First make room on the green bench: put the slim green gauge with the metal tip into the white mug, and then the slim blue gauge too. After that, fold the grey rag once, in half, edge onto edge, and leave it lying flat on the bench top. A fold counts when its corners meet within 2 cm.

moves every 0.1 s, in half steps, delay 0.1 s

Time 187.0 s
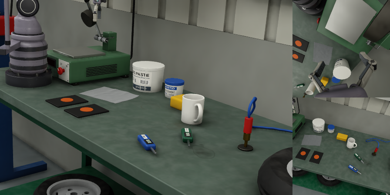C517 R452580800501600500509500600092

hold
R506500485
R515500462
R528502436498496501500
R540506416494492502500
R549512408488482502500
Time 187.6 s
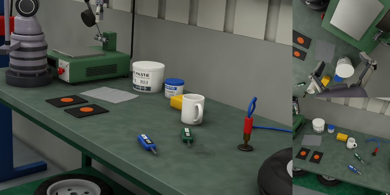C517 R459581785500600498505502600092

R556518408483472504500
R558522416477462506500
R559526429472454507500
R557530443468450508500
R554532456468450508500
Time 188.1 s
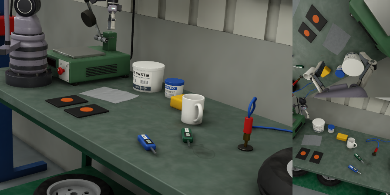C517 R472587767498597477471521593092

R552532463469450510500
R552532466469450510500
R550532467469452510500
R550530467469452510500
R552532466469452512500
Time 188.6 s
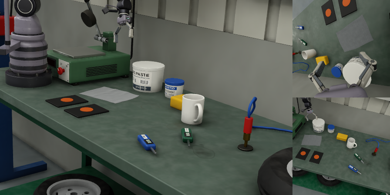C517 R487596756507586449429540558092

R553532464469452512500
R555532463470452511500
R555534463472452513500
R555536463470450514500
R557536462469450512500
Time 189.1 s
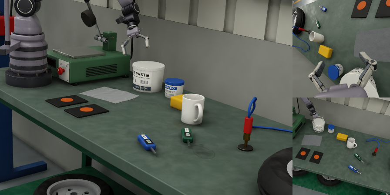C517 R500605747521573435409539514092

R559536462470452511500
R561536461472452513500
R561536458470450511500
R562538460472450510500
R564540458471452508500
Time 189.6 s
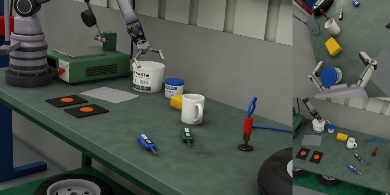C517 R516615736545559433411525463092

R564540458469452507500
R564540458469450507500
R566540457470452504500
R557536462473460501500
R541526472477470500500
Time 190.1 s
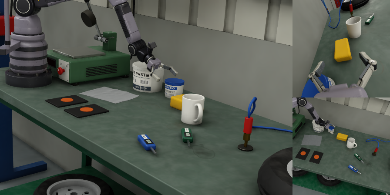C517 R533626725569545443434505425092

R525514483486480499500
R511506491
hold
R500498500500500500500
hold
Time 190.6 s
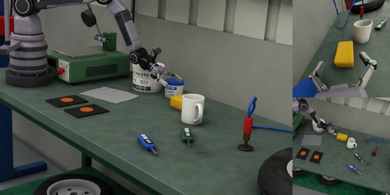C517 R536628723574541446441500419092

R512510493
R529526482
R535542477
R534552478
R523554484
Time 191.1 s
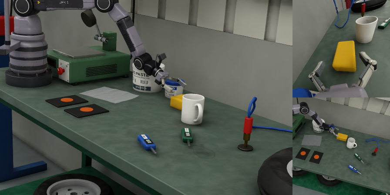C517 R543635719574541446441500419092

R509550492
R496540495
R485526494
R480514491
R478508489
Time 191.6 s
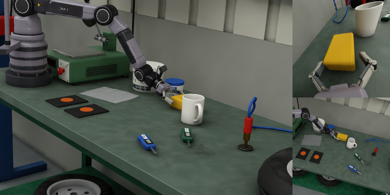C517 R541645716574541446441500419092

R484504493
R492502496
hold
R500500500500500500460
R500500500500500500460
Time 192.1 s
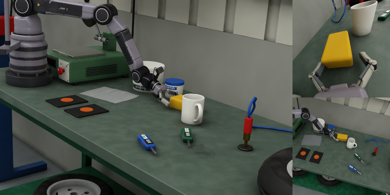C517 R539645715574541446441500419089

R500500500500500500460
R500500500500500500460
R500500500500500500460
R500500500500500500490
R500500500500500500490
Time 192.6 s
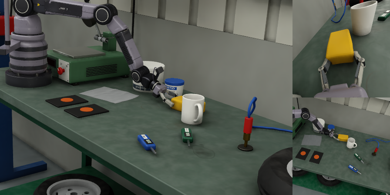C517 R539645715574541446441500419062

R500500500500500500490
R500500500500500500490
R500500500500500500490
R500502500500500500490
R500502500500500500490
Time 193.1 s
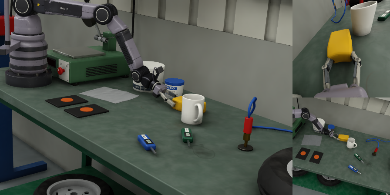C517 R539645715574540446441500419045

R500502500500500500490
R500500500500500500490
R502500499500500500490
R502500499501500502490
R500502500501500502490
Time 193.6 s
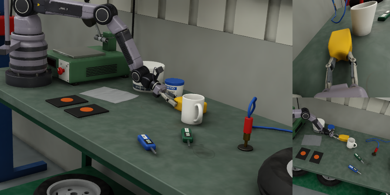C517 R539645715574541446441500419031

R500502500500500500490
R500502500500500500490
R500500500500500500490
R500500500500500500490
R502500499500500500491
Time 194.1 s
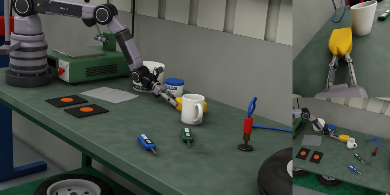C517 R539645715574541446441500419015

R503500500500500500492
R500500500500500500493
R500502500500500500495
hold
hold
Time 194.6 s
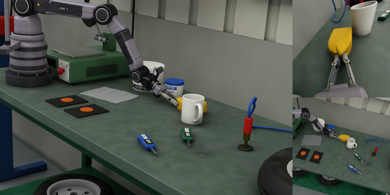C517 R539645715574541446441500419007

hold
R493482508
R487460519
R477444535
R467442545
R467450542
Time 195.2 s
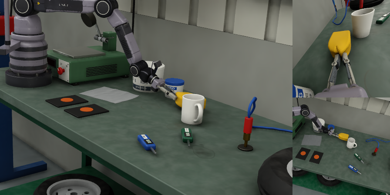C517 R534635722574541446441500419007

R474464531
R487482516
R497494505
hold
R500500500
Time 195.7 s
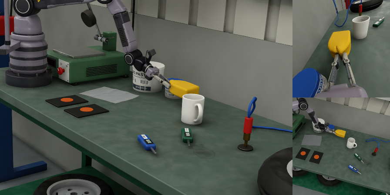C517 R531630726574541446441500419007

R497500497
R485496481498504501500
R466492461498510501500
R448486439498516501500
R435484424500518503500
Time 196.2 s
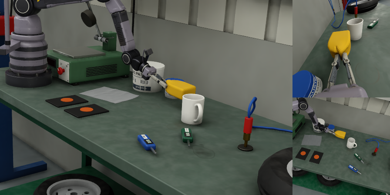C517 R524629719570541441436499423007

R429482419500520503500
R429484419500520503500
R435484414498518501500
R447486409498516501500
R470490403500512503500
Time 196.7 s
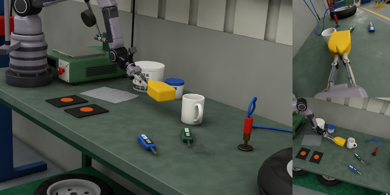C517 R506624693557542430423497436007

R495498401501508504500
R522504407499502506500
R543508413498496504500
R555512422500492503500
R562514427500490503500
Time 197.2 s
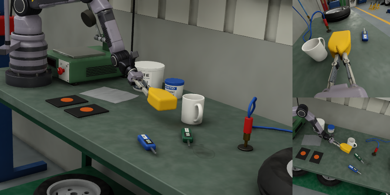C517 R513625672556544430424494435007

R563516428500488503500
R559520434501490504500
R543530452500492503500
R527540476498494501500
R514540491
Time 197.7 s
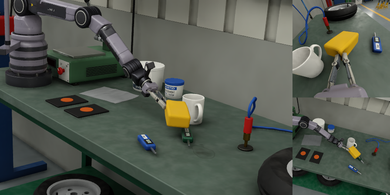C517 R525632657560546434429492430006

R506532498
R503520500
R500508500500500500490
hold
hold
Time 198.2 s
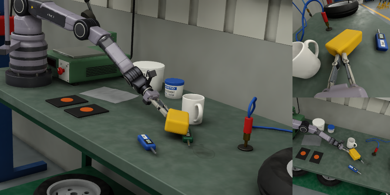C517 R526637657561545435430492429004

hold
hold
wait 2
R501494502503492507500
R503488503506484513500
R501484502507478515500
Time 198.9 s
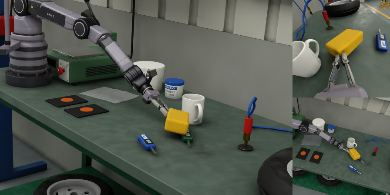C517 R527635657562549439434490425003

R501486502505476516500
R504484502505472516500
R504488502504470515500
R498502501502478512500
R497516503499488508500
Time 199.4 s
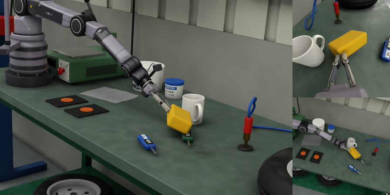C517 R527633657567560456455486412003

R497522503497492505500
R494524502498494504500
R493518503498498504500
R489512506499502506500
R491508508501502507500
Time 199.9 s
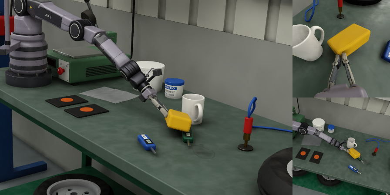C517 R525638658565563457459482411003

R489506509502500509500
R486506511502500509500
R484502513503498510500
R482500512503496510500
R482498512502496512500
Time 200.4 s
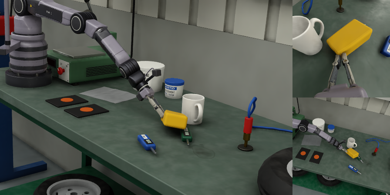C517 R522638661560568459461480410003

R480500514503496513500
R483500514503494510500
R488500507502496506500
hold
hold
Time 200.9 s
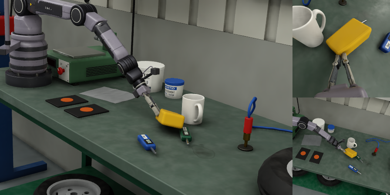C517 R518638663557573462466479408003

hold
R497498505500508497500
R493496508503516495500
R493492508502518493500
R492492509502518493500
R490490513502522490500
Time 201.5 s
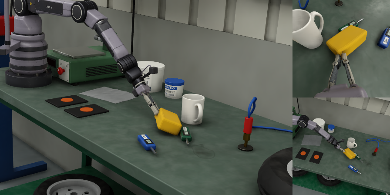C517 R517637665555571457455482412003

R485490517503526487500
R482492522499524486500
R478498530497520487500
R477500535497518487500
R472500536499518486500
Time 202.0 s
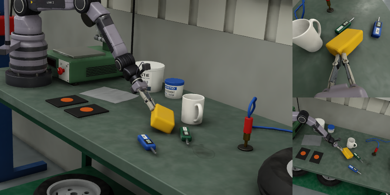C517 R513636671553565446437488424003

R465500546496518483500
R457498558492518478500
R452500565493514475500
R452502565494508477500
R455512568494504479500
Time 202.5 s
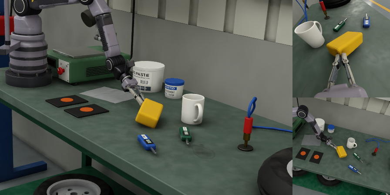C517 R502636685556552435425498434003

R457522568495502484500
R471528547498500488500
R488528523501500494537
R496518508
hold
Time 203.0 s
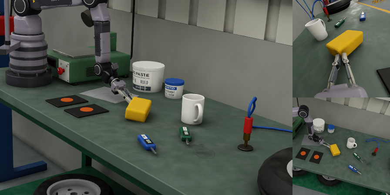C517 R495642697560544433424505435012

hold
hold
hold
hold
hold
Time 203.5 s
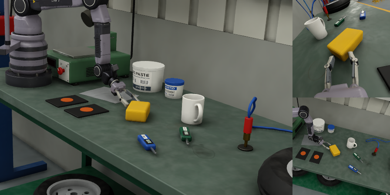C517 R494642698560544433424505435040

R498498501502500499528
R487488513500502500500
R479480525500506500533
R491480518497518500500
R508486504496528501523
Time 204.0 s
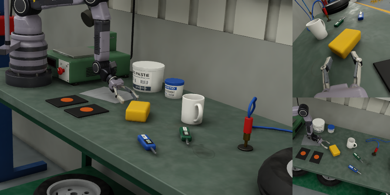C517 R492638701556543429420505440063

R517490496496534501500
R519490495496536501509
R519490495496536501500
R519490495496536501504
R519492495496536501500
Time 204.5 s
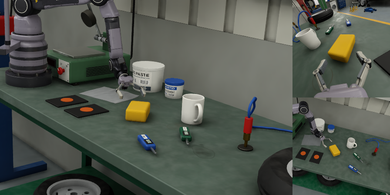C517 R498635699527540413404502471084

R519492495497536503504
R517490496497536503500
R517490496496534501504
R517492496496534501500
R517492496496534501500
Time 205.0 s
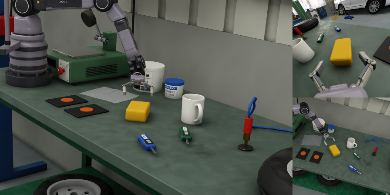C517 R502633698500537407400500500091

R516494497497528500500
R510496500498518501500
R504498499498508501500
hold
hold
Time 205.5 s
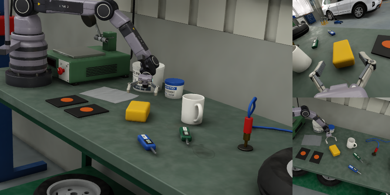C517 R505632698486536408401500515091

hold
R497518484
R496536470
R495546463
R495544463
R495538468
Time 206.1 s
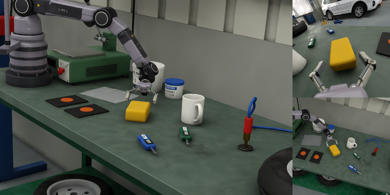C517 R504641691486536408401500515091

R495528475
R499516486
hold
hold
R500500500500500500460
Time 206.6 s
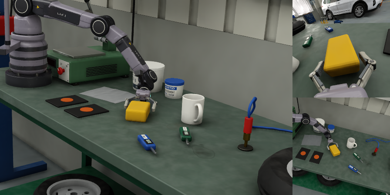C517 R503645687487536408401500514091

R500500500500500500460
R500500500500500500460
R500500500500500500460
R500500500500500500460
R500500500500500500490
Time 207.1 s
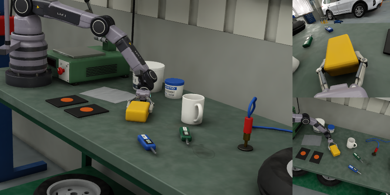C517 R503645687487536408401500514066

R498500501500500500490
R500500500500500500490
R500500500500500500490
R499502498500500500490
R499502498500500500490
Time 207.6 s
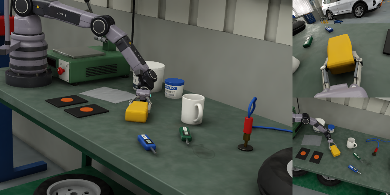C517 R503644687487535407401500514054

R499502498500500500490
R499502498500500500490
R499502498500500500490
R499502498502500499490
R499502498502500499490
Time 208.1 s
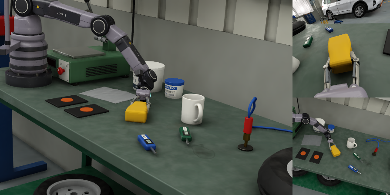C517 R503644687487536408401500514043

R499502498500502500490
R499502498501502502490
R499504498501500502490
R499504498500500500490
R499504498500500500490
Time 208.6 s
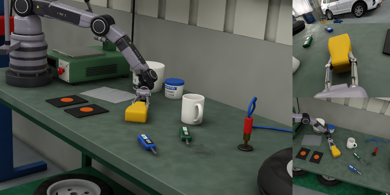C517 R503644687486536408401500515034

R499504498500500500490
R499504498500500500490
R499500498500500500490
R499478496501496502490
R502456490501492502500
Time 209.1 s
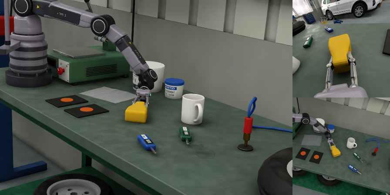C517 R503642687487536408401500514030

R510450477502480499500
R513460466502468499500
R515470462503462500500
R517476461503462500500
R518482459506462501500
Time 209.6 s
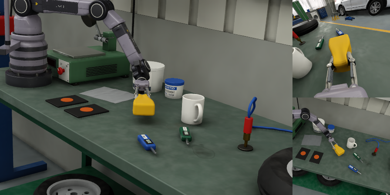C517 R506633679512538408401500486030

R522484457508464504500
R528486452511466504500
R534492449512466506500
R538494446512466506500
R540498444511468507500
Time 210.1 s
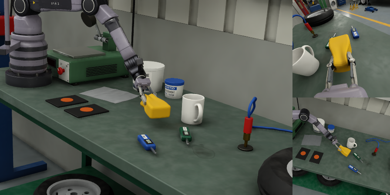C517 R515629664540548422412499453029

R541500446508468507500
R541502449503466503500
R534512459497470497500
R526524471494478492500
R517532483494486489500
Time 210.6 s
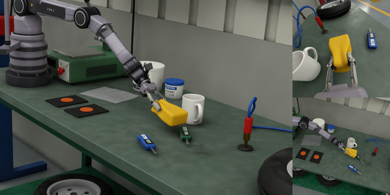C517 R523632654557549434425498434029

R509532492494490489500
R500524497500492497500
R494516499507492505500
R492510499512492511500
R490504500513492513500
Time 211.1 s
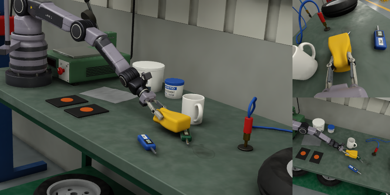C517 R523638653562552441431500427029

R488502504511490514500
R485502507513490516500
R480500511513492516500
R479502515513494516500
R477500519511496514500
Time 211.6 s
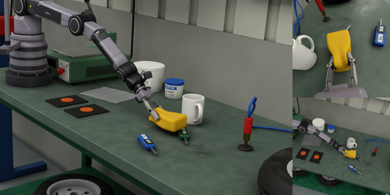C517 R519638655559564451437500423029

R475502523510500512500
R476502530508504509500
R475500533505506506500
R482500522
R492502509501502502500
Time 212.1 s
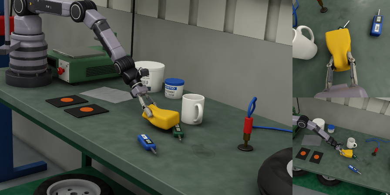C517 R513638662553571454434500424029

R497502503
hold
R496500501
R489502512501504502500
R479502525501508502500
R466500541500510500500
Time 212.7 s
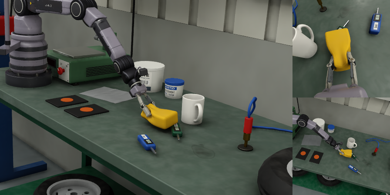C517 R512638663552571453433500426029

R455500552500510500500
R452500555501508502500
R450500553501508502500
R450502553501508502500
R450502553501508502500
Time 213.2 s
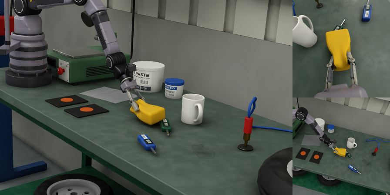C517 R499638678548571448426500432029

R450502553501508502500
R450500553500506500500
R451502550500504500500
R452502549501504502500
R462500539501504502500
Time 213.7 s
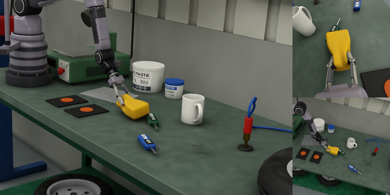C517 R487638691545571446423500436029

R473500527
R487500513500502500500
hold
R500500500
hold
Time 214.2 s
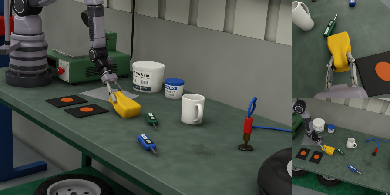C517 R482638696544571445422500438029

R500498500
R500484500495500497500
R500466500491500492500
R509456492491500492500
R522456482492500493500
R540468467495498497500
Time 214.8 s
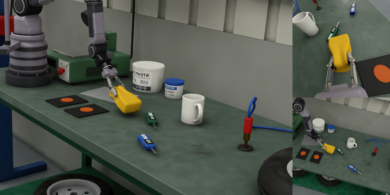C517 R485630694548565441422500438029

R556484452499496498500
R561498445500496500500
R556508449500496500500
R538522467503496503500
R517534483507496505500
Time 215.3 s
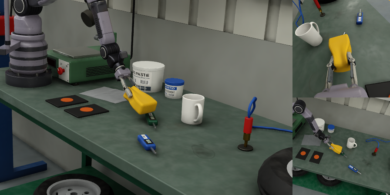C517 R498630682549565443424500435029

R500538500507498505500
R487536513507500505500
R477528526505502506500
R472516533504502505500
R465506539503502503500
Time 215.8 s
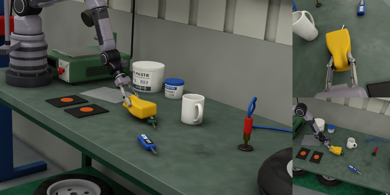C517 R495637686547570446424500435029

R462504542
R463502540501502502500
R468500536
R477488526499502498500
R486476514496502495500
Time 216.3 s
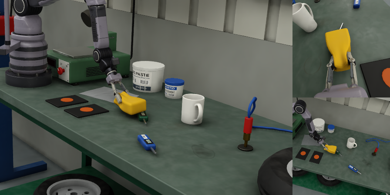C517 R486636696546569444423500436029

R494462505490502490500
R500454503486500489500
R503468500489500493500
R502488499495500497500
hold
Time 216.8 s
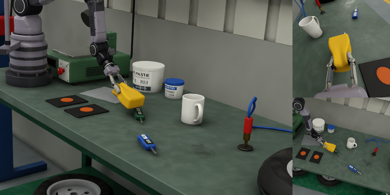C517 R486629696550562439423500437029

hold
R504498476499504498500
R511494450496508498500
R513492425493514495500
R517492406492516493500
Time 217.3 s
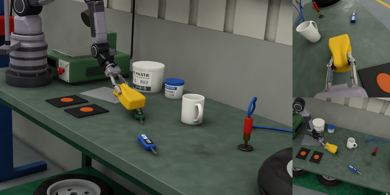C517 R487628687547559435419500441029

R519492400492516493500
R519492397491514495500
R519494397491508495500
R519498400493504495500
R519502400493500495500
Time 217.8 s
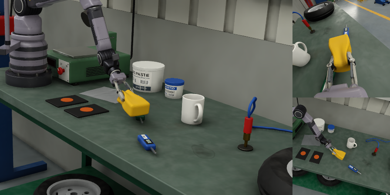C517 R493626659543552426414500450029

R520504398493496495500
R520506398493494495500
R520510404495492497500
R517520422496492498500
R514532445496494498500
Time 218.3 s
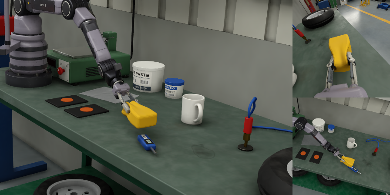C517 R497629634549547426416500445029

R510538468
R507536487500498500500
R500526497505496503500
R494518502509494508500
R490512503513492510500
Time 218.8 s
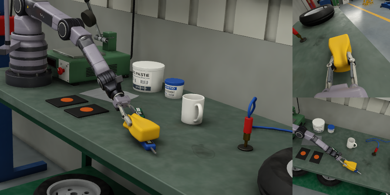C517 R498637630550549429418500442029

R487508503514492511500
R484504505516490513500
R483502511517490512500
R480502516517494512500
R476502522516496513500
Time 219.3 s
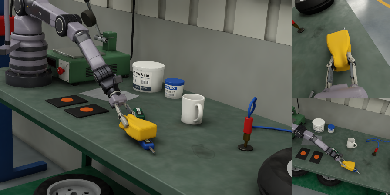C517 R494637632550563441423501436029

R473502530513500513500
R469502538510506510500
R469502548507510505500
R464502555504514502500
R460502561501514502500
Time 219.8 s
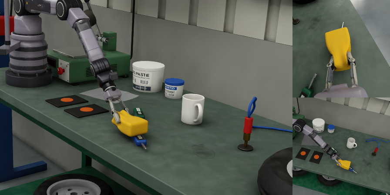C517 R486637644541570442419500442029

R456500564501512502500
R455500562501510502500
R454502561500510500500
R454502561500510500500
R455502559501508502500
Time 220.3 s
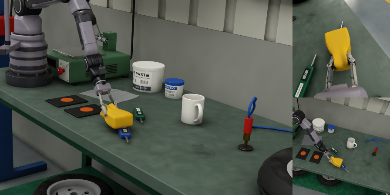C517 R475637659536570439414500449029

R460502556501508502500
R464500550500506500500
R472498538500504500500
R482494525497504497500
R490480516491504495500
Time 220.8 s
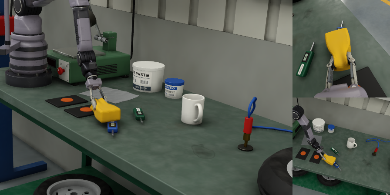C517 R467637671534569436411500454029

R495466509482504491500
R500454503478502489500
R503450497477500488500
R505468496484500493500
R503488497
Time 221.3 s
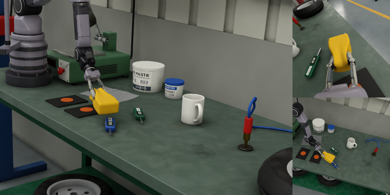C517 R466627672538555425411500455029

hold
R500500500
R503500503
R520500515499496498500
R541498531499492498500
R562498550497490497500
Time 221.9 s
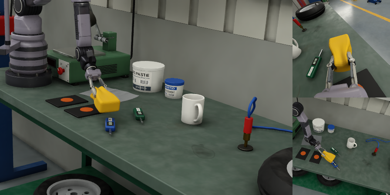C517 R469626674539554426412500453029

R576496562495486497500
R584496568495484497500
R585496570495484497500
R585496570495484497500
R584498568496484495500
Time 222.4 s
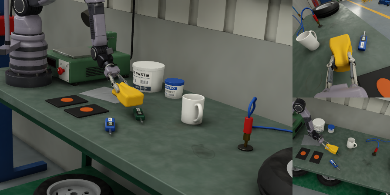C517 R491625691550549429418500442029

R585498567496484495500
R586498564495484497500
R588504560495486497500
R588512555495486497500
R589520543496486495500
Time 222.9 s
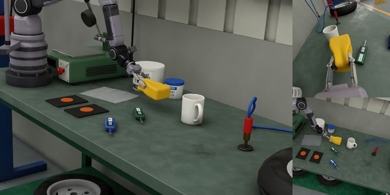C517 R516626709562544435428500431029

R591528532495488494500
R587536522495490494500
R581542514495490494500
R565546507496492495500
R544548500
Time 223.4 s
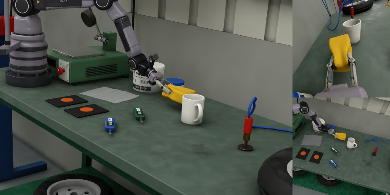C517 R537635715570539440435500424029

R526544497499498498500
R512536496499498498490
R502520496
R499508498
hold
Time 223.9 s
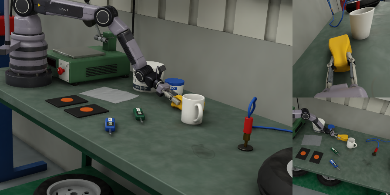C517 R542643714571537440436500423028

hold
R499504498
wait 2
R499504498501500502540
R499504498501500502540
R499502498501500502540
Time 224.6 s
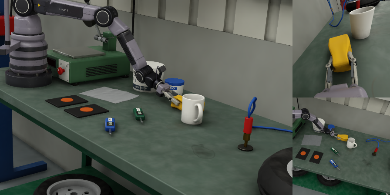C517 R542644714571538441436500423051

R497500500500500500540
R500500500500502500537
R500500500
R500500500500500500500
R500498500
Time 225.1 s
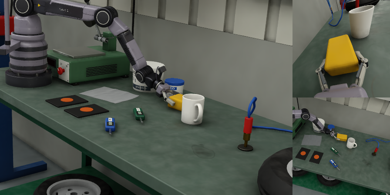C517 R542644714571538440435500424079

hold
hold
R498496501
R494476505
R488452510
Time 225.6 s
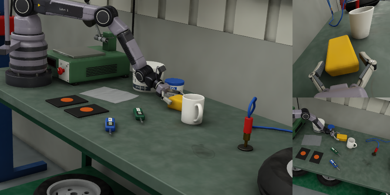C517 R541640715571538440435500424092

R479426515502502499500
R473412517505506496500
R471426508514518491500
R471450496523532484497
R473476486528540477500
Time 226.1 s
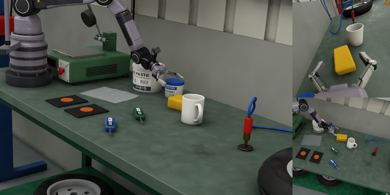C517 R534623717565539435427512433092

R476492480528542474500
R480498478528544474500
R481498480528544474497
R481500482527542473500
R481500482526542471500
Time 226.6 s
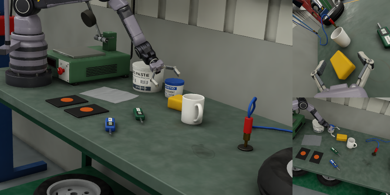C517 R529622712547544423415545473086

R479500481526542471500
R479502481524542470497
R482500481523542471500
R481500482523542471500
R481500482523542471500
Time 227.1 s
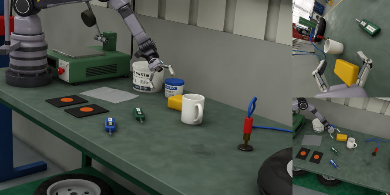C517 R523622707529551419429568518083

R481500482522542470496
R481500482522542470500
R481500482522542470500
R483500483522544470500
R483500483520544471500
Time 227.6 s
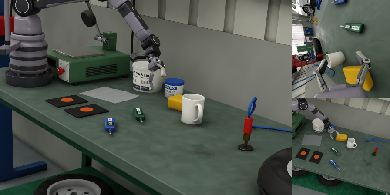C517 R518622702513562422465576555079

R482502484520544471500
R482502484520544471496
R482500484520544471500
R482500484520544471496
R482500484520544471500
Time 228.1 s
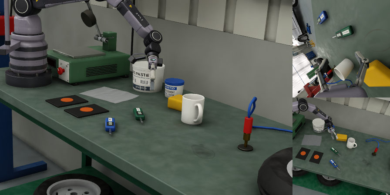C517 R514622698502574432513567573073

R482500484521544472500
R483500485520544474500
R483500483520546474500
R483502483520546474500
R483500485520546474496
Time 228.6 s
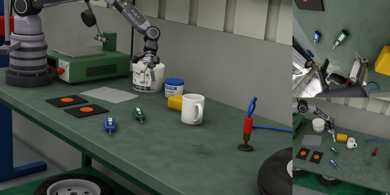C517 R509623693496585448558544568073

R483500485521546475500
R485500484520546476496
R485500484520548476500
R483500485521548478500
R482500484521546478500
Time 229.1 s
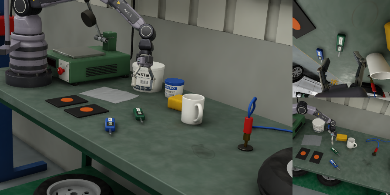C517 R505622689498594466590517540068

R486500486521544478500
R487500487517536483500
R491500492512526490497
R495500497506514495500
hold
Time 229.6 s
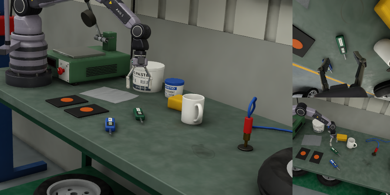C517 R502622686503598479599500514065

hold
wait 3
R502522499500500500497
R504544499500500500491
R504562499
R504568499500500500489
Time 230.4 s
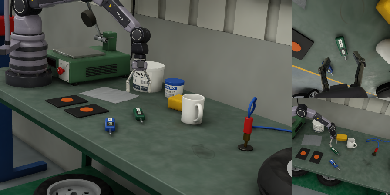C517 R502630686503598479599500514065

R503562497
R503552497
R500544497500500500490
R499536498
R499520498
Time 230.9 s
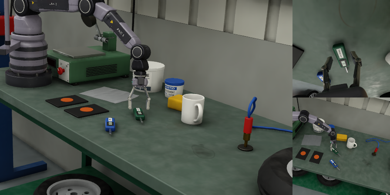C517 R502644686502598479599501514052

R502506499
hold
R500500500500500500460
R498500501500500500460
R500500500500500500460
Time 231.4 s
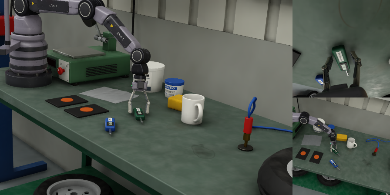C517 R502645685502598479599501514042

R500500500500500500460
R500500500500500500466
hold
hold
hold
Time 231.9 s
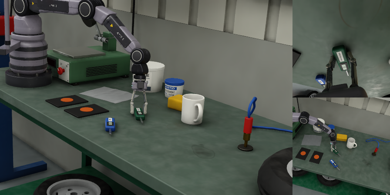C517 R502645685502598479599501514033

R497482503
R494460505
R486432511
R475414520
R472402523502502499500
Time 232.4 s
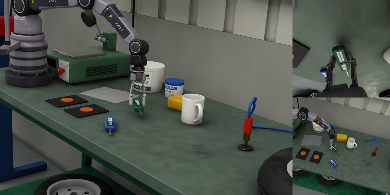C517 R499632688503598479599500514033

R472398523502506496500
R478394520501514492500
R487394519502522483500
R504406512504530473500
R519422505505540468500
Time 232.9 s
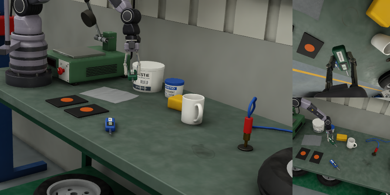C517 R496603693515597480599484494033

R532448498507544464500
R539468491508544462500
R546482486509544464500
R547490485509544464500
R549496484511544463500
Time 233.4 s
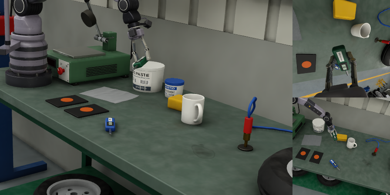C517 R506596691535591477580458458033

R549496484514544463500
R549496484514544463500
R549496484514542463500
R550496482514542463500
R550496482517542463500
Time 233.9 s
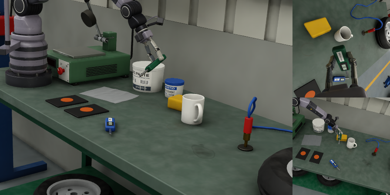C517 R519595686554578470539445426033

R549496484518540462500
R549496484517540461500
R550496482517540461500
R549496484518538462500
R549494484518536459500
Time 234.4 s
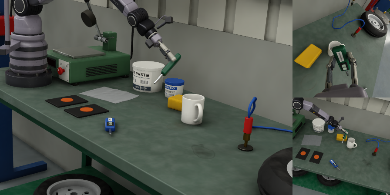C517 R532594681567562459490454412033

R550494485517536458500
R549496484519534456500
R547496482519532456500
R547496485517530455500
R546496486516528456500
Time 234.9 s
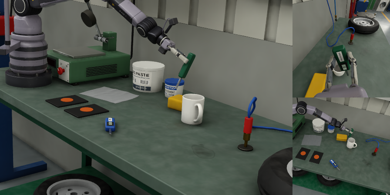C517 R546593676574539445446486417033

R536496487513522461500
R524496491509514472500
R513498497503508485500
R504500499501502494500
hold
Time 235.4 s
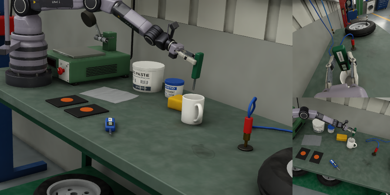C517 R550592675574529440437500422033

hold
R499520498499498498500
R497544500499494498500
R497562500499494498500
R500566500
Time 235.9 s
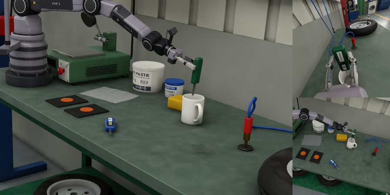C517 R550600675577528442440500420033

R500572500
R500568500
R500556500
R500544500
R500536500
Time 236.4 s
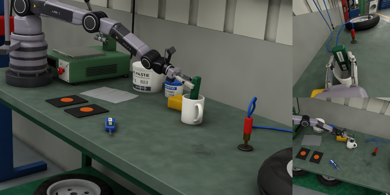C517 R550616675577528442440500420033

R501528502
R501516502
hold
hold
hold
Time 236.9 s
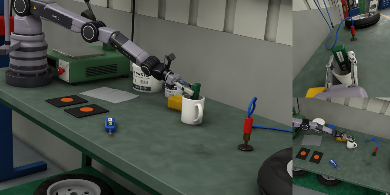C517 R550620675577528442440500420033

R500500500500500500512
hold
hold
hold
hold
hold
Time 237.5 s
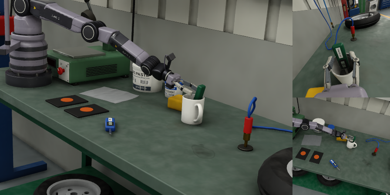C517 R550620675577528442440500420045

R496490501
R491472505
R485450510500500500503
R477426516
R470412520497498505506
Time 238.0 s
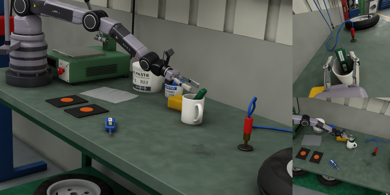C517 R547613676577528442440500420047

R456424513491494520500
R447450502485488535500
R447484492481482544500
R449510485477480547500
R452520482477478547500
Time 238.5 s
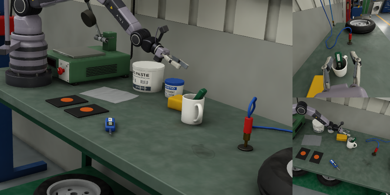C517 R535600678574541446452476416051

R451520481477476547504
R451520481478474546500
R449520482478474546505
R451520484480472545500
R451520484480470545500
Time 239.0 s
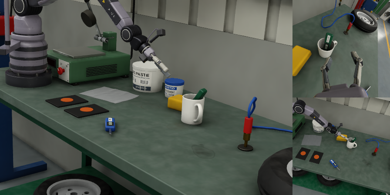C517 R521605672562561452494442419057

R451520481480470545500
R451518481481468544500
R449518482483468542500
R449520482484466544504
R451520481484464544500
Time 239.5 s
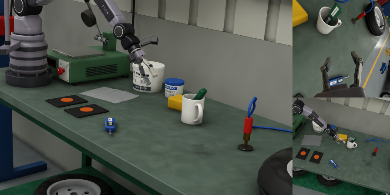C517 R509610668549575456537436433057

R452520482486464543504
R449520482487464541500
R448520480488464543500
R449520482490462542500
R449520482492462540503
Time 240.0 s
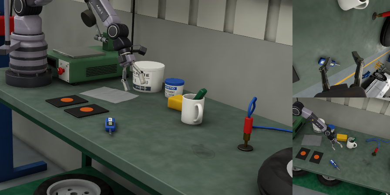C517 R495616663531586460579453460061

R449520482493462542500
R452518482494462543500
R451518481496462542500
R452518482497464538500
R461516487500472531500
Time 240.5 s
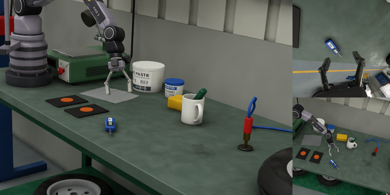C517 R482621658510592462599486494064

R474510490499480521503
R486504496499490511503
hold
hold
hold
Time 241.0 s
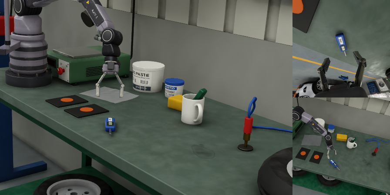C517 R477623657503593462600500507067

hold
R502520496500500500495
R505544493500500500489
R505560491
R507566489500498500486
R504562492
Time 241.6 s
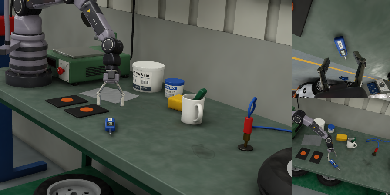C517 R478634655503593463600500507067

R503554495500500500485
R502544496
R500536497
R499520498
R500506500
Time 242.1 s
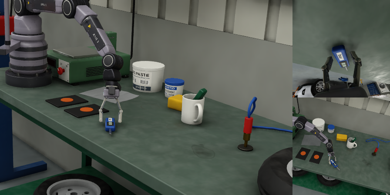C517 R478645654502593463600500507052

hold
R501500502500500500460
R500500500500500500460
R500500500500500500460
R500500500500500500460
R500500500500500500460
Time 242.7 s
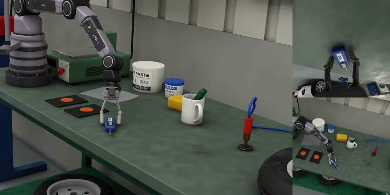C517 R478645654503593463600500507037

hold
hold
hold
hold
hold
R497480503
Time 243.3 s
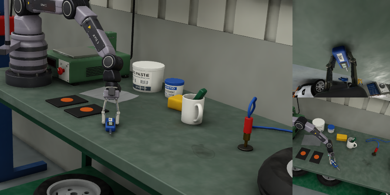C517 R478645654502593463600500507033

R495458507
R487434516
R479416528
R477402535502502499500
R479398538502504496500
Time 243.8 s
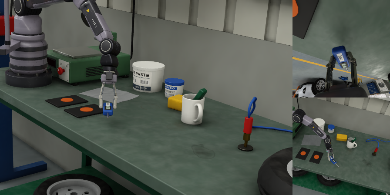C517 R474626659503593463600500507033

R486396537500510490500
R496398539500516484500
R515408537501526473500
R532422533503534462500
R544444526504538458500
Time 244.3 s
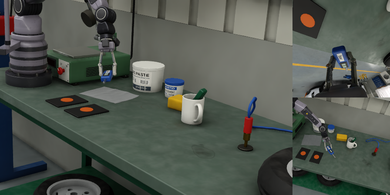C517 R477600670517591461596475485033

R554464518506540457500
R558480512509540457500
R560490510509538457500
R562496509512538457500
R562496506512538457500
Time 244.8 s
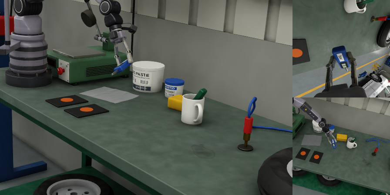C517 R491596673536584460571447453033

R562496506514538457500
R562496509516536456500
R562496509516536456500
R560496508517536458500
R560496508519534456500
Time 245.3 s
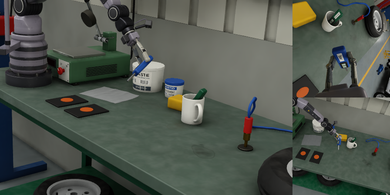C517 R509594675554571455521437425033

R562496509519532456500
R560496508520532455500
R562496506522532454500
R563496508522530454500
R560496508523528455500
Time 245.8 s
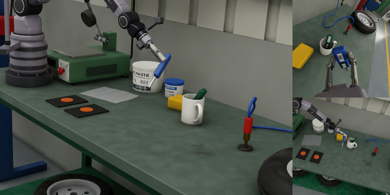C517 R526594677567554450474454415033

R559496509523526455500
R558496507523526453500
R558496507522524451500
R555494507521522452500
R545496507518516462500
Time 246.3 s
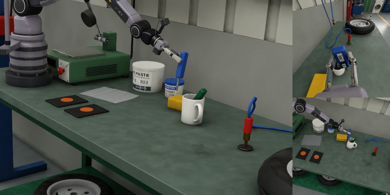C517 R540592679575536444445488418033

R531498503513510471500
R517498502506506485500
R506500501502502496500
R500498500
hold
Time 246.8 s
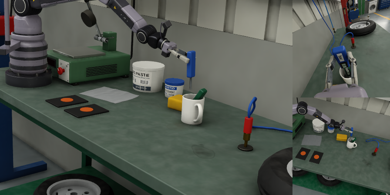C517 R544592679576530442440500420033

R500502500
R502510499504500505500
R503522497508500509500
R508536494509500514500
R509548492509500514500
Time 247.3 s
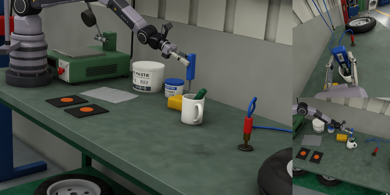C517 R545597678574537444439500420033

R511550494509498511500
R507550497506498508500
R504546499
R500538500497500497500
R499530498495502494500
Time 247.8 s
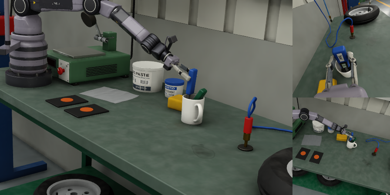C517 R546610677573542445440500420033

R502522499492502491500
R503514497490500488500
R504512499493498488500
R500516500
R497518503500500500500
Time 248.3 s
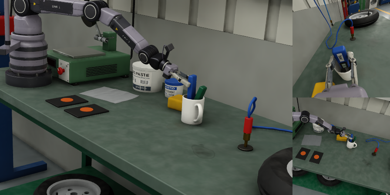C517 R547614677576533444440500420033

R495522504503500503500
R495522504503500503500
R497520503
R498516501
R500510500501500502500
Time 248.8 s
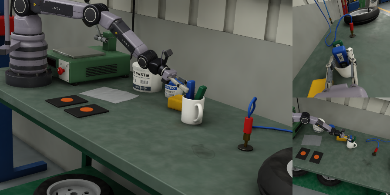C517 R546619678575535444440500420033

hold
hold
R500498500500500500512
hold
hold
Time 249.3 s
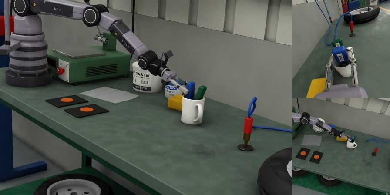C517 R546620678575536444440500420038

hold
R498498501
R494478505
R486452511500500500503
R478424518498500501500
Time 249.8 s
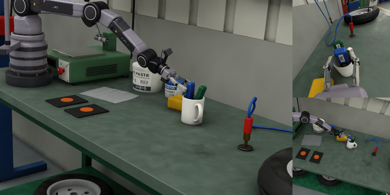C517 R544615679575536444440500420045

R469410522497500503504
R461424534491494515500
R455448547484486528500
R455482552476480537500
R458510552472478541500
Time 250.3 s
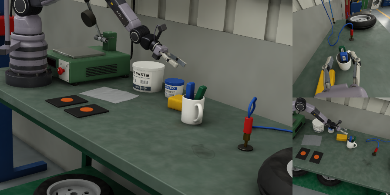C517 R534598689573543446449481416049

R459524554470474542500
R459524554472472541496
R459522551472472541500
R459522551472470541500
R459522551473468540500
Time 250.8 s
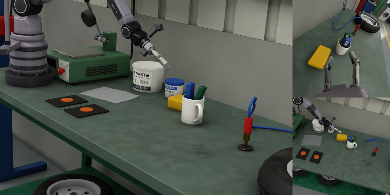C517 R523605703567556450485445418045

R461522550473468540500
R462522552473466537500
R462522552473464537497
R461522550473464537500
R461522550475464536496
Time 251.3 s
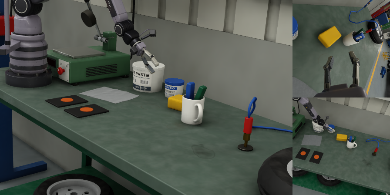C517 R512611719559567455536428440041

R461522550477462535500
R462520549475460533500
R462520549475460533500
R462522549475460533500
R462520549477460532500
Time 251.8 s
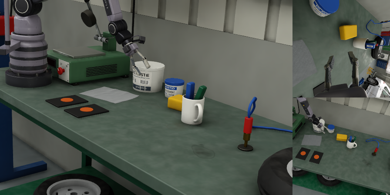C517 R502616731553574459570434472041

R462520549480458532497
R464520547480456532500
R464520547478456530496
R463520546478456530500
R464520545480456529500
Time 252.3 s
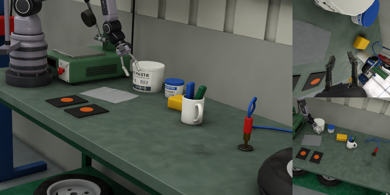C517 R492621743546581463589457516037

R465518546480454529500
R465518546481454528500
R464520545481454528500
R464520545481454528497
R466518543483454527500
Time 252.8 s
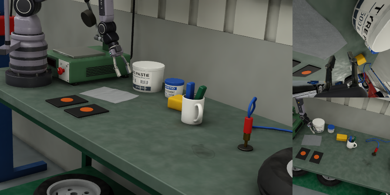C517 R483627756539586466580487558036

R469516541483454524500
R474514534487462519500
R480510524491474515500
R489506512496486508500
hold
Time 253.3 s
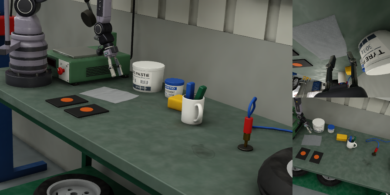C517 R477630764535588468560505580034

hold
hold
R501520502500500500500
R501542504500498500500
R499554506
R499556506500498500500
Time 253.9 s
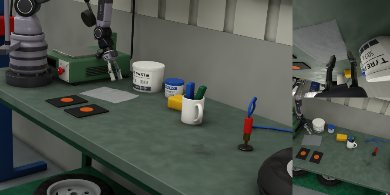C517 R477639764535588469559505580034

R498546504
R498530501
R500522500
R502516499
R500510500
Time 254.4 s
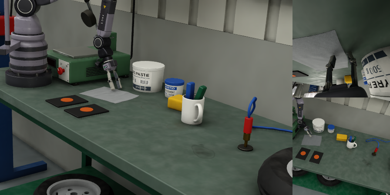C517 R477645765535588469559505581034

hold
hold
R499504498498500501466
hold
hold
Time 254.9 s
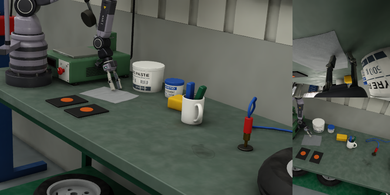C517 R477645765536588469558505581029

hold
R497506497
hold
hold
hold
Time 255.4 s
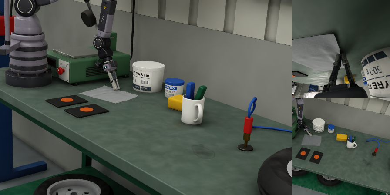C517 R477645765536588468559505581002

hold
hold
hold
R500504500507500497500
R500502500514500491500
R500500500517500489500
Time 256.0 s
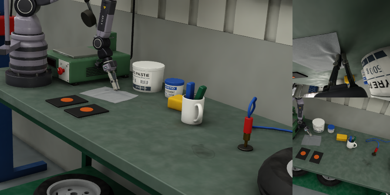C517 R477645765538588472559500581001

R500498500520500486500
R500498500520500486500
R500498503520500486500
R500496503521500485500
R500496500521500485500
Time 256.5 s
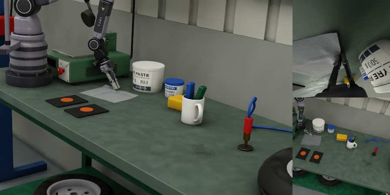C517 R477644765551586490557476578001

R500496500520500486500
R500496500519500485500
R500496497519500485500
R499498496520500486500
R496498495520500486500
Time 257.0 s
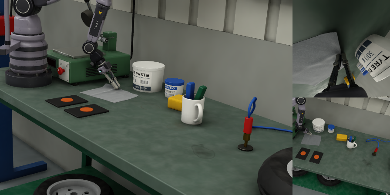C517 R477643765560580503553457573001

R496498495520500486500
R496498495519500485500
R498498494519500485500
R496500495520500486500
R498500494520500486500
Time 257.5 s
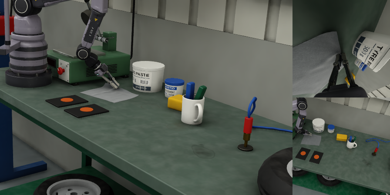C517 R476643763570569517546438563001

R498500494520500486500
R496500495519500485500
R496500495519500485500
R498500494520500486500
R496500495520500486500
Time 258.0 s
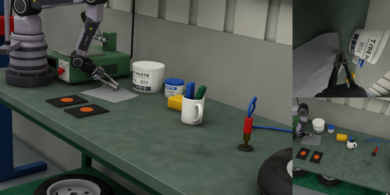C517 R475643762578555528537422551001

R496500495520500486500
R496500495520500486500
R496500495520500486500
R498500494519500485500
R497502493519500485500
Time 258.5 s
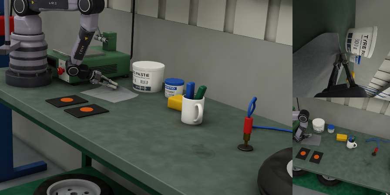C517 R474643761585537537525409534001

R491500489519500485500
R486498483518500488500
R480494472514500491500
R478492466508500494500
R484494477
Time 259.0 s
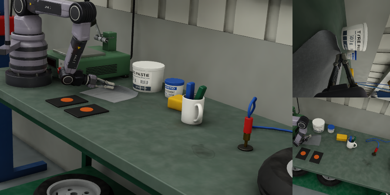C517 R469642754588525541516404523001

R494498492502500499500
hold
hold
hold
hold
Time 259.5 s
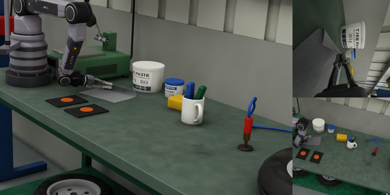C517 R469642754588524541516404522001

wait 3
R504498505492500506500
R508496509484500513500
R509494514479500515500
R510494515475500517500
R510494515474500519500
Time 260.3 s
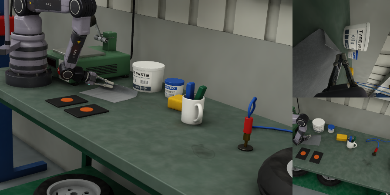C517 R471641757585539536526410536001

R509496514474500519500
R506498511474500519500
R508500509474500519500
R508500509474500519500
R505498509475500520500
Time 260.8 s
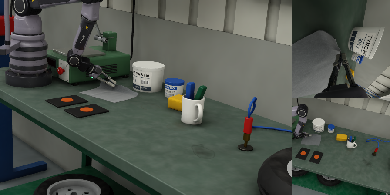C517 R473640760576561524540427556001

R505498509477500519500
R506500508475500517500
R506502508474500519500
R506504508474500519500
R506504508474500519500
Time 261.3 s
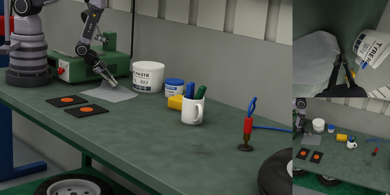C517 R475641762563578506552453571001

R506504508474500519500
R505506509474500519500
R505506509474500519500
R505506506474500519500
R505506506474500519500
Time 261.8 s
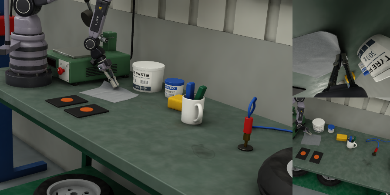C517 R476642764548587486558481579001

R503508507474500519500
R505510506475500517500
R503510507480500516500
R502508506483500514519
R501506502
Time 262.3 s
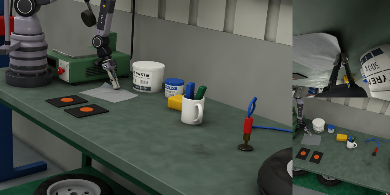C517 R477644765536588470559503581003

hold
hold
hold
hold
R500496500498500501508
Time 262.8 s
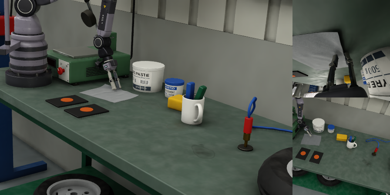C517 R477645765535588469559505581020

R502482499
R502466499500500500514
R502460499
R502464499
R502478499
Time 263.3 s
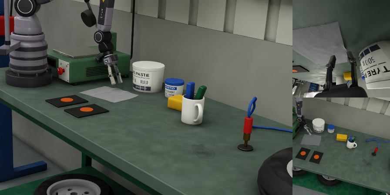C517 R477636765535588469559505581034

hold
hold
R500500500
R499502498500500500496
R493518498505502496500
R487536497508504494500
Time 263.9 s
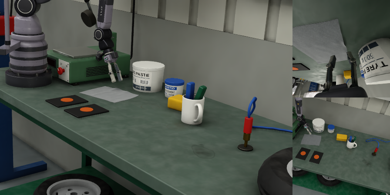C517 R477637765536588469559504580030

R490540498
R494532499
R497524500502500499500
R500518500
R502512499
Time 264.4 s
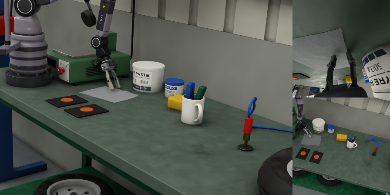C517 R475645765538588472560500580030

hold
hold
R500504500500500500490
R500504500500500500490
R500506500500500500490
R500506500500500503490
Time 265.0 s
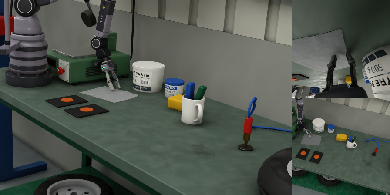C517 R476645765538588472560500580021

R500506500500500503490
R499506498500500500491
R499506498500500500494
hold
hold
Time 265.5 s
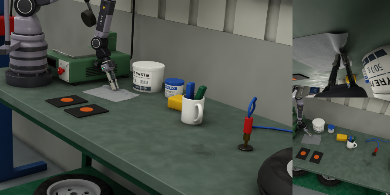C517 R476645764538588471560500580003

hold
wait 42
R500504500507500497500
R500502500514500491500
R500500503517500489500
R500498503518500488500
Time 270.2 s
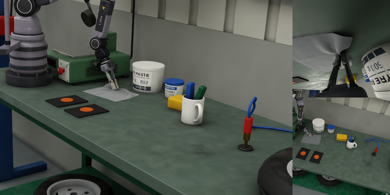C517 R476645765543588480560489579003

R501498502518500488500
R501496502519500485500
R500494500519500485500
R500494500520500486500
R500496500518500488500
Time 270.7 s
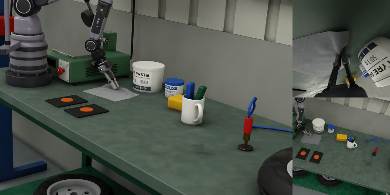C517 R476644765554584495557468575003

R500496500517500486500
R499498498517500486500
R497498497519500485500
R498498494519500485500
R498500494518500488500
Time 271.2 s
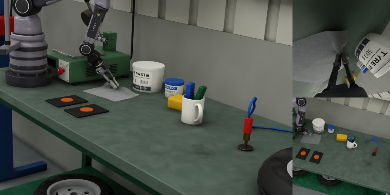C517 R475643764564576507552450569003

R496500495518500488500
R496500495519500485500
R496498495519500485500
R498498494518500488500
R498498494518500488500
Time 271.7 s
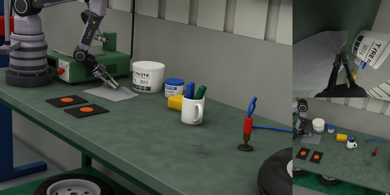C517 R474643763573566519545433559003

R496500495519500485500
R496500495519500485500
R496500495517500486500
R496500495517500486500
R496502495520500486500
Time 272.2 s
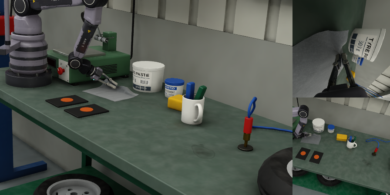C517 R473643762581552529535419547003

R497502493520500486500
R496500495517500486500
R496500495517500486500
R497500493517500486500
R493500488520500486500
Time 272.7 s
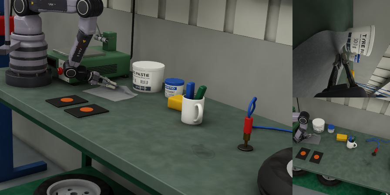C517 R472643760586535536524408532003

R486498483518500488500
R479494474512500490500
R476492468508500494500
R484494480
hold
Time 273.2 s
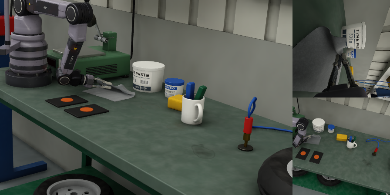C517 R468642754589525539517404522003

hold
hold
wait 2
R499498498495500504500
R497498497491500508500
R497496497486500509500
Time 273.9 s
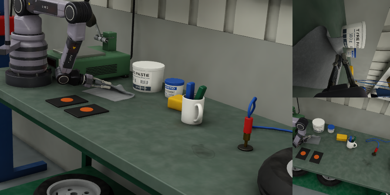C517 R467641754588528538520405525003

R499496496486500509500
R497496497488500510500
R496496495488500510500
R497496497488500510500
R500496497489500509500
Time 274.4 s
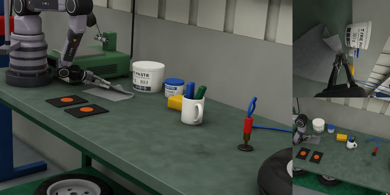C517 R467640753584542534529412537003

R499498498494500505500
hold
hold
hold
R500500500505500496500
R499502498511500491500
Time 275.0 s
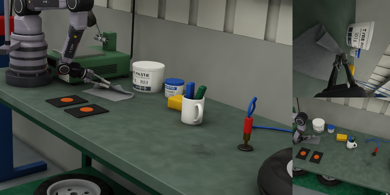C517 R466640753585541534528411537003

R499502498514500489500
R499502498515500490500
R499502496514500489500
R499504496514500489500
R499504498514500489500
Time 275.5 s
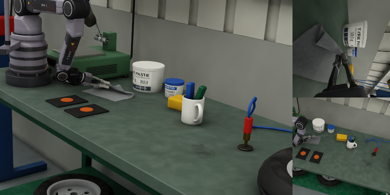C517 R466641752588529538519405526003

R499502498515500490500
R499502498514500491500
R497502497511500491500
hold
R500500500503500497500
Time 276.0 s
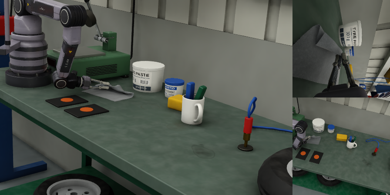C517 R466641752590517541512402516003

hold
R500500500500500500500
hold
R500500500500500500525
hold
R501498502
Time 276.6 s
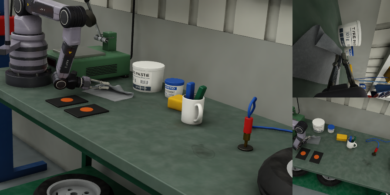C517 R466641752590517541512402515009

hold
hold
hold
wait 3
R499494498494500505500
R497486497489500509500
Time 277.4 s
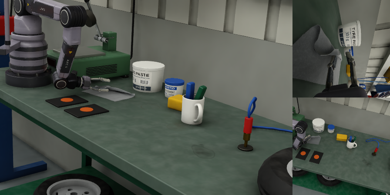C517 R466641752590517541512402516028

R497484497486500511500
R497486497482500512500
R497488500480500514500
R500488503480500516500
R503488503478500518500
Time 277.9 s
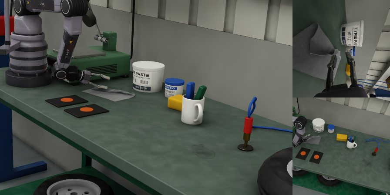C517 R465637751587534537523408530028

R503490503477500516500
R503490503477500516500
R503490503477500519500
R503490503477500519500
R503490503477500516500
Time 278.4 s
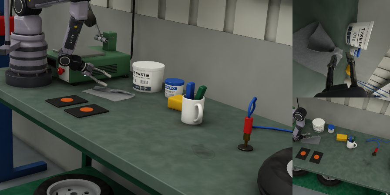C517 R466634752579556526539423550028

R503490503477500516500
R503490503478500518503
R502492506478500518500
R502494506477500516505
R504496505477500516500
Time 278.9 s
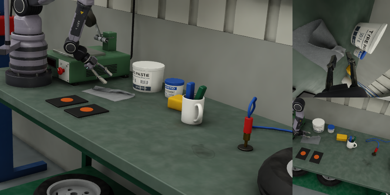C517 R467632753570570514548440563032

R504498505478500518500
R504500505477500519500
R504500505475500517505
R505498506477500516500
R505498506478500518505
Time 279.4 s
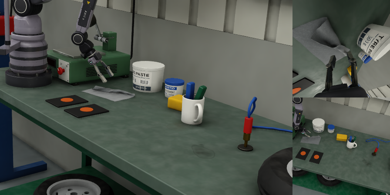C517 R468632754557582497556463574038

R505498506478500518500
R504498505477500516503
R504498505477500516500
R504498505477500516500
R504498505481500515500
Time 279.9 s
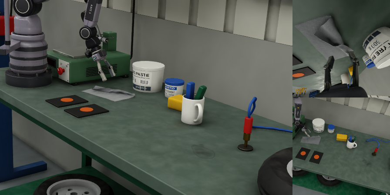C517 R469631756544588480560488579044

R502500506484500513500
hold
R501500502497500503500
hold
hold
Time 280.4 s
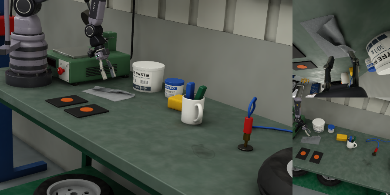C517 R470631757537588471560500580044

R503502500495494504500
R506504501489490509500
R508504501484486513500
R511506501484484515497
R511508501485484517500
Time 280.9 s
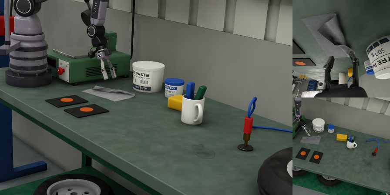C517 R471632757533588467553511584044

R513508500485484517496
R514506501487484519500
R514506501490484519500
R515508503492482519500
R517510502494482521496
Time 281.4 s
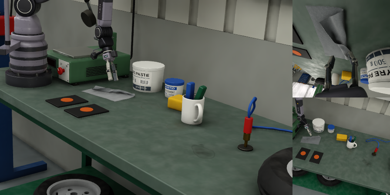C517 R475634757523589460535530589040

R518514503496484521500
R518518503498486520500
R511522501494490512500
R503526500491496508500
R500526500488498504500
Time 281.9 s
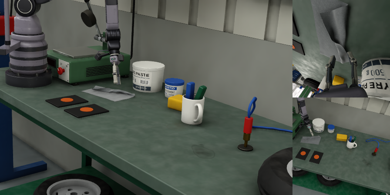C517 R478639758514590459521538590036

R500524500490500503500
R500514500493500501500
hold
hold
R497500490
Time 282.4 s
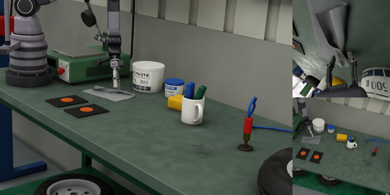C517 R478642758512587453520544587036

R494500479
R493496482
R497490490
R498488491
R500490490
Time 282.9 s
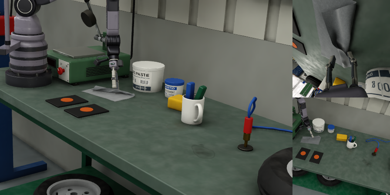C517 R477641754513587453520544587036

R498492488
R497494487
hold
hold
hold
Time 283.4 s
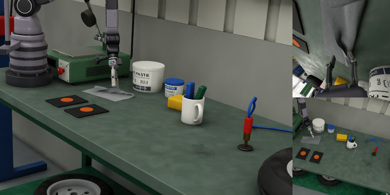C517 R476640752512587453520544587036

R500502497512500498495
R501506494523500494488
R501508494529500494500
R497510497529500494489
R499508498522500495500
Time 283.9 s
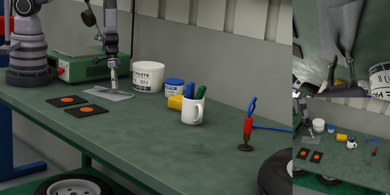C517 R476642750517595472522524595018

R497506500513500497500
R500502500507500499500
hold
hold
R500500500500500500482
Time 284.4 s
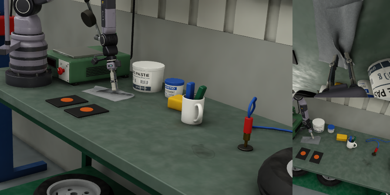C517 R476642750517596477522519596018

hold
hold
hold
hold
hold
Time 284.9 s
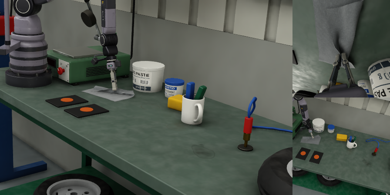C517 R476642750517596477522519596002

hold
hold
R499500498507502502500
R497498497514504504500
R499496496518506503500
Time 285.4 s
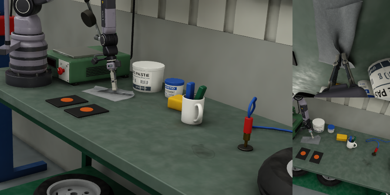C517 R476642750515597483524514596002

R499496496521506504500
R498496494522506505500
R498496494522506505500
R498498494522504505500
R496498495524504504500
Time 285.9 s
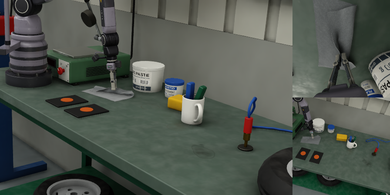C517 R475641749511599502528495596002

R499498496524504504500
R499498496523504502500
R496500495523504502500
R496500495523504502500
R499500496521504501500
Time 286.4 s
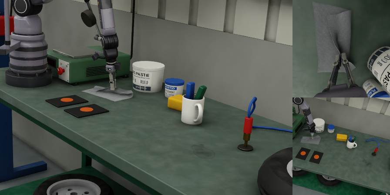C517 R475641748509597520532478592002

R499500496520504496500
R500500497516506487500
R499500498510508481500
R499500498508510481500
R500500497508510481500
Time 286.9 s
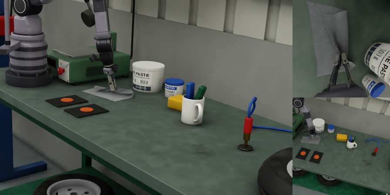C517 R474641747521592532534463586002

R502500499509508480500
R500500497508508478500
R500500497506510479500
R500500497508510481500
R502500499509508480500
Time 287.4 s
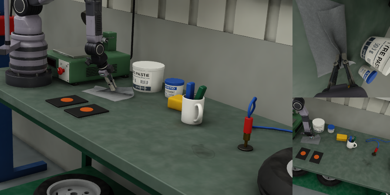C517 R474641746542583536532449580002

R500500497508508478500
R499500498506510479500
R500498497508510481500
R500500497512508483500
R497502497514508486500
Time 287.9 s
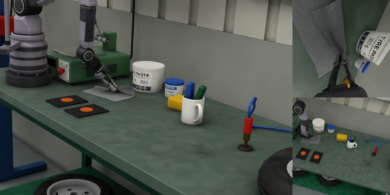C517 R474641746557572538529439573002

R497500497517508486500
R496500495518508488500
R496500495520508489500
R496502495520508489500
R497502497520508489500
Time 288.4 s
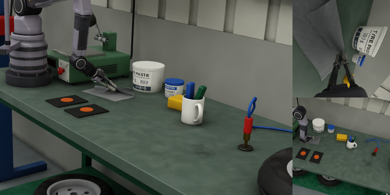C517 R473641745568559544526424560002

R496502495517508489500
R497500497515508490500
R497500497514508491500
R499500498509504495500
hold
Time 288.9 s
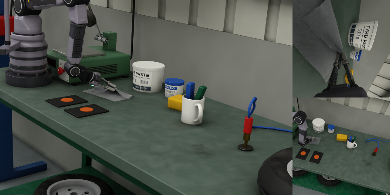C517 R473641744575547547523415548002

R500500500
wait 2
R499500498499506498500
R499500498499512498500
R497500500499514498500
R497500500497516500500
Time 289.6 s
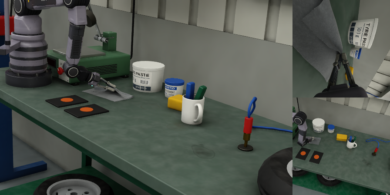C517 R472641744578547541526415547002

R496500498497518500500
R496498498499518498500
R496498498499516498500
R497500497499516498500
R497500497497514500500
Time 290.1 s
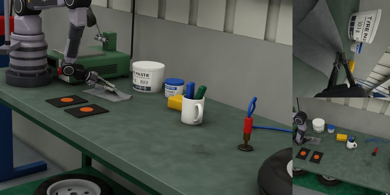C517 R471641743584546527532416544002

R497500497497512500500
R497500500499508498500
hold
hold
hold
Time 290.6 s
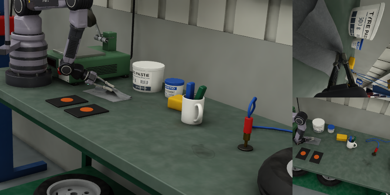C517 R471641743586546522534416543002

R491500489506498498500
R482500481510498497500
R475502476513496497500
R477504478512496498500
R486504486
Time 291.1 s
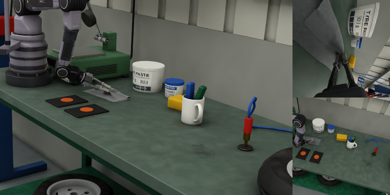C517 R466642739586542527532412536002

R495502494502500499500
R499500498
hold
R499500498
R491500489502502499500
R484502480503504497500
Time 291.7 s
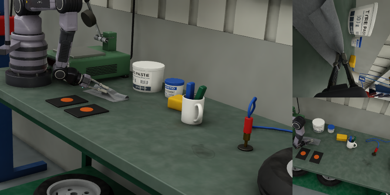C517 R465642737587541527531412535002

R486502483
R495500494
hold
hold
R499500498497502503500
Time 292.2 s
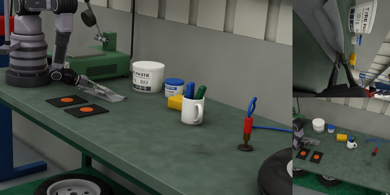C517 R463642735587540527531411534002

R497500497493506503500
R496500495491508505500
R496500495491508505500
R496500495491508505500
R496500498493506503500
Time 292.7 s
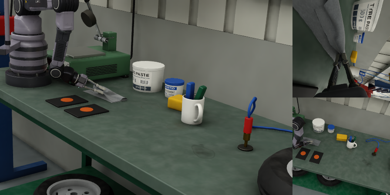C517 R462642734587546518536415539002

R499500498
hold
hold
hold
R500500500500500500513
hold
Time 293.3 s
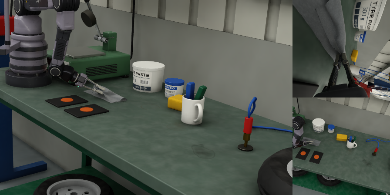C517 R462642734587547516537416540003

hold
hold
hold
hold
R500500503503496500500
R498500507510486500500
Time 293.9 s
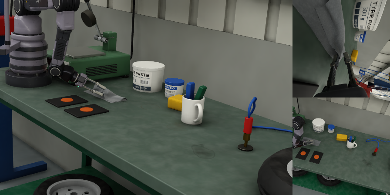C517 R462642734587546517537416539015

R495500509516478500500
R489502514517474502500
R484502521514476501500
R480500524511480501500
R482500525507484502500
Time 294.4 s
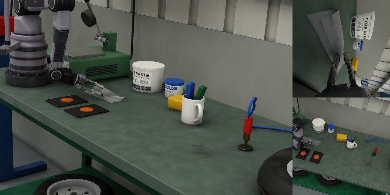C517 R458642739580543542530411535015

R483500527504490502500
R486500524
hold
hold
hold
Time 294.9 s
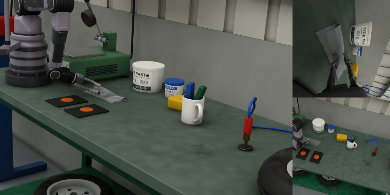C517 R456642743578543545529411535015

R498478501494498505500
R497458505488496510500
R496462508486490514500
R498478510489480514503
R499490511489474514503
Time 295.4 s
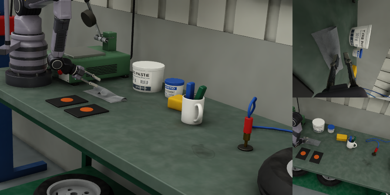C517 R455635745568555548534418547017

R499498511489474514500
R498500510487474513500
R498500510487474513500
R498500510487474513500
R499500511486474511500
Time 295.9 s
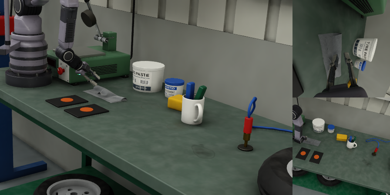C517 R455635747550567554531428562018

R499500511483474511500
R498500510483476511503
R498500510483476511500
R498500510482476512500
R498500510482476512500
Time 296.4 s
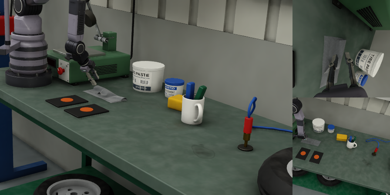C517 R454635750528581551520443580021

R498500510482476510500
R499500508481476508500
R498500510479476509500
R498500510479478509500
R498500510481478508503
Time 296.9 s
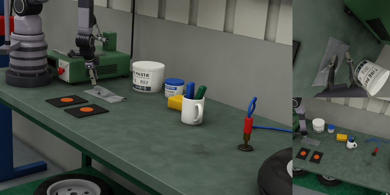C517 R454635752513591540507459591021

R498500510479476506500
R498500510478476505500
R499500508478478505500
R496500508478478505500
R496500508480476504500
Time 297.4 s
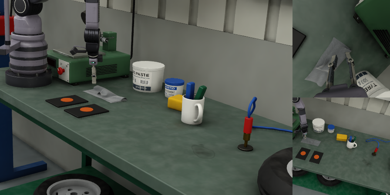C517 R453635755500598521486479597024

R498500510478476502500
R500500510477476500500
R498500510479476499503
R498500510479476499500
R498500510480476498500
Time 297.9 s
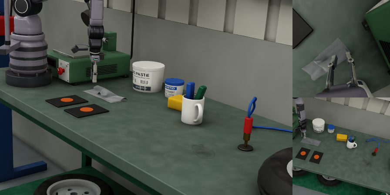C517 R453635757497600503467496594027

R498500510482476497500
R499498511482476494500
R497498513482476491500
R497500513482474491500
R499500514484474490503
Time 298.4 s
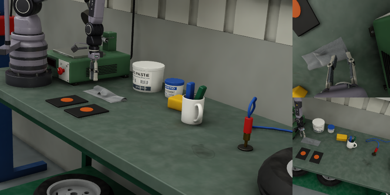C517 R453634760506599485444516582027

R499500514487476487500
R500500513491480486500
R499500511496484488500
R499498508497490493500
hold
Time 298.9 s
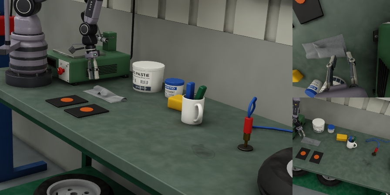C517 R453634763518596480435526572030

R502500499
hold
hold
hold
R502516493507498497504
R503532487514496491500
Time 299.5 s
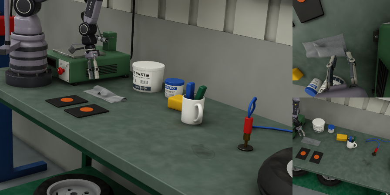C517 R453635763519597482435526572031

R502536490514496491500
R502534493512498493500
R503526495509498495500
R502518496505498496500
R502510499
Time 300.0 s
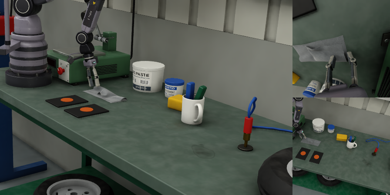C517 R454643761525597492435523572034

R500502500502500499500
R500500500
hold
hold
R505500496499500498500
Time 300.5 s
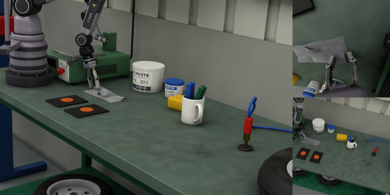C517 R454644761525596493435523573034

R507502492496500498500
R510502490495500497500
R510500490
R508496491497500497500
R507494492497500497500
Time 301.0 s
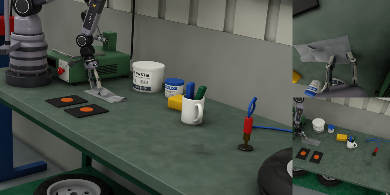C517 R456643758528596490435526572034

R507492492497500497500
R507492492
R505494496
hold
hold
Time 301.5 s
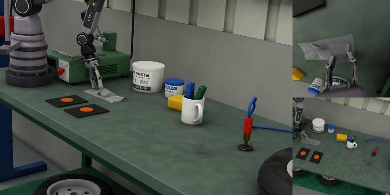C517 R457642757529595489436528571034

hold
R498504501504500505494
R497506503509500508484
R495506504510500510500
R494504505510500510483
R497504505509500508500
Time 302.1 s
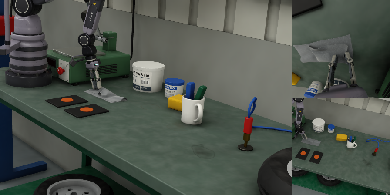C517 R456643758523597496434519573013

R495502504506500508500
R497502503504500505500
R498500501
hold
R500500500500500500488
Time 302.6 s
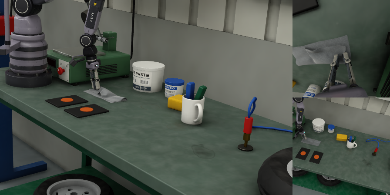C517 R456643758520598499434514573012

hold
hold
hold
hold
hold
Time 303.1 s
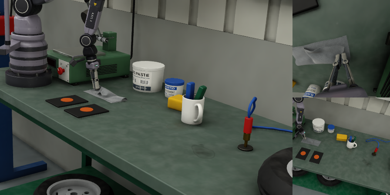C517 R456644758520598499434514573002

hold
hold
R497494503497500497500
R493488503495500494500
R488486502492500493500
R484488500490502498500
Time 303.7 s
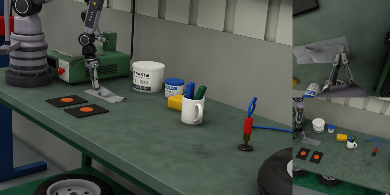C517 R454642759523597496434519573002

R482494497490502498500
R482500494490500498500
R488502494493500498500
hold
hold
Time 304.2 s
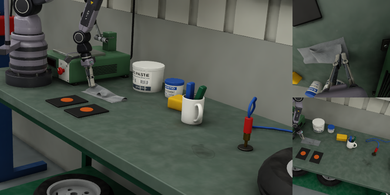C517 R451641758524596489435525572002

R500500500
R500498500501500502500
R500490500507500505500
R498482501510500510500
R498476501510500510500
R496478501508500507500
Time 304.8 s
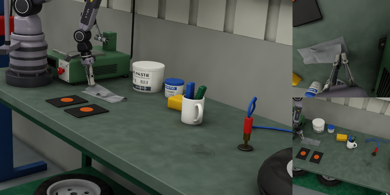C517 R451638758520598494434518573002

R497486500504500505500
hold
hold
hold
R497514500496500498500
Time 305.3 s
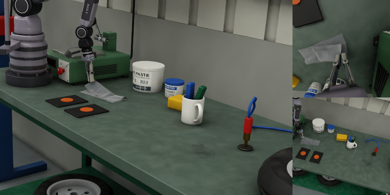C517 R450636758517598496434515574002

R496528501493500498500
R494532502487502500500
R496530501484502503500
R497524500487502503500
R497520500490502503500
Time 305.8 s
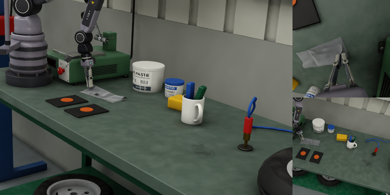C517 R449643758516598486435521573002

R500514500
R501510502
R500506500
hold
R500504500
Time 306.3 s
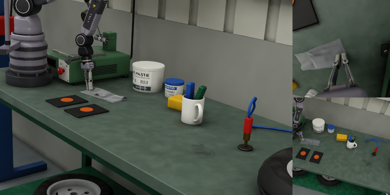C517 R449645758515597483435523572002

hold
R500504500502500499500
R497504497508500491500
R496502495518500481500
R496502495522500477500
R495504497524500475500
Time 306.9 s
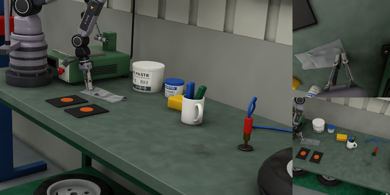C517 R448645757528596495438523575002

R495504497524500475500
R495504497524500475500
R495504497524500475500
R495504497524500475500
R495504497523502474500
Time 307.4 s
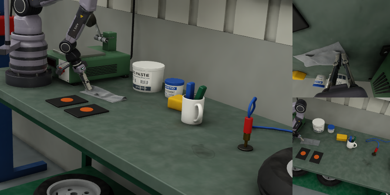C517 R447645756549586514443520579002

R496506498521502478500
R497504497514500486500
R499504498
hold
hold
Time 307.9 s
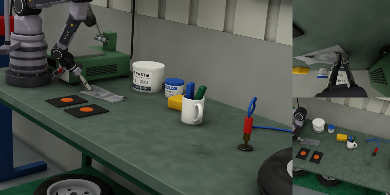C517 R447645756557580521445519581002

R500500500
R500496500497500503500
R500494503489500512500
R501494504481500521500
R501496504476500527500
R500498503474500529500
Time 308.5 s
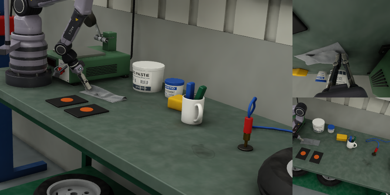C517 R447644757546588510442521578002

R500498503474500529500
R503498503477500526500
R503498503485502517500
hold
hold
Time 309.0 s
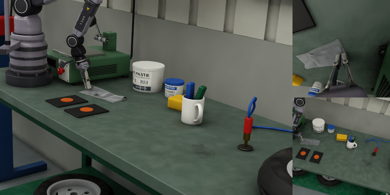C517 R447644757529596495438522575002

hold
R505490503492496506500
R512478508486494514500
R516470510484498518500
R515470509482504519500
R509470505485506517500
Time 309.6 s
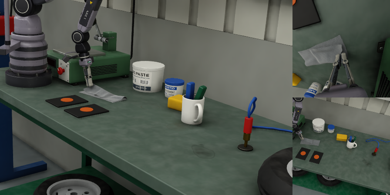C517 R450638759517597484435523572002

R506470501487504513500
R502472496493502508500
R497476493
R495486494
R497494497
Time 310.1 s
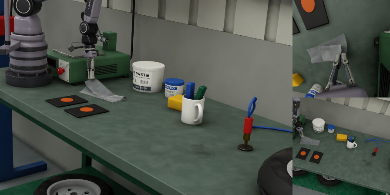C517 R450632758510597479435522572002

hold
hold
R492506491507498492500
R483514485513496484500
R480520485518494478500
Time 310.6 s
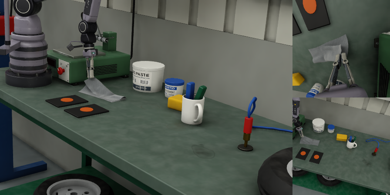C517 R449633757514597482435523572002

R480524488521492475500
R482526491521492478500
R485528494519494479500
R489526496515494483500
R493520498511496488500
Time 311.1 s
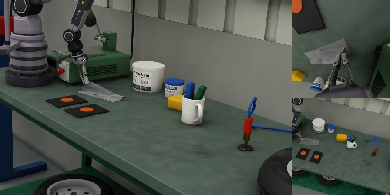C517 R444639754534594501435523573002

R497512500
hold
hold
hold
R503494500493502513500
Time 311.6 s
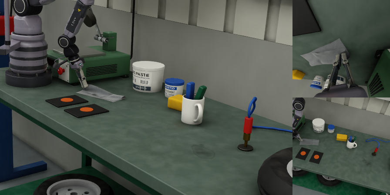C517 R444641754537593504435523573002

R504490502486506527500
R505488503480508532500
R505492503478508530500
R504496505478506530500
R502502506481506528500
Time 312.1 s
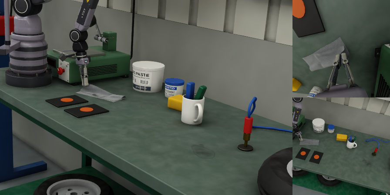C517 R445639755508598485434517573002

R502502506490504519500
hold
hold
hold
R500508497
R502518496
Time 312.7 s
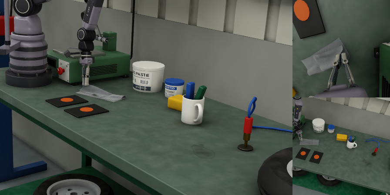C517 R445640755503598482434516573002

R501520494503500495500
R499518496507498489500
R502510499507498492500
R500504500
R500500500502500499500
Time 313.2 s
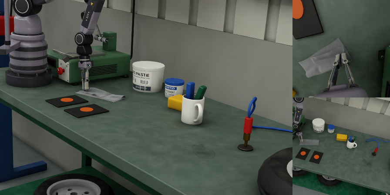C517 R445644754508599485434516573002

hold
hold
R498500501500500500524
R498498501
hold
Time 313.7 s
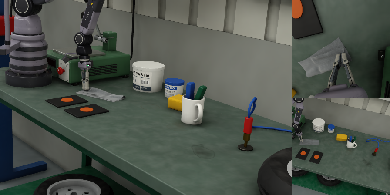C517 R445644755508599486434516573006

hold
hold
hold
hold
hold
R498482501502498493503
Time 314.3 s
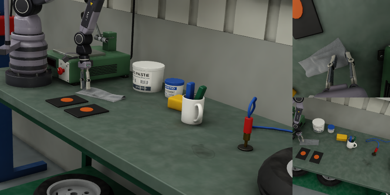C517 R445644755508599486434516573026

R496462501504498486504
R497460497507506484500
R501468494510514484500
R505480491513520487500
R506490488514526491500
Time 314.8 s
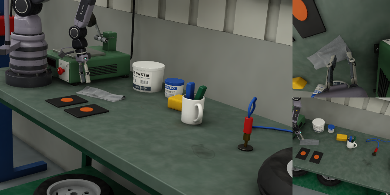C517 R445635753521598493445518581030

R507496487513528494500
R507498487512528496500
R506498485512528496500
R507496484513528494500
R509496485515528496500
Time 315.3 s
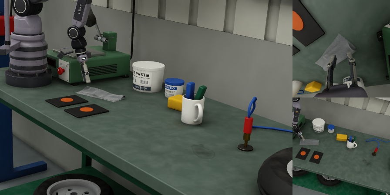C517 R447634749525597499469509595030

R509496485513528497500
R507496484513528497500
R509496482513528497500
R507496484514528499500
R507498484514530499500
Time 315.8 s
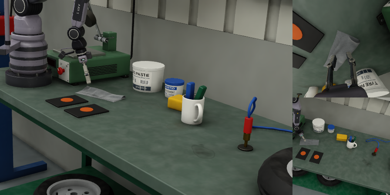C517 R449633745527596504492498600030

R509500482513530497500
R509504485512530496500
R509504485512528496500
R509504485512528496500
R507506484512530496500
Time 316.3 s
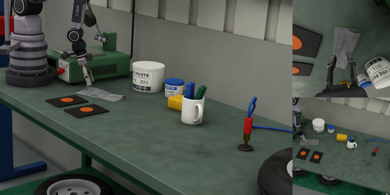C517 R451634741532594508518486597030

R507506484512530496500
R507506484512528496500
R507506487515528496500
R507506487515528496500
R509504485515526496500
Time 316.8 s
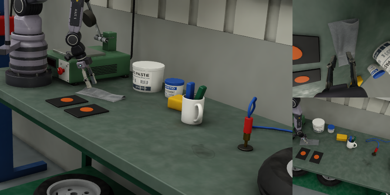C517 R453635737538592510542473586030

R507504487513522497500
R505504491509518498500
R503502495504510499500
hold
hold
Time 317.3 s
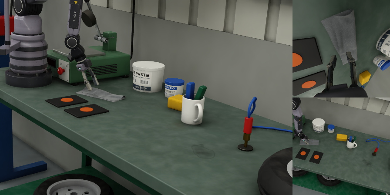C517 R454636735541590512553466578030

hold
R505514509500500510504
R510530518501502520500
R510532518502500524500
R507526512502496522500
R506518508501496514500
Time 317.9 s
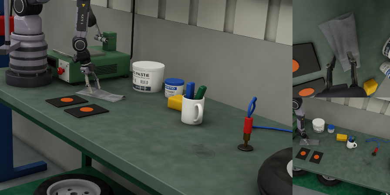C517 R456642738526596513557474578034

R504512505499498508500
hold
hold
hold
R510500500501498502500
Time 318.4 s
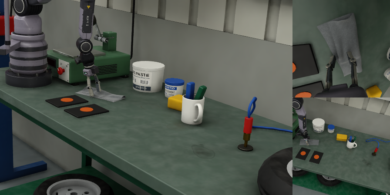C517 R457644739523597513557476579034

R518502500503496503500
R514504501
R507504505
R505502506
R505500506503500497500
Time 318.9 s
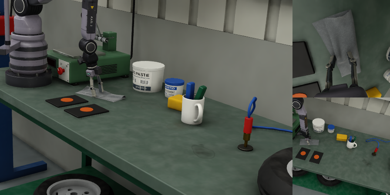C517 R460644740521597515556476579034

R504496505
R504492505503500497500
R505490506
R505490506502500499500
R502494506
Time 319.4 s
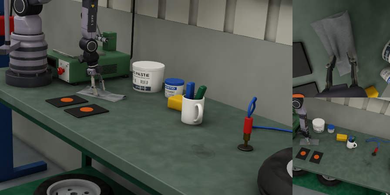C517 R461642741523596517555473579034

hold
hold
hold
R500498500497500500494
R501498502494500499486
R500500500493500501500
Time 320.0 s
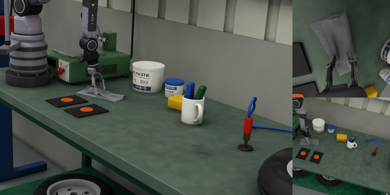C517 R461642742523596516555474579029

R499506498491502502487
R497510497491502502500
R497510497493500503496
R497508497494500505500
R499506498495500504500
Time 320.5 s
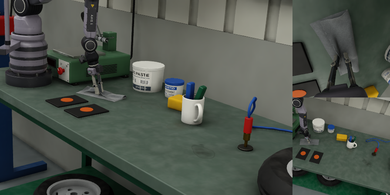C517 R461644741521597508556481580012

hold
hold
hold
R500500500500500500488
hold
hold
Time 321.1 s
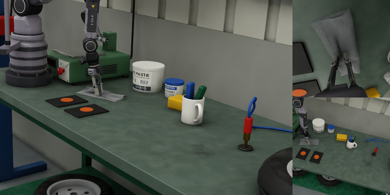C517 R460644741520598507557483581007

hold
hold
hold
hold
hold
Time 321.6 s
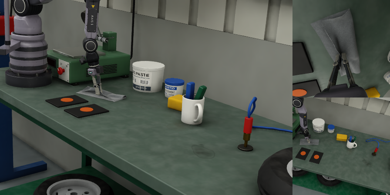C517 R460644741520598507557483581002

R500488497506498495500
R502474499514496489500
R503466503520496486500
R505462506521496488500
R508460509517496489500
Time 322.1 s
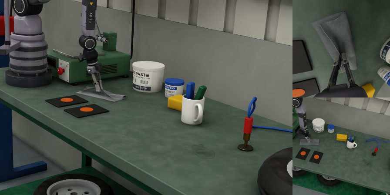C517 R461638741528594520552468579002

R509460514514494491500
R509464514509494495500
R508466509505496496500
R507472505505496496500
R503480500506496498500
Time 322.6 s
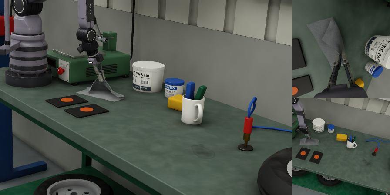C517 R463629744531591528547460578002

R502488499
R500496500
hold
hold
hold
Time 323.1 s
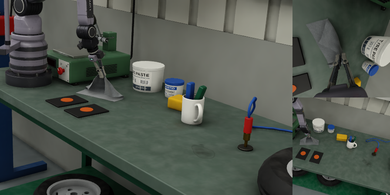C517 R463627744531590530546458578002

hold
hold
hold
R495506494502498499500
R490514488503498497500
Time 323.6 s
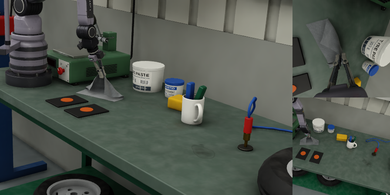C517 R463627744531590530546458578002

R489518483503500497500
R488520482503500497500
R487522484505500496500
R490522488505500496500
R491520489504500499500
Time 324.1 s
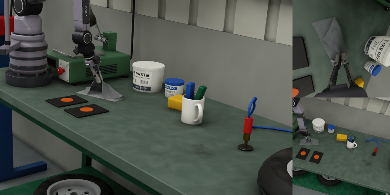C517 R460632740534588533544454577002

R495516491504500499500
R496510495
R499504498
hold
hold
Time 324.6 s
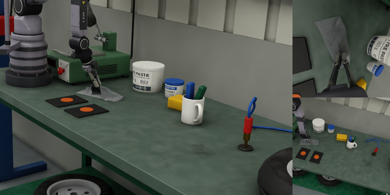C517 R459635738534587535544452576002

R495510494502500499500
R490518490503500497500
R490522490505500496500
R492520491
R494522492504500499500
R496522495504500499500
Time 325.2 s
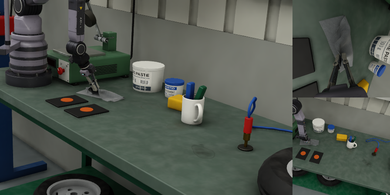C517 R457640736536585538543449575002

R496514498
R499504498
hold
hold
hold
R505504496
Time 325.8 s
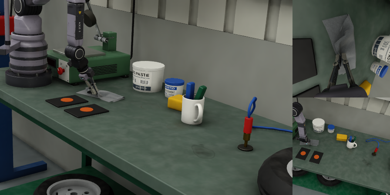C517 R456642736536585539543448574002

R511508494
R512508496
R512508496
hold
hold
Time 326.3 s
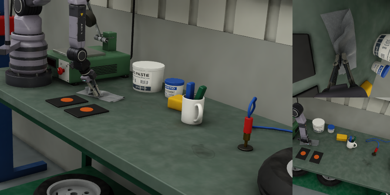C517 R459644734536585539543448574002

hold
R497496500502500499520
R494492502
R493490501
R494492499
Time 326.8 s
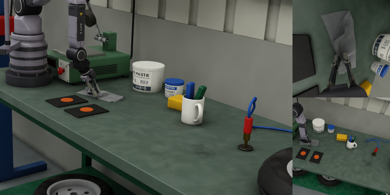C517 R457642735537584540542447573021

hold
R497498500
hold
R500500500
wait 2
R491480495494500502500
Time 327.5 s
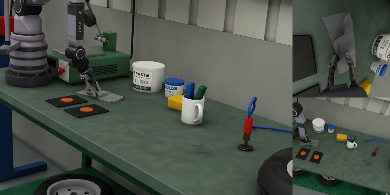C517 R457642735537584539542447574022

R481462487488498504500
R481464490487492500500
R486476499485484494500
R491488505485478491500
R493496508487474490500
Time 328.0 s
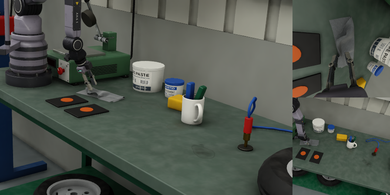C517 R453635733535588533533456583022

R496500508487474487500
R496500511487474487500
R496500511486474489500
R496500508486474489500
R496500508487474490500
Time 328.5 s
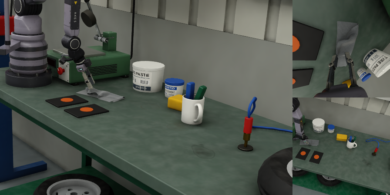C517 R452635736537588530507465593022

R496500508485474491500
R495500509485474491500
R495502509485474491500
R496502508485474491500
R496500508485472491500
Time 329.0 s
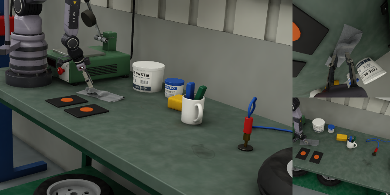C517 R451635738538589527482479596022

R496500508485472494500
R496500508485474494500
R496500508485474494500
R496500508485474494500
R496500508485474494500
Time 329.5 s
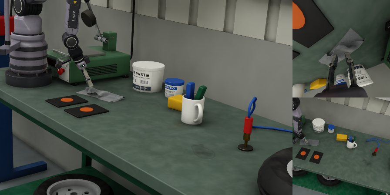C517 R450635740537590523458494590022

R496500508485472494500
R495500507485472494500
R495500507486472496500
R496500508486474496500
R496500508485474497500
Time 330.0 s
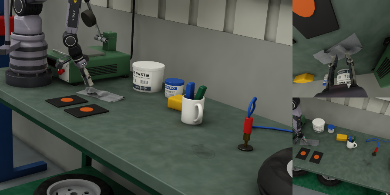C517 R449635742536591520437508577022

R496500508485472497500
R496500508485472497500
R496500508486472499500
R496500508486472499500
R495500507487472497500
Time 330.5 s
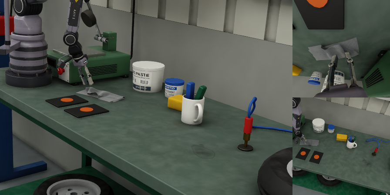C517 R448635744533593516419519556022

R497500505487472497500
R498500507486472499500
R496500508486472499500
R496500508486472499500
R495502507487472500500
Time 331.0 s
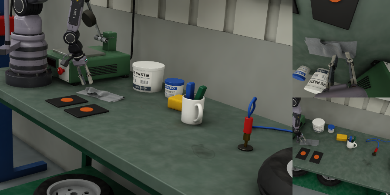C517 R447635746531594512408526530022

R497502505487472500500
R498500507487472500500
R496500508487472500500
R496500508487472500500
R496500508488472502500
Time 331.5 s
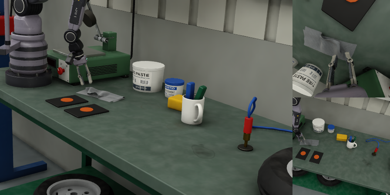C517 R446636748528596508404528502022

R497500505488472502500
R497500505490476500500
R498500504493482501500
R500500503496490501500
hold
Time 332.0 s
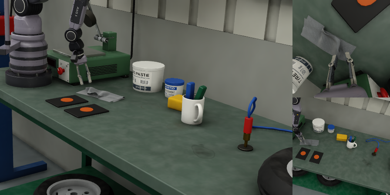C517 R445636749526596505405526482022

hold
hold
R506516498501500494508
R510532497502500490500
R509536498502500490500
R507530499502500493500
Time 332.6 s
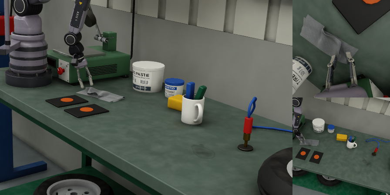C517 R447641749531595506407531482030

R506522501
R507512502
R510506502
R513500503
R511496501
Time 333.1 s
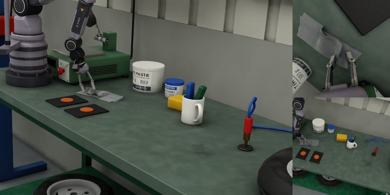C517 R449644749532595507407533482030

R508492501
hold
hold
hold
R496498501499500498491
R491498502500500500483
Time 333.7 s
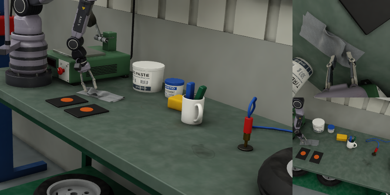C517 R450643749532594506407533482030

R487500503500500503500
R488502502498500504500
R493508501498500507500
R497512500497500513500
R498508501497500513500
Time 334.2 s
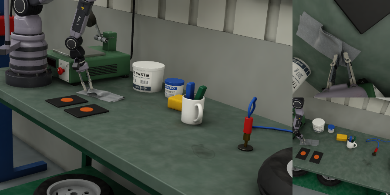C517 R448644750528596505406529482013

R498504501498500510500
R499502498499500506500
hold
R500500500
R500500500500500500487
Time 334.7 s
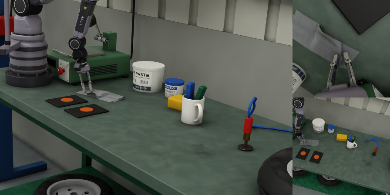C517 R448645750522597504404523481013

hold
hold
hold
hold
hold
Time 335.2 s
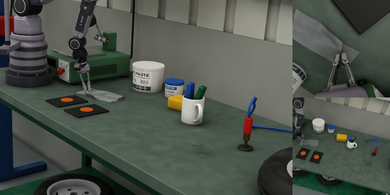C517 R448645750522597504404523481002

hold
hold
R498494501
R496488501500502500500
R492484499498510501500
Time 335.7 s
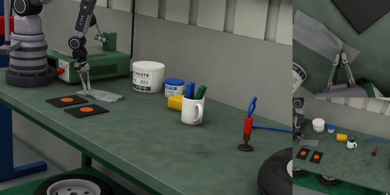C517 R447643750522597504404523483002

R490484500500516503500
R493490501500512503500
hold
hold
hold
R502508499499500506500
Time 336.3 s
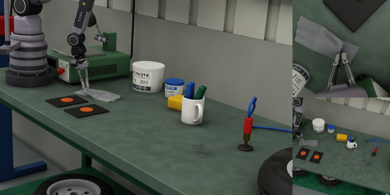C517 R446641750521598502403521489002

R503514500499500511500
R501514502499502511500
R501510502500500510511
R503506500499500506500
R506502501500500503522
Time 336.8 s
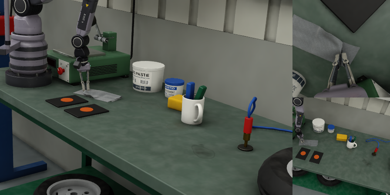C517 R446644750513599501401513490009

R511500501
R513498500500500500521
R511500501
R511500501500500500514
R510500502500500497500
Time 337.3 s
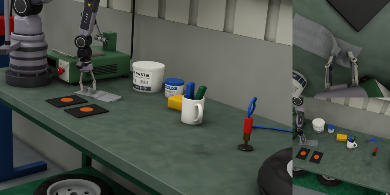C517 R449644750512599501401513490044

R508500501
R503500500500500497500
hold
hold
hold
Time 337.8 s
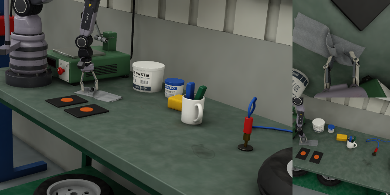C517 R450644750514599502402514490044

R500488500500500497500
R497474500501500492500
R495464497501500492500
R494462492501500492478
R487474487501500492500
R482494484501500492470
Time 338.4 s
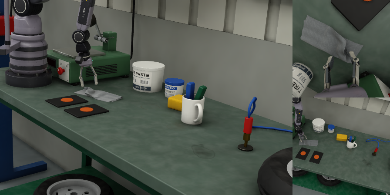C517 R449636749521598502403521490041

R485510484501500492500
R493520485501500494500
R501526492500500497500
R506528498
R506518501
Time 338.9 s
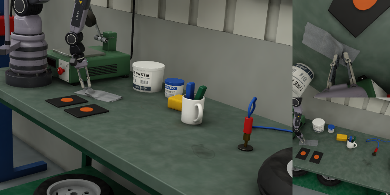C517 R447640746526597503404526490014

hold
hold
hold
R494496502500500497500
R490492503501500492500
R480494504501500489500
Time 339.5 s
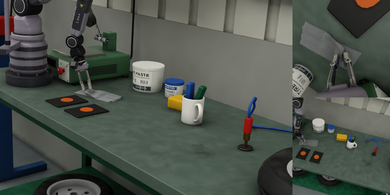C517 R446641746527596503404528490014

R473502504501500492500
R473510504502500493500
R477512503501500494500
R486510501
hold
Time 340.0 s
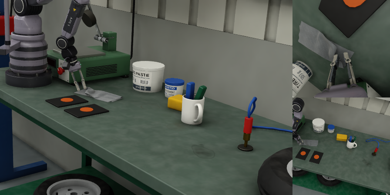C517 R440643747534594503407534490014

R500500500
hold
R501500502
R508502504
R514502504
R517502505
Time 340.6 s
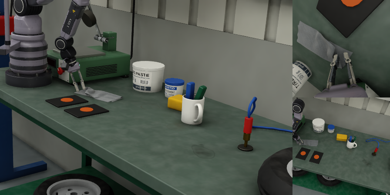C517 R441643748534594503407534490014

R518502503
R513506503499500506500
R508508501499500511500
R508504501500500510500
R508502501499500506500
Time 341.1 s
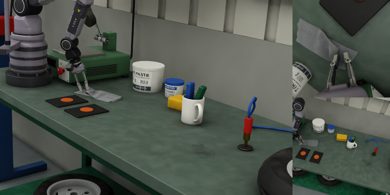C517 R445644748529596503405529490014

hold
hold
hold
R506500501499500506500
R508500501499500508500
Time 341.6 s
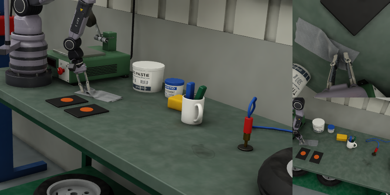C517 R446645749526596503404527490014

R511500501499500511500
R508500501499500511500
R506500501499500508500
hold
hold
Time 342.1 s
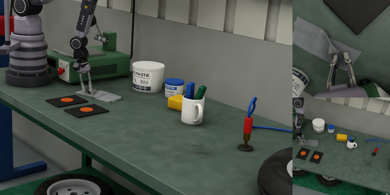C517 R448645749519598502402519490014

hold
R500502500500500500487
hold
R500500500
hold
hold
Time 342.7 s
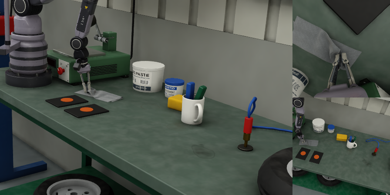C517 R448645749519598502402519490002

hold
hold
hold
R499492498500502500500
R494484499500506500500
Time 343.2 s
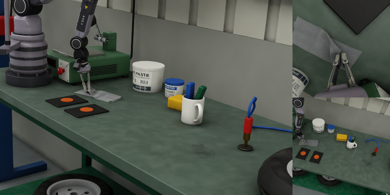C517 R447644749519598502402519490002

R487484500500518500500
R480488501500528503500
R487494500500522503500
R496498501
hold
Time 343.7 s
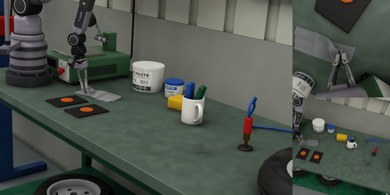C517 R444642749518598499402518505002

hold
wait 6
R492498499500516503500
R482498500501532504500
R477498500501538504500
R478500502501538504500
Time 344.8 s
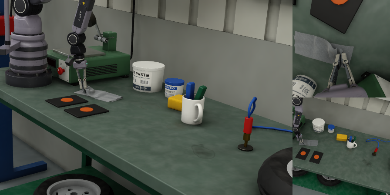C517 R442641749516599497403516520002

R481500505501538504500
R484502505501534504500
R491502505501522504500
hold
hold
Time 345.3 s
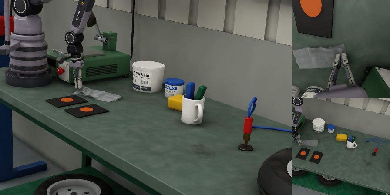C517 R438641750511599494412512545002

hold
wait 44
R499506498496502501500
R497510497494504502500
R497512497496506501500
R499512498498506501500
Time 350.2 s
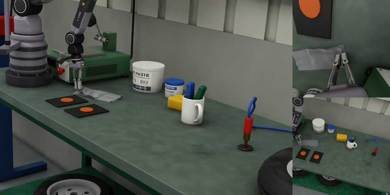C517 R438643749510599492412512546002

R500508500
hold
hold
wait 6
R498500501501500502514
R497498503
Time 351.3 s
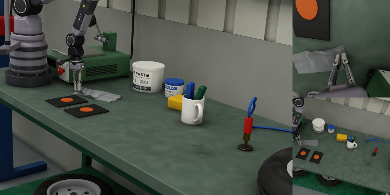C517 R438644749508599492413511548003

R495494504501500504500
R497490503502500506500
R500482500
R503472497503500503500
R511462494506500501500
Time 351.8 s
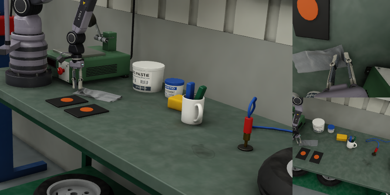C517 R438639750505600494413507548016

R515456490506500498500
R512470493
R503490497502500499500
R500500500
hold
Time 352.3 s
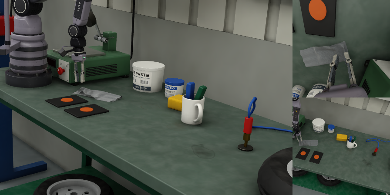C517 R439634748507600496413508548016

R503498500500500500511
R510484497502500496500
R521470494501500492527
R529454492500500487500
R536444491499500486530
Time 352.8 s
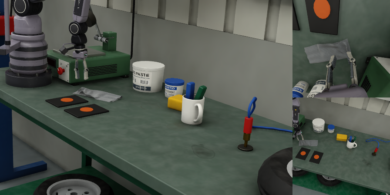C517 R444628747512599497413512548040

R537440488497500484500
R537442488497500484522
R531452490497498487500
R523466494498498491500
R512482498
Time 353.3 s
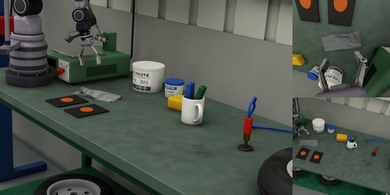C517 R452615745524597495415524547071

R504494499499500498500
hold
hold
hold
hold
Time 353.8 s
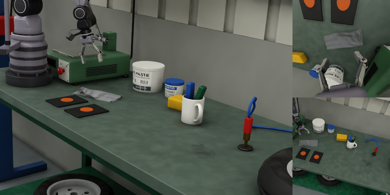C517 R453614745525597494415524547071

hold
hold
hold
hold
hold
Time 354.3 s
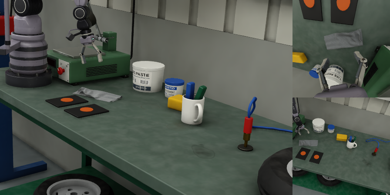C517 R453614745525597494415524547071

done
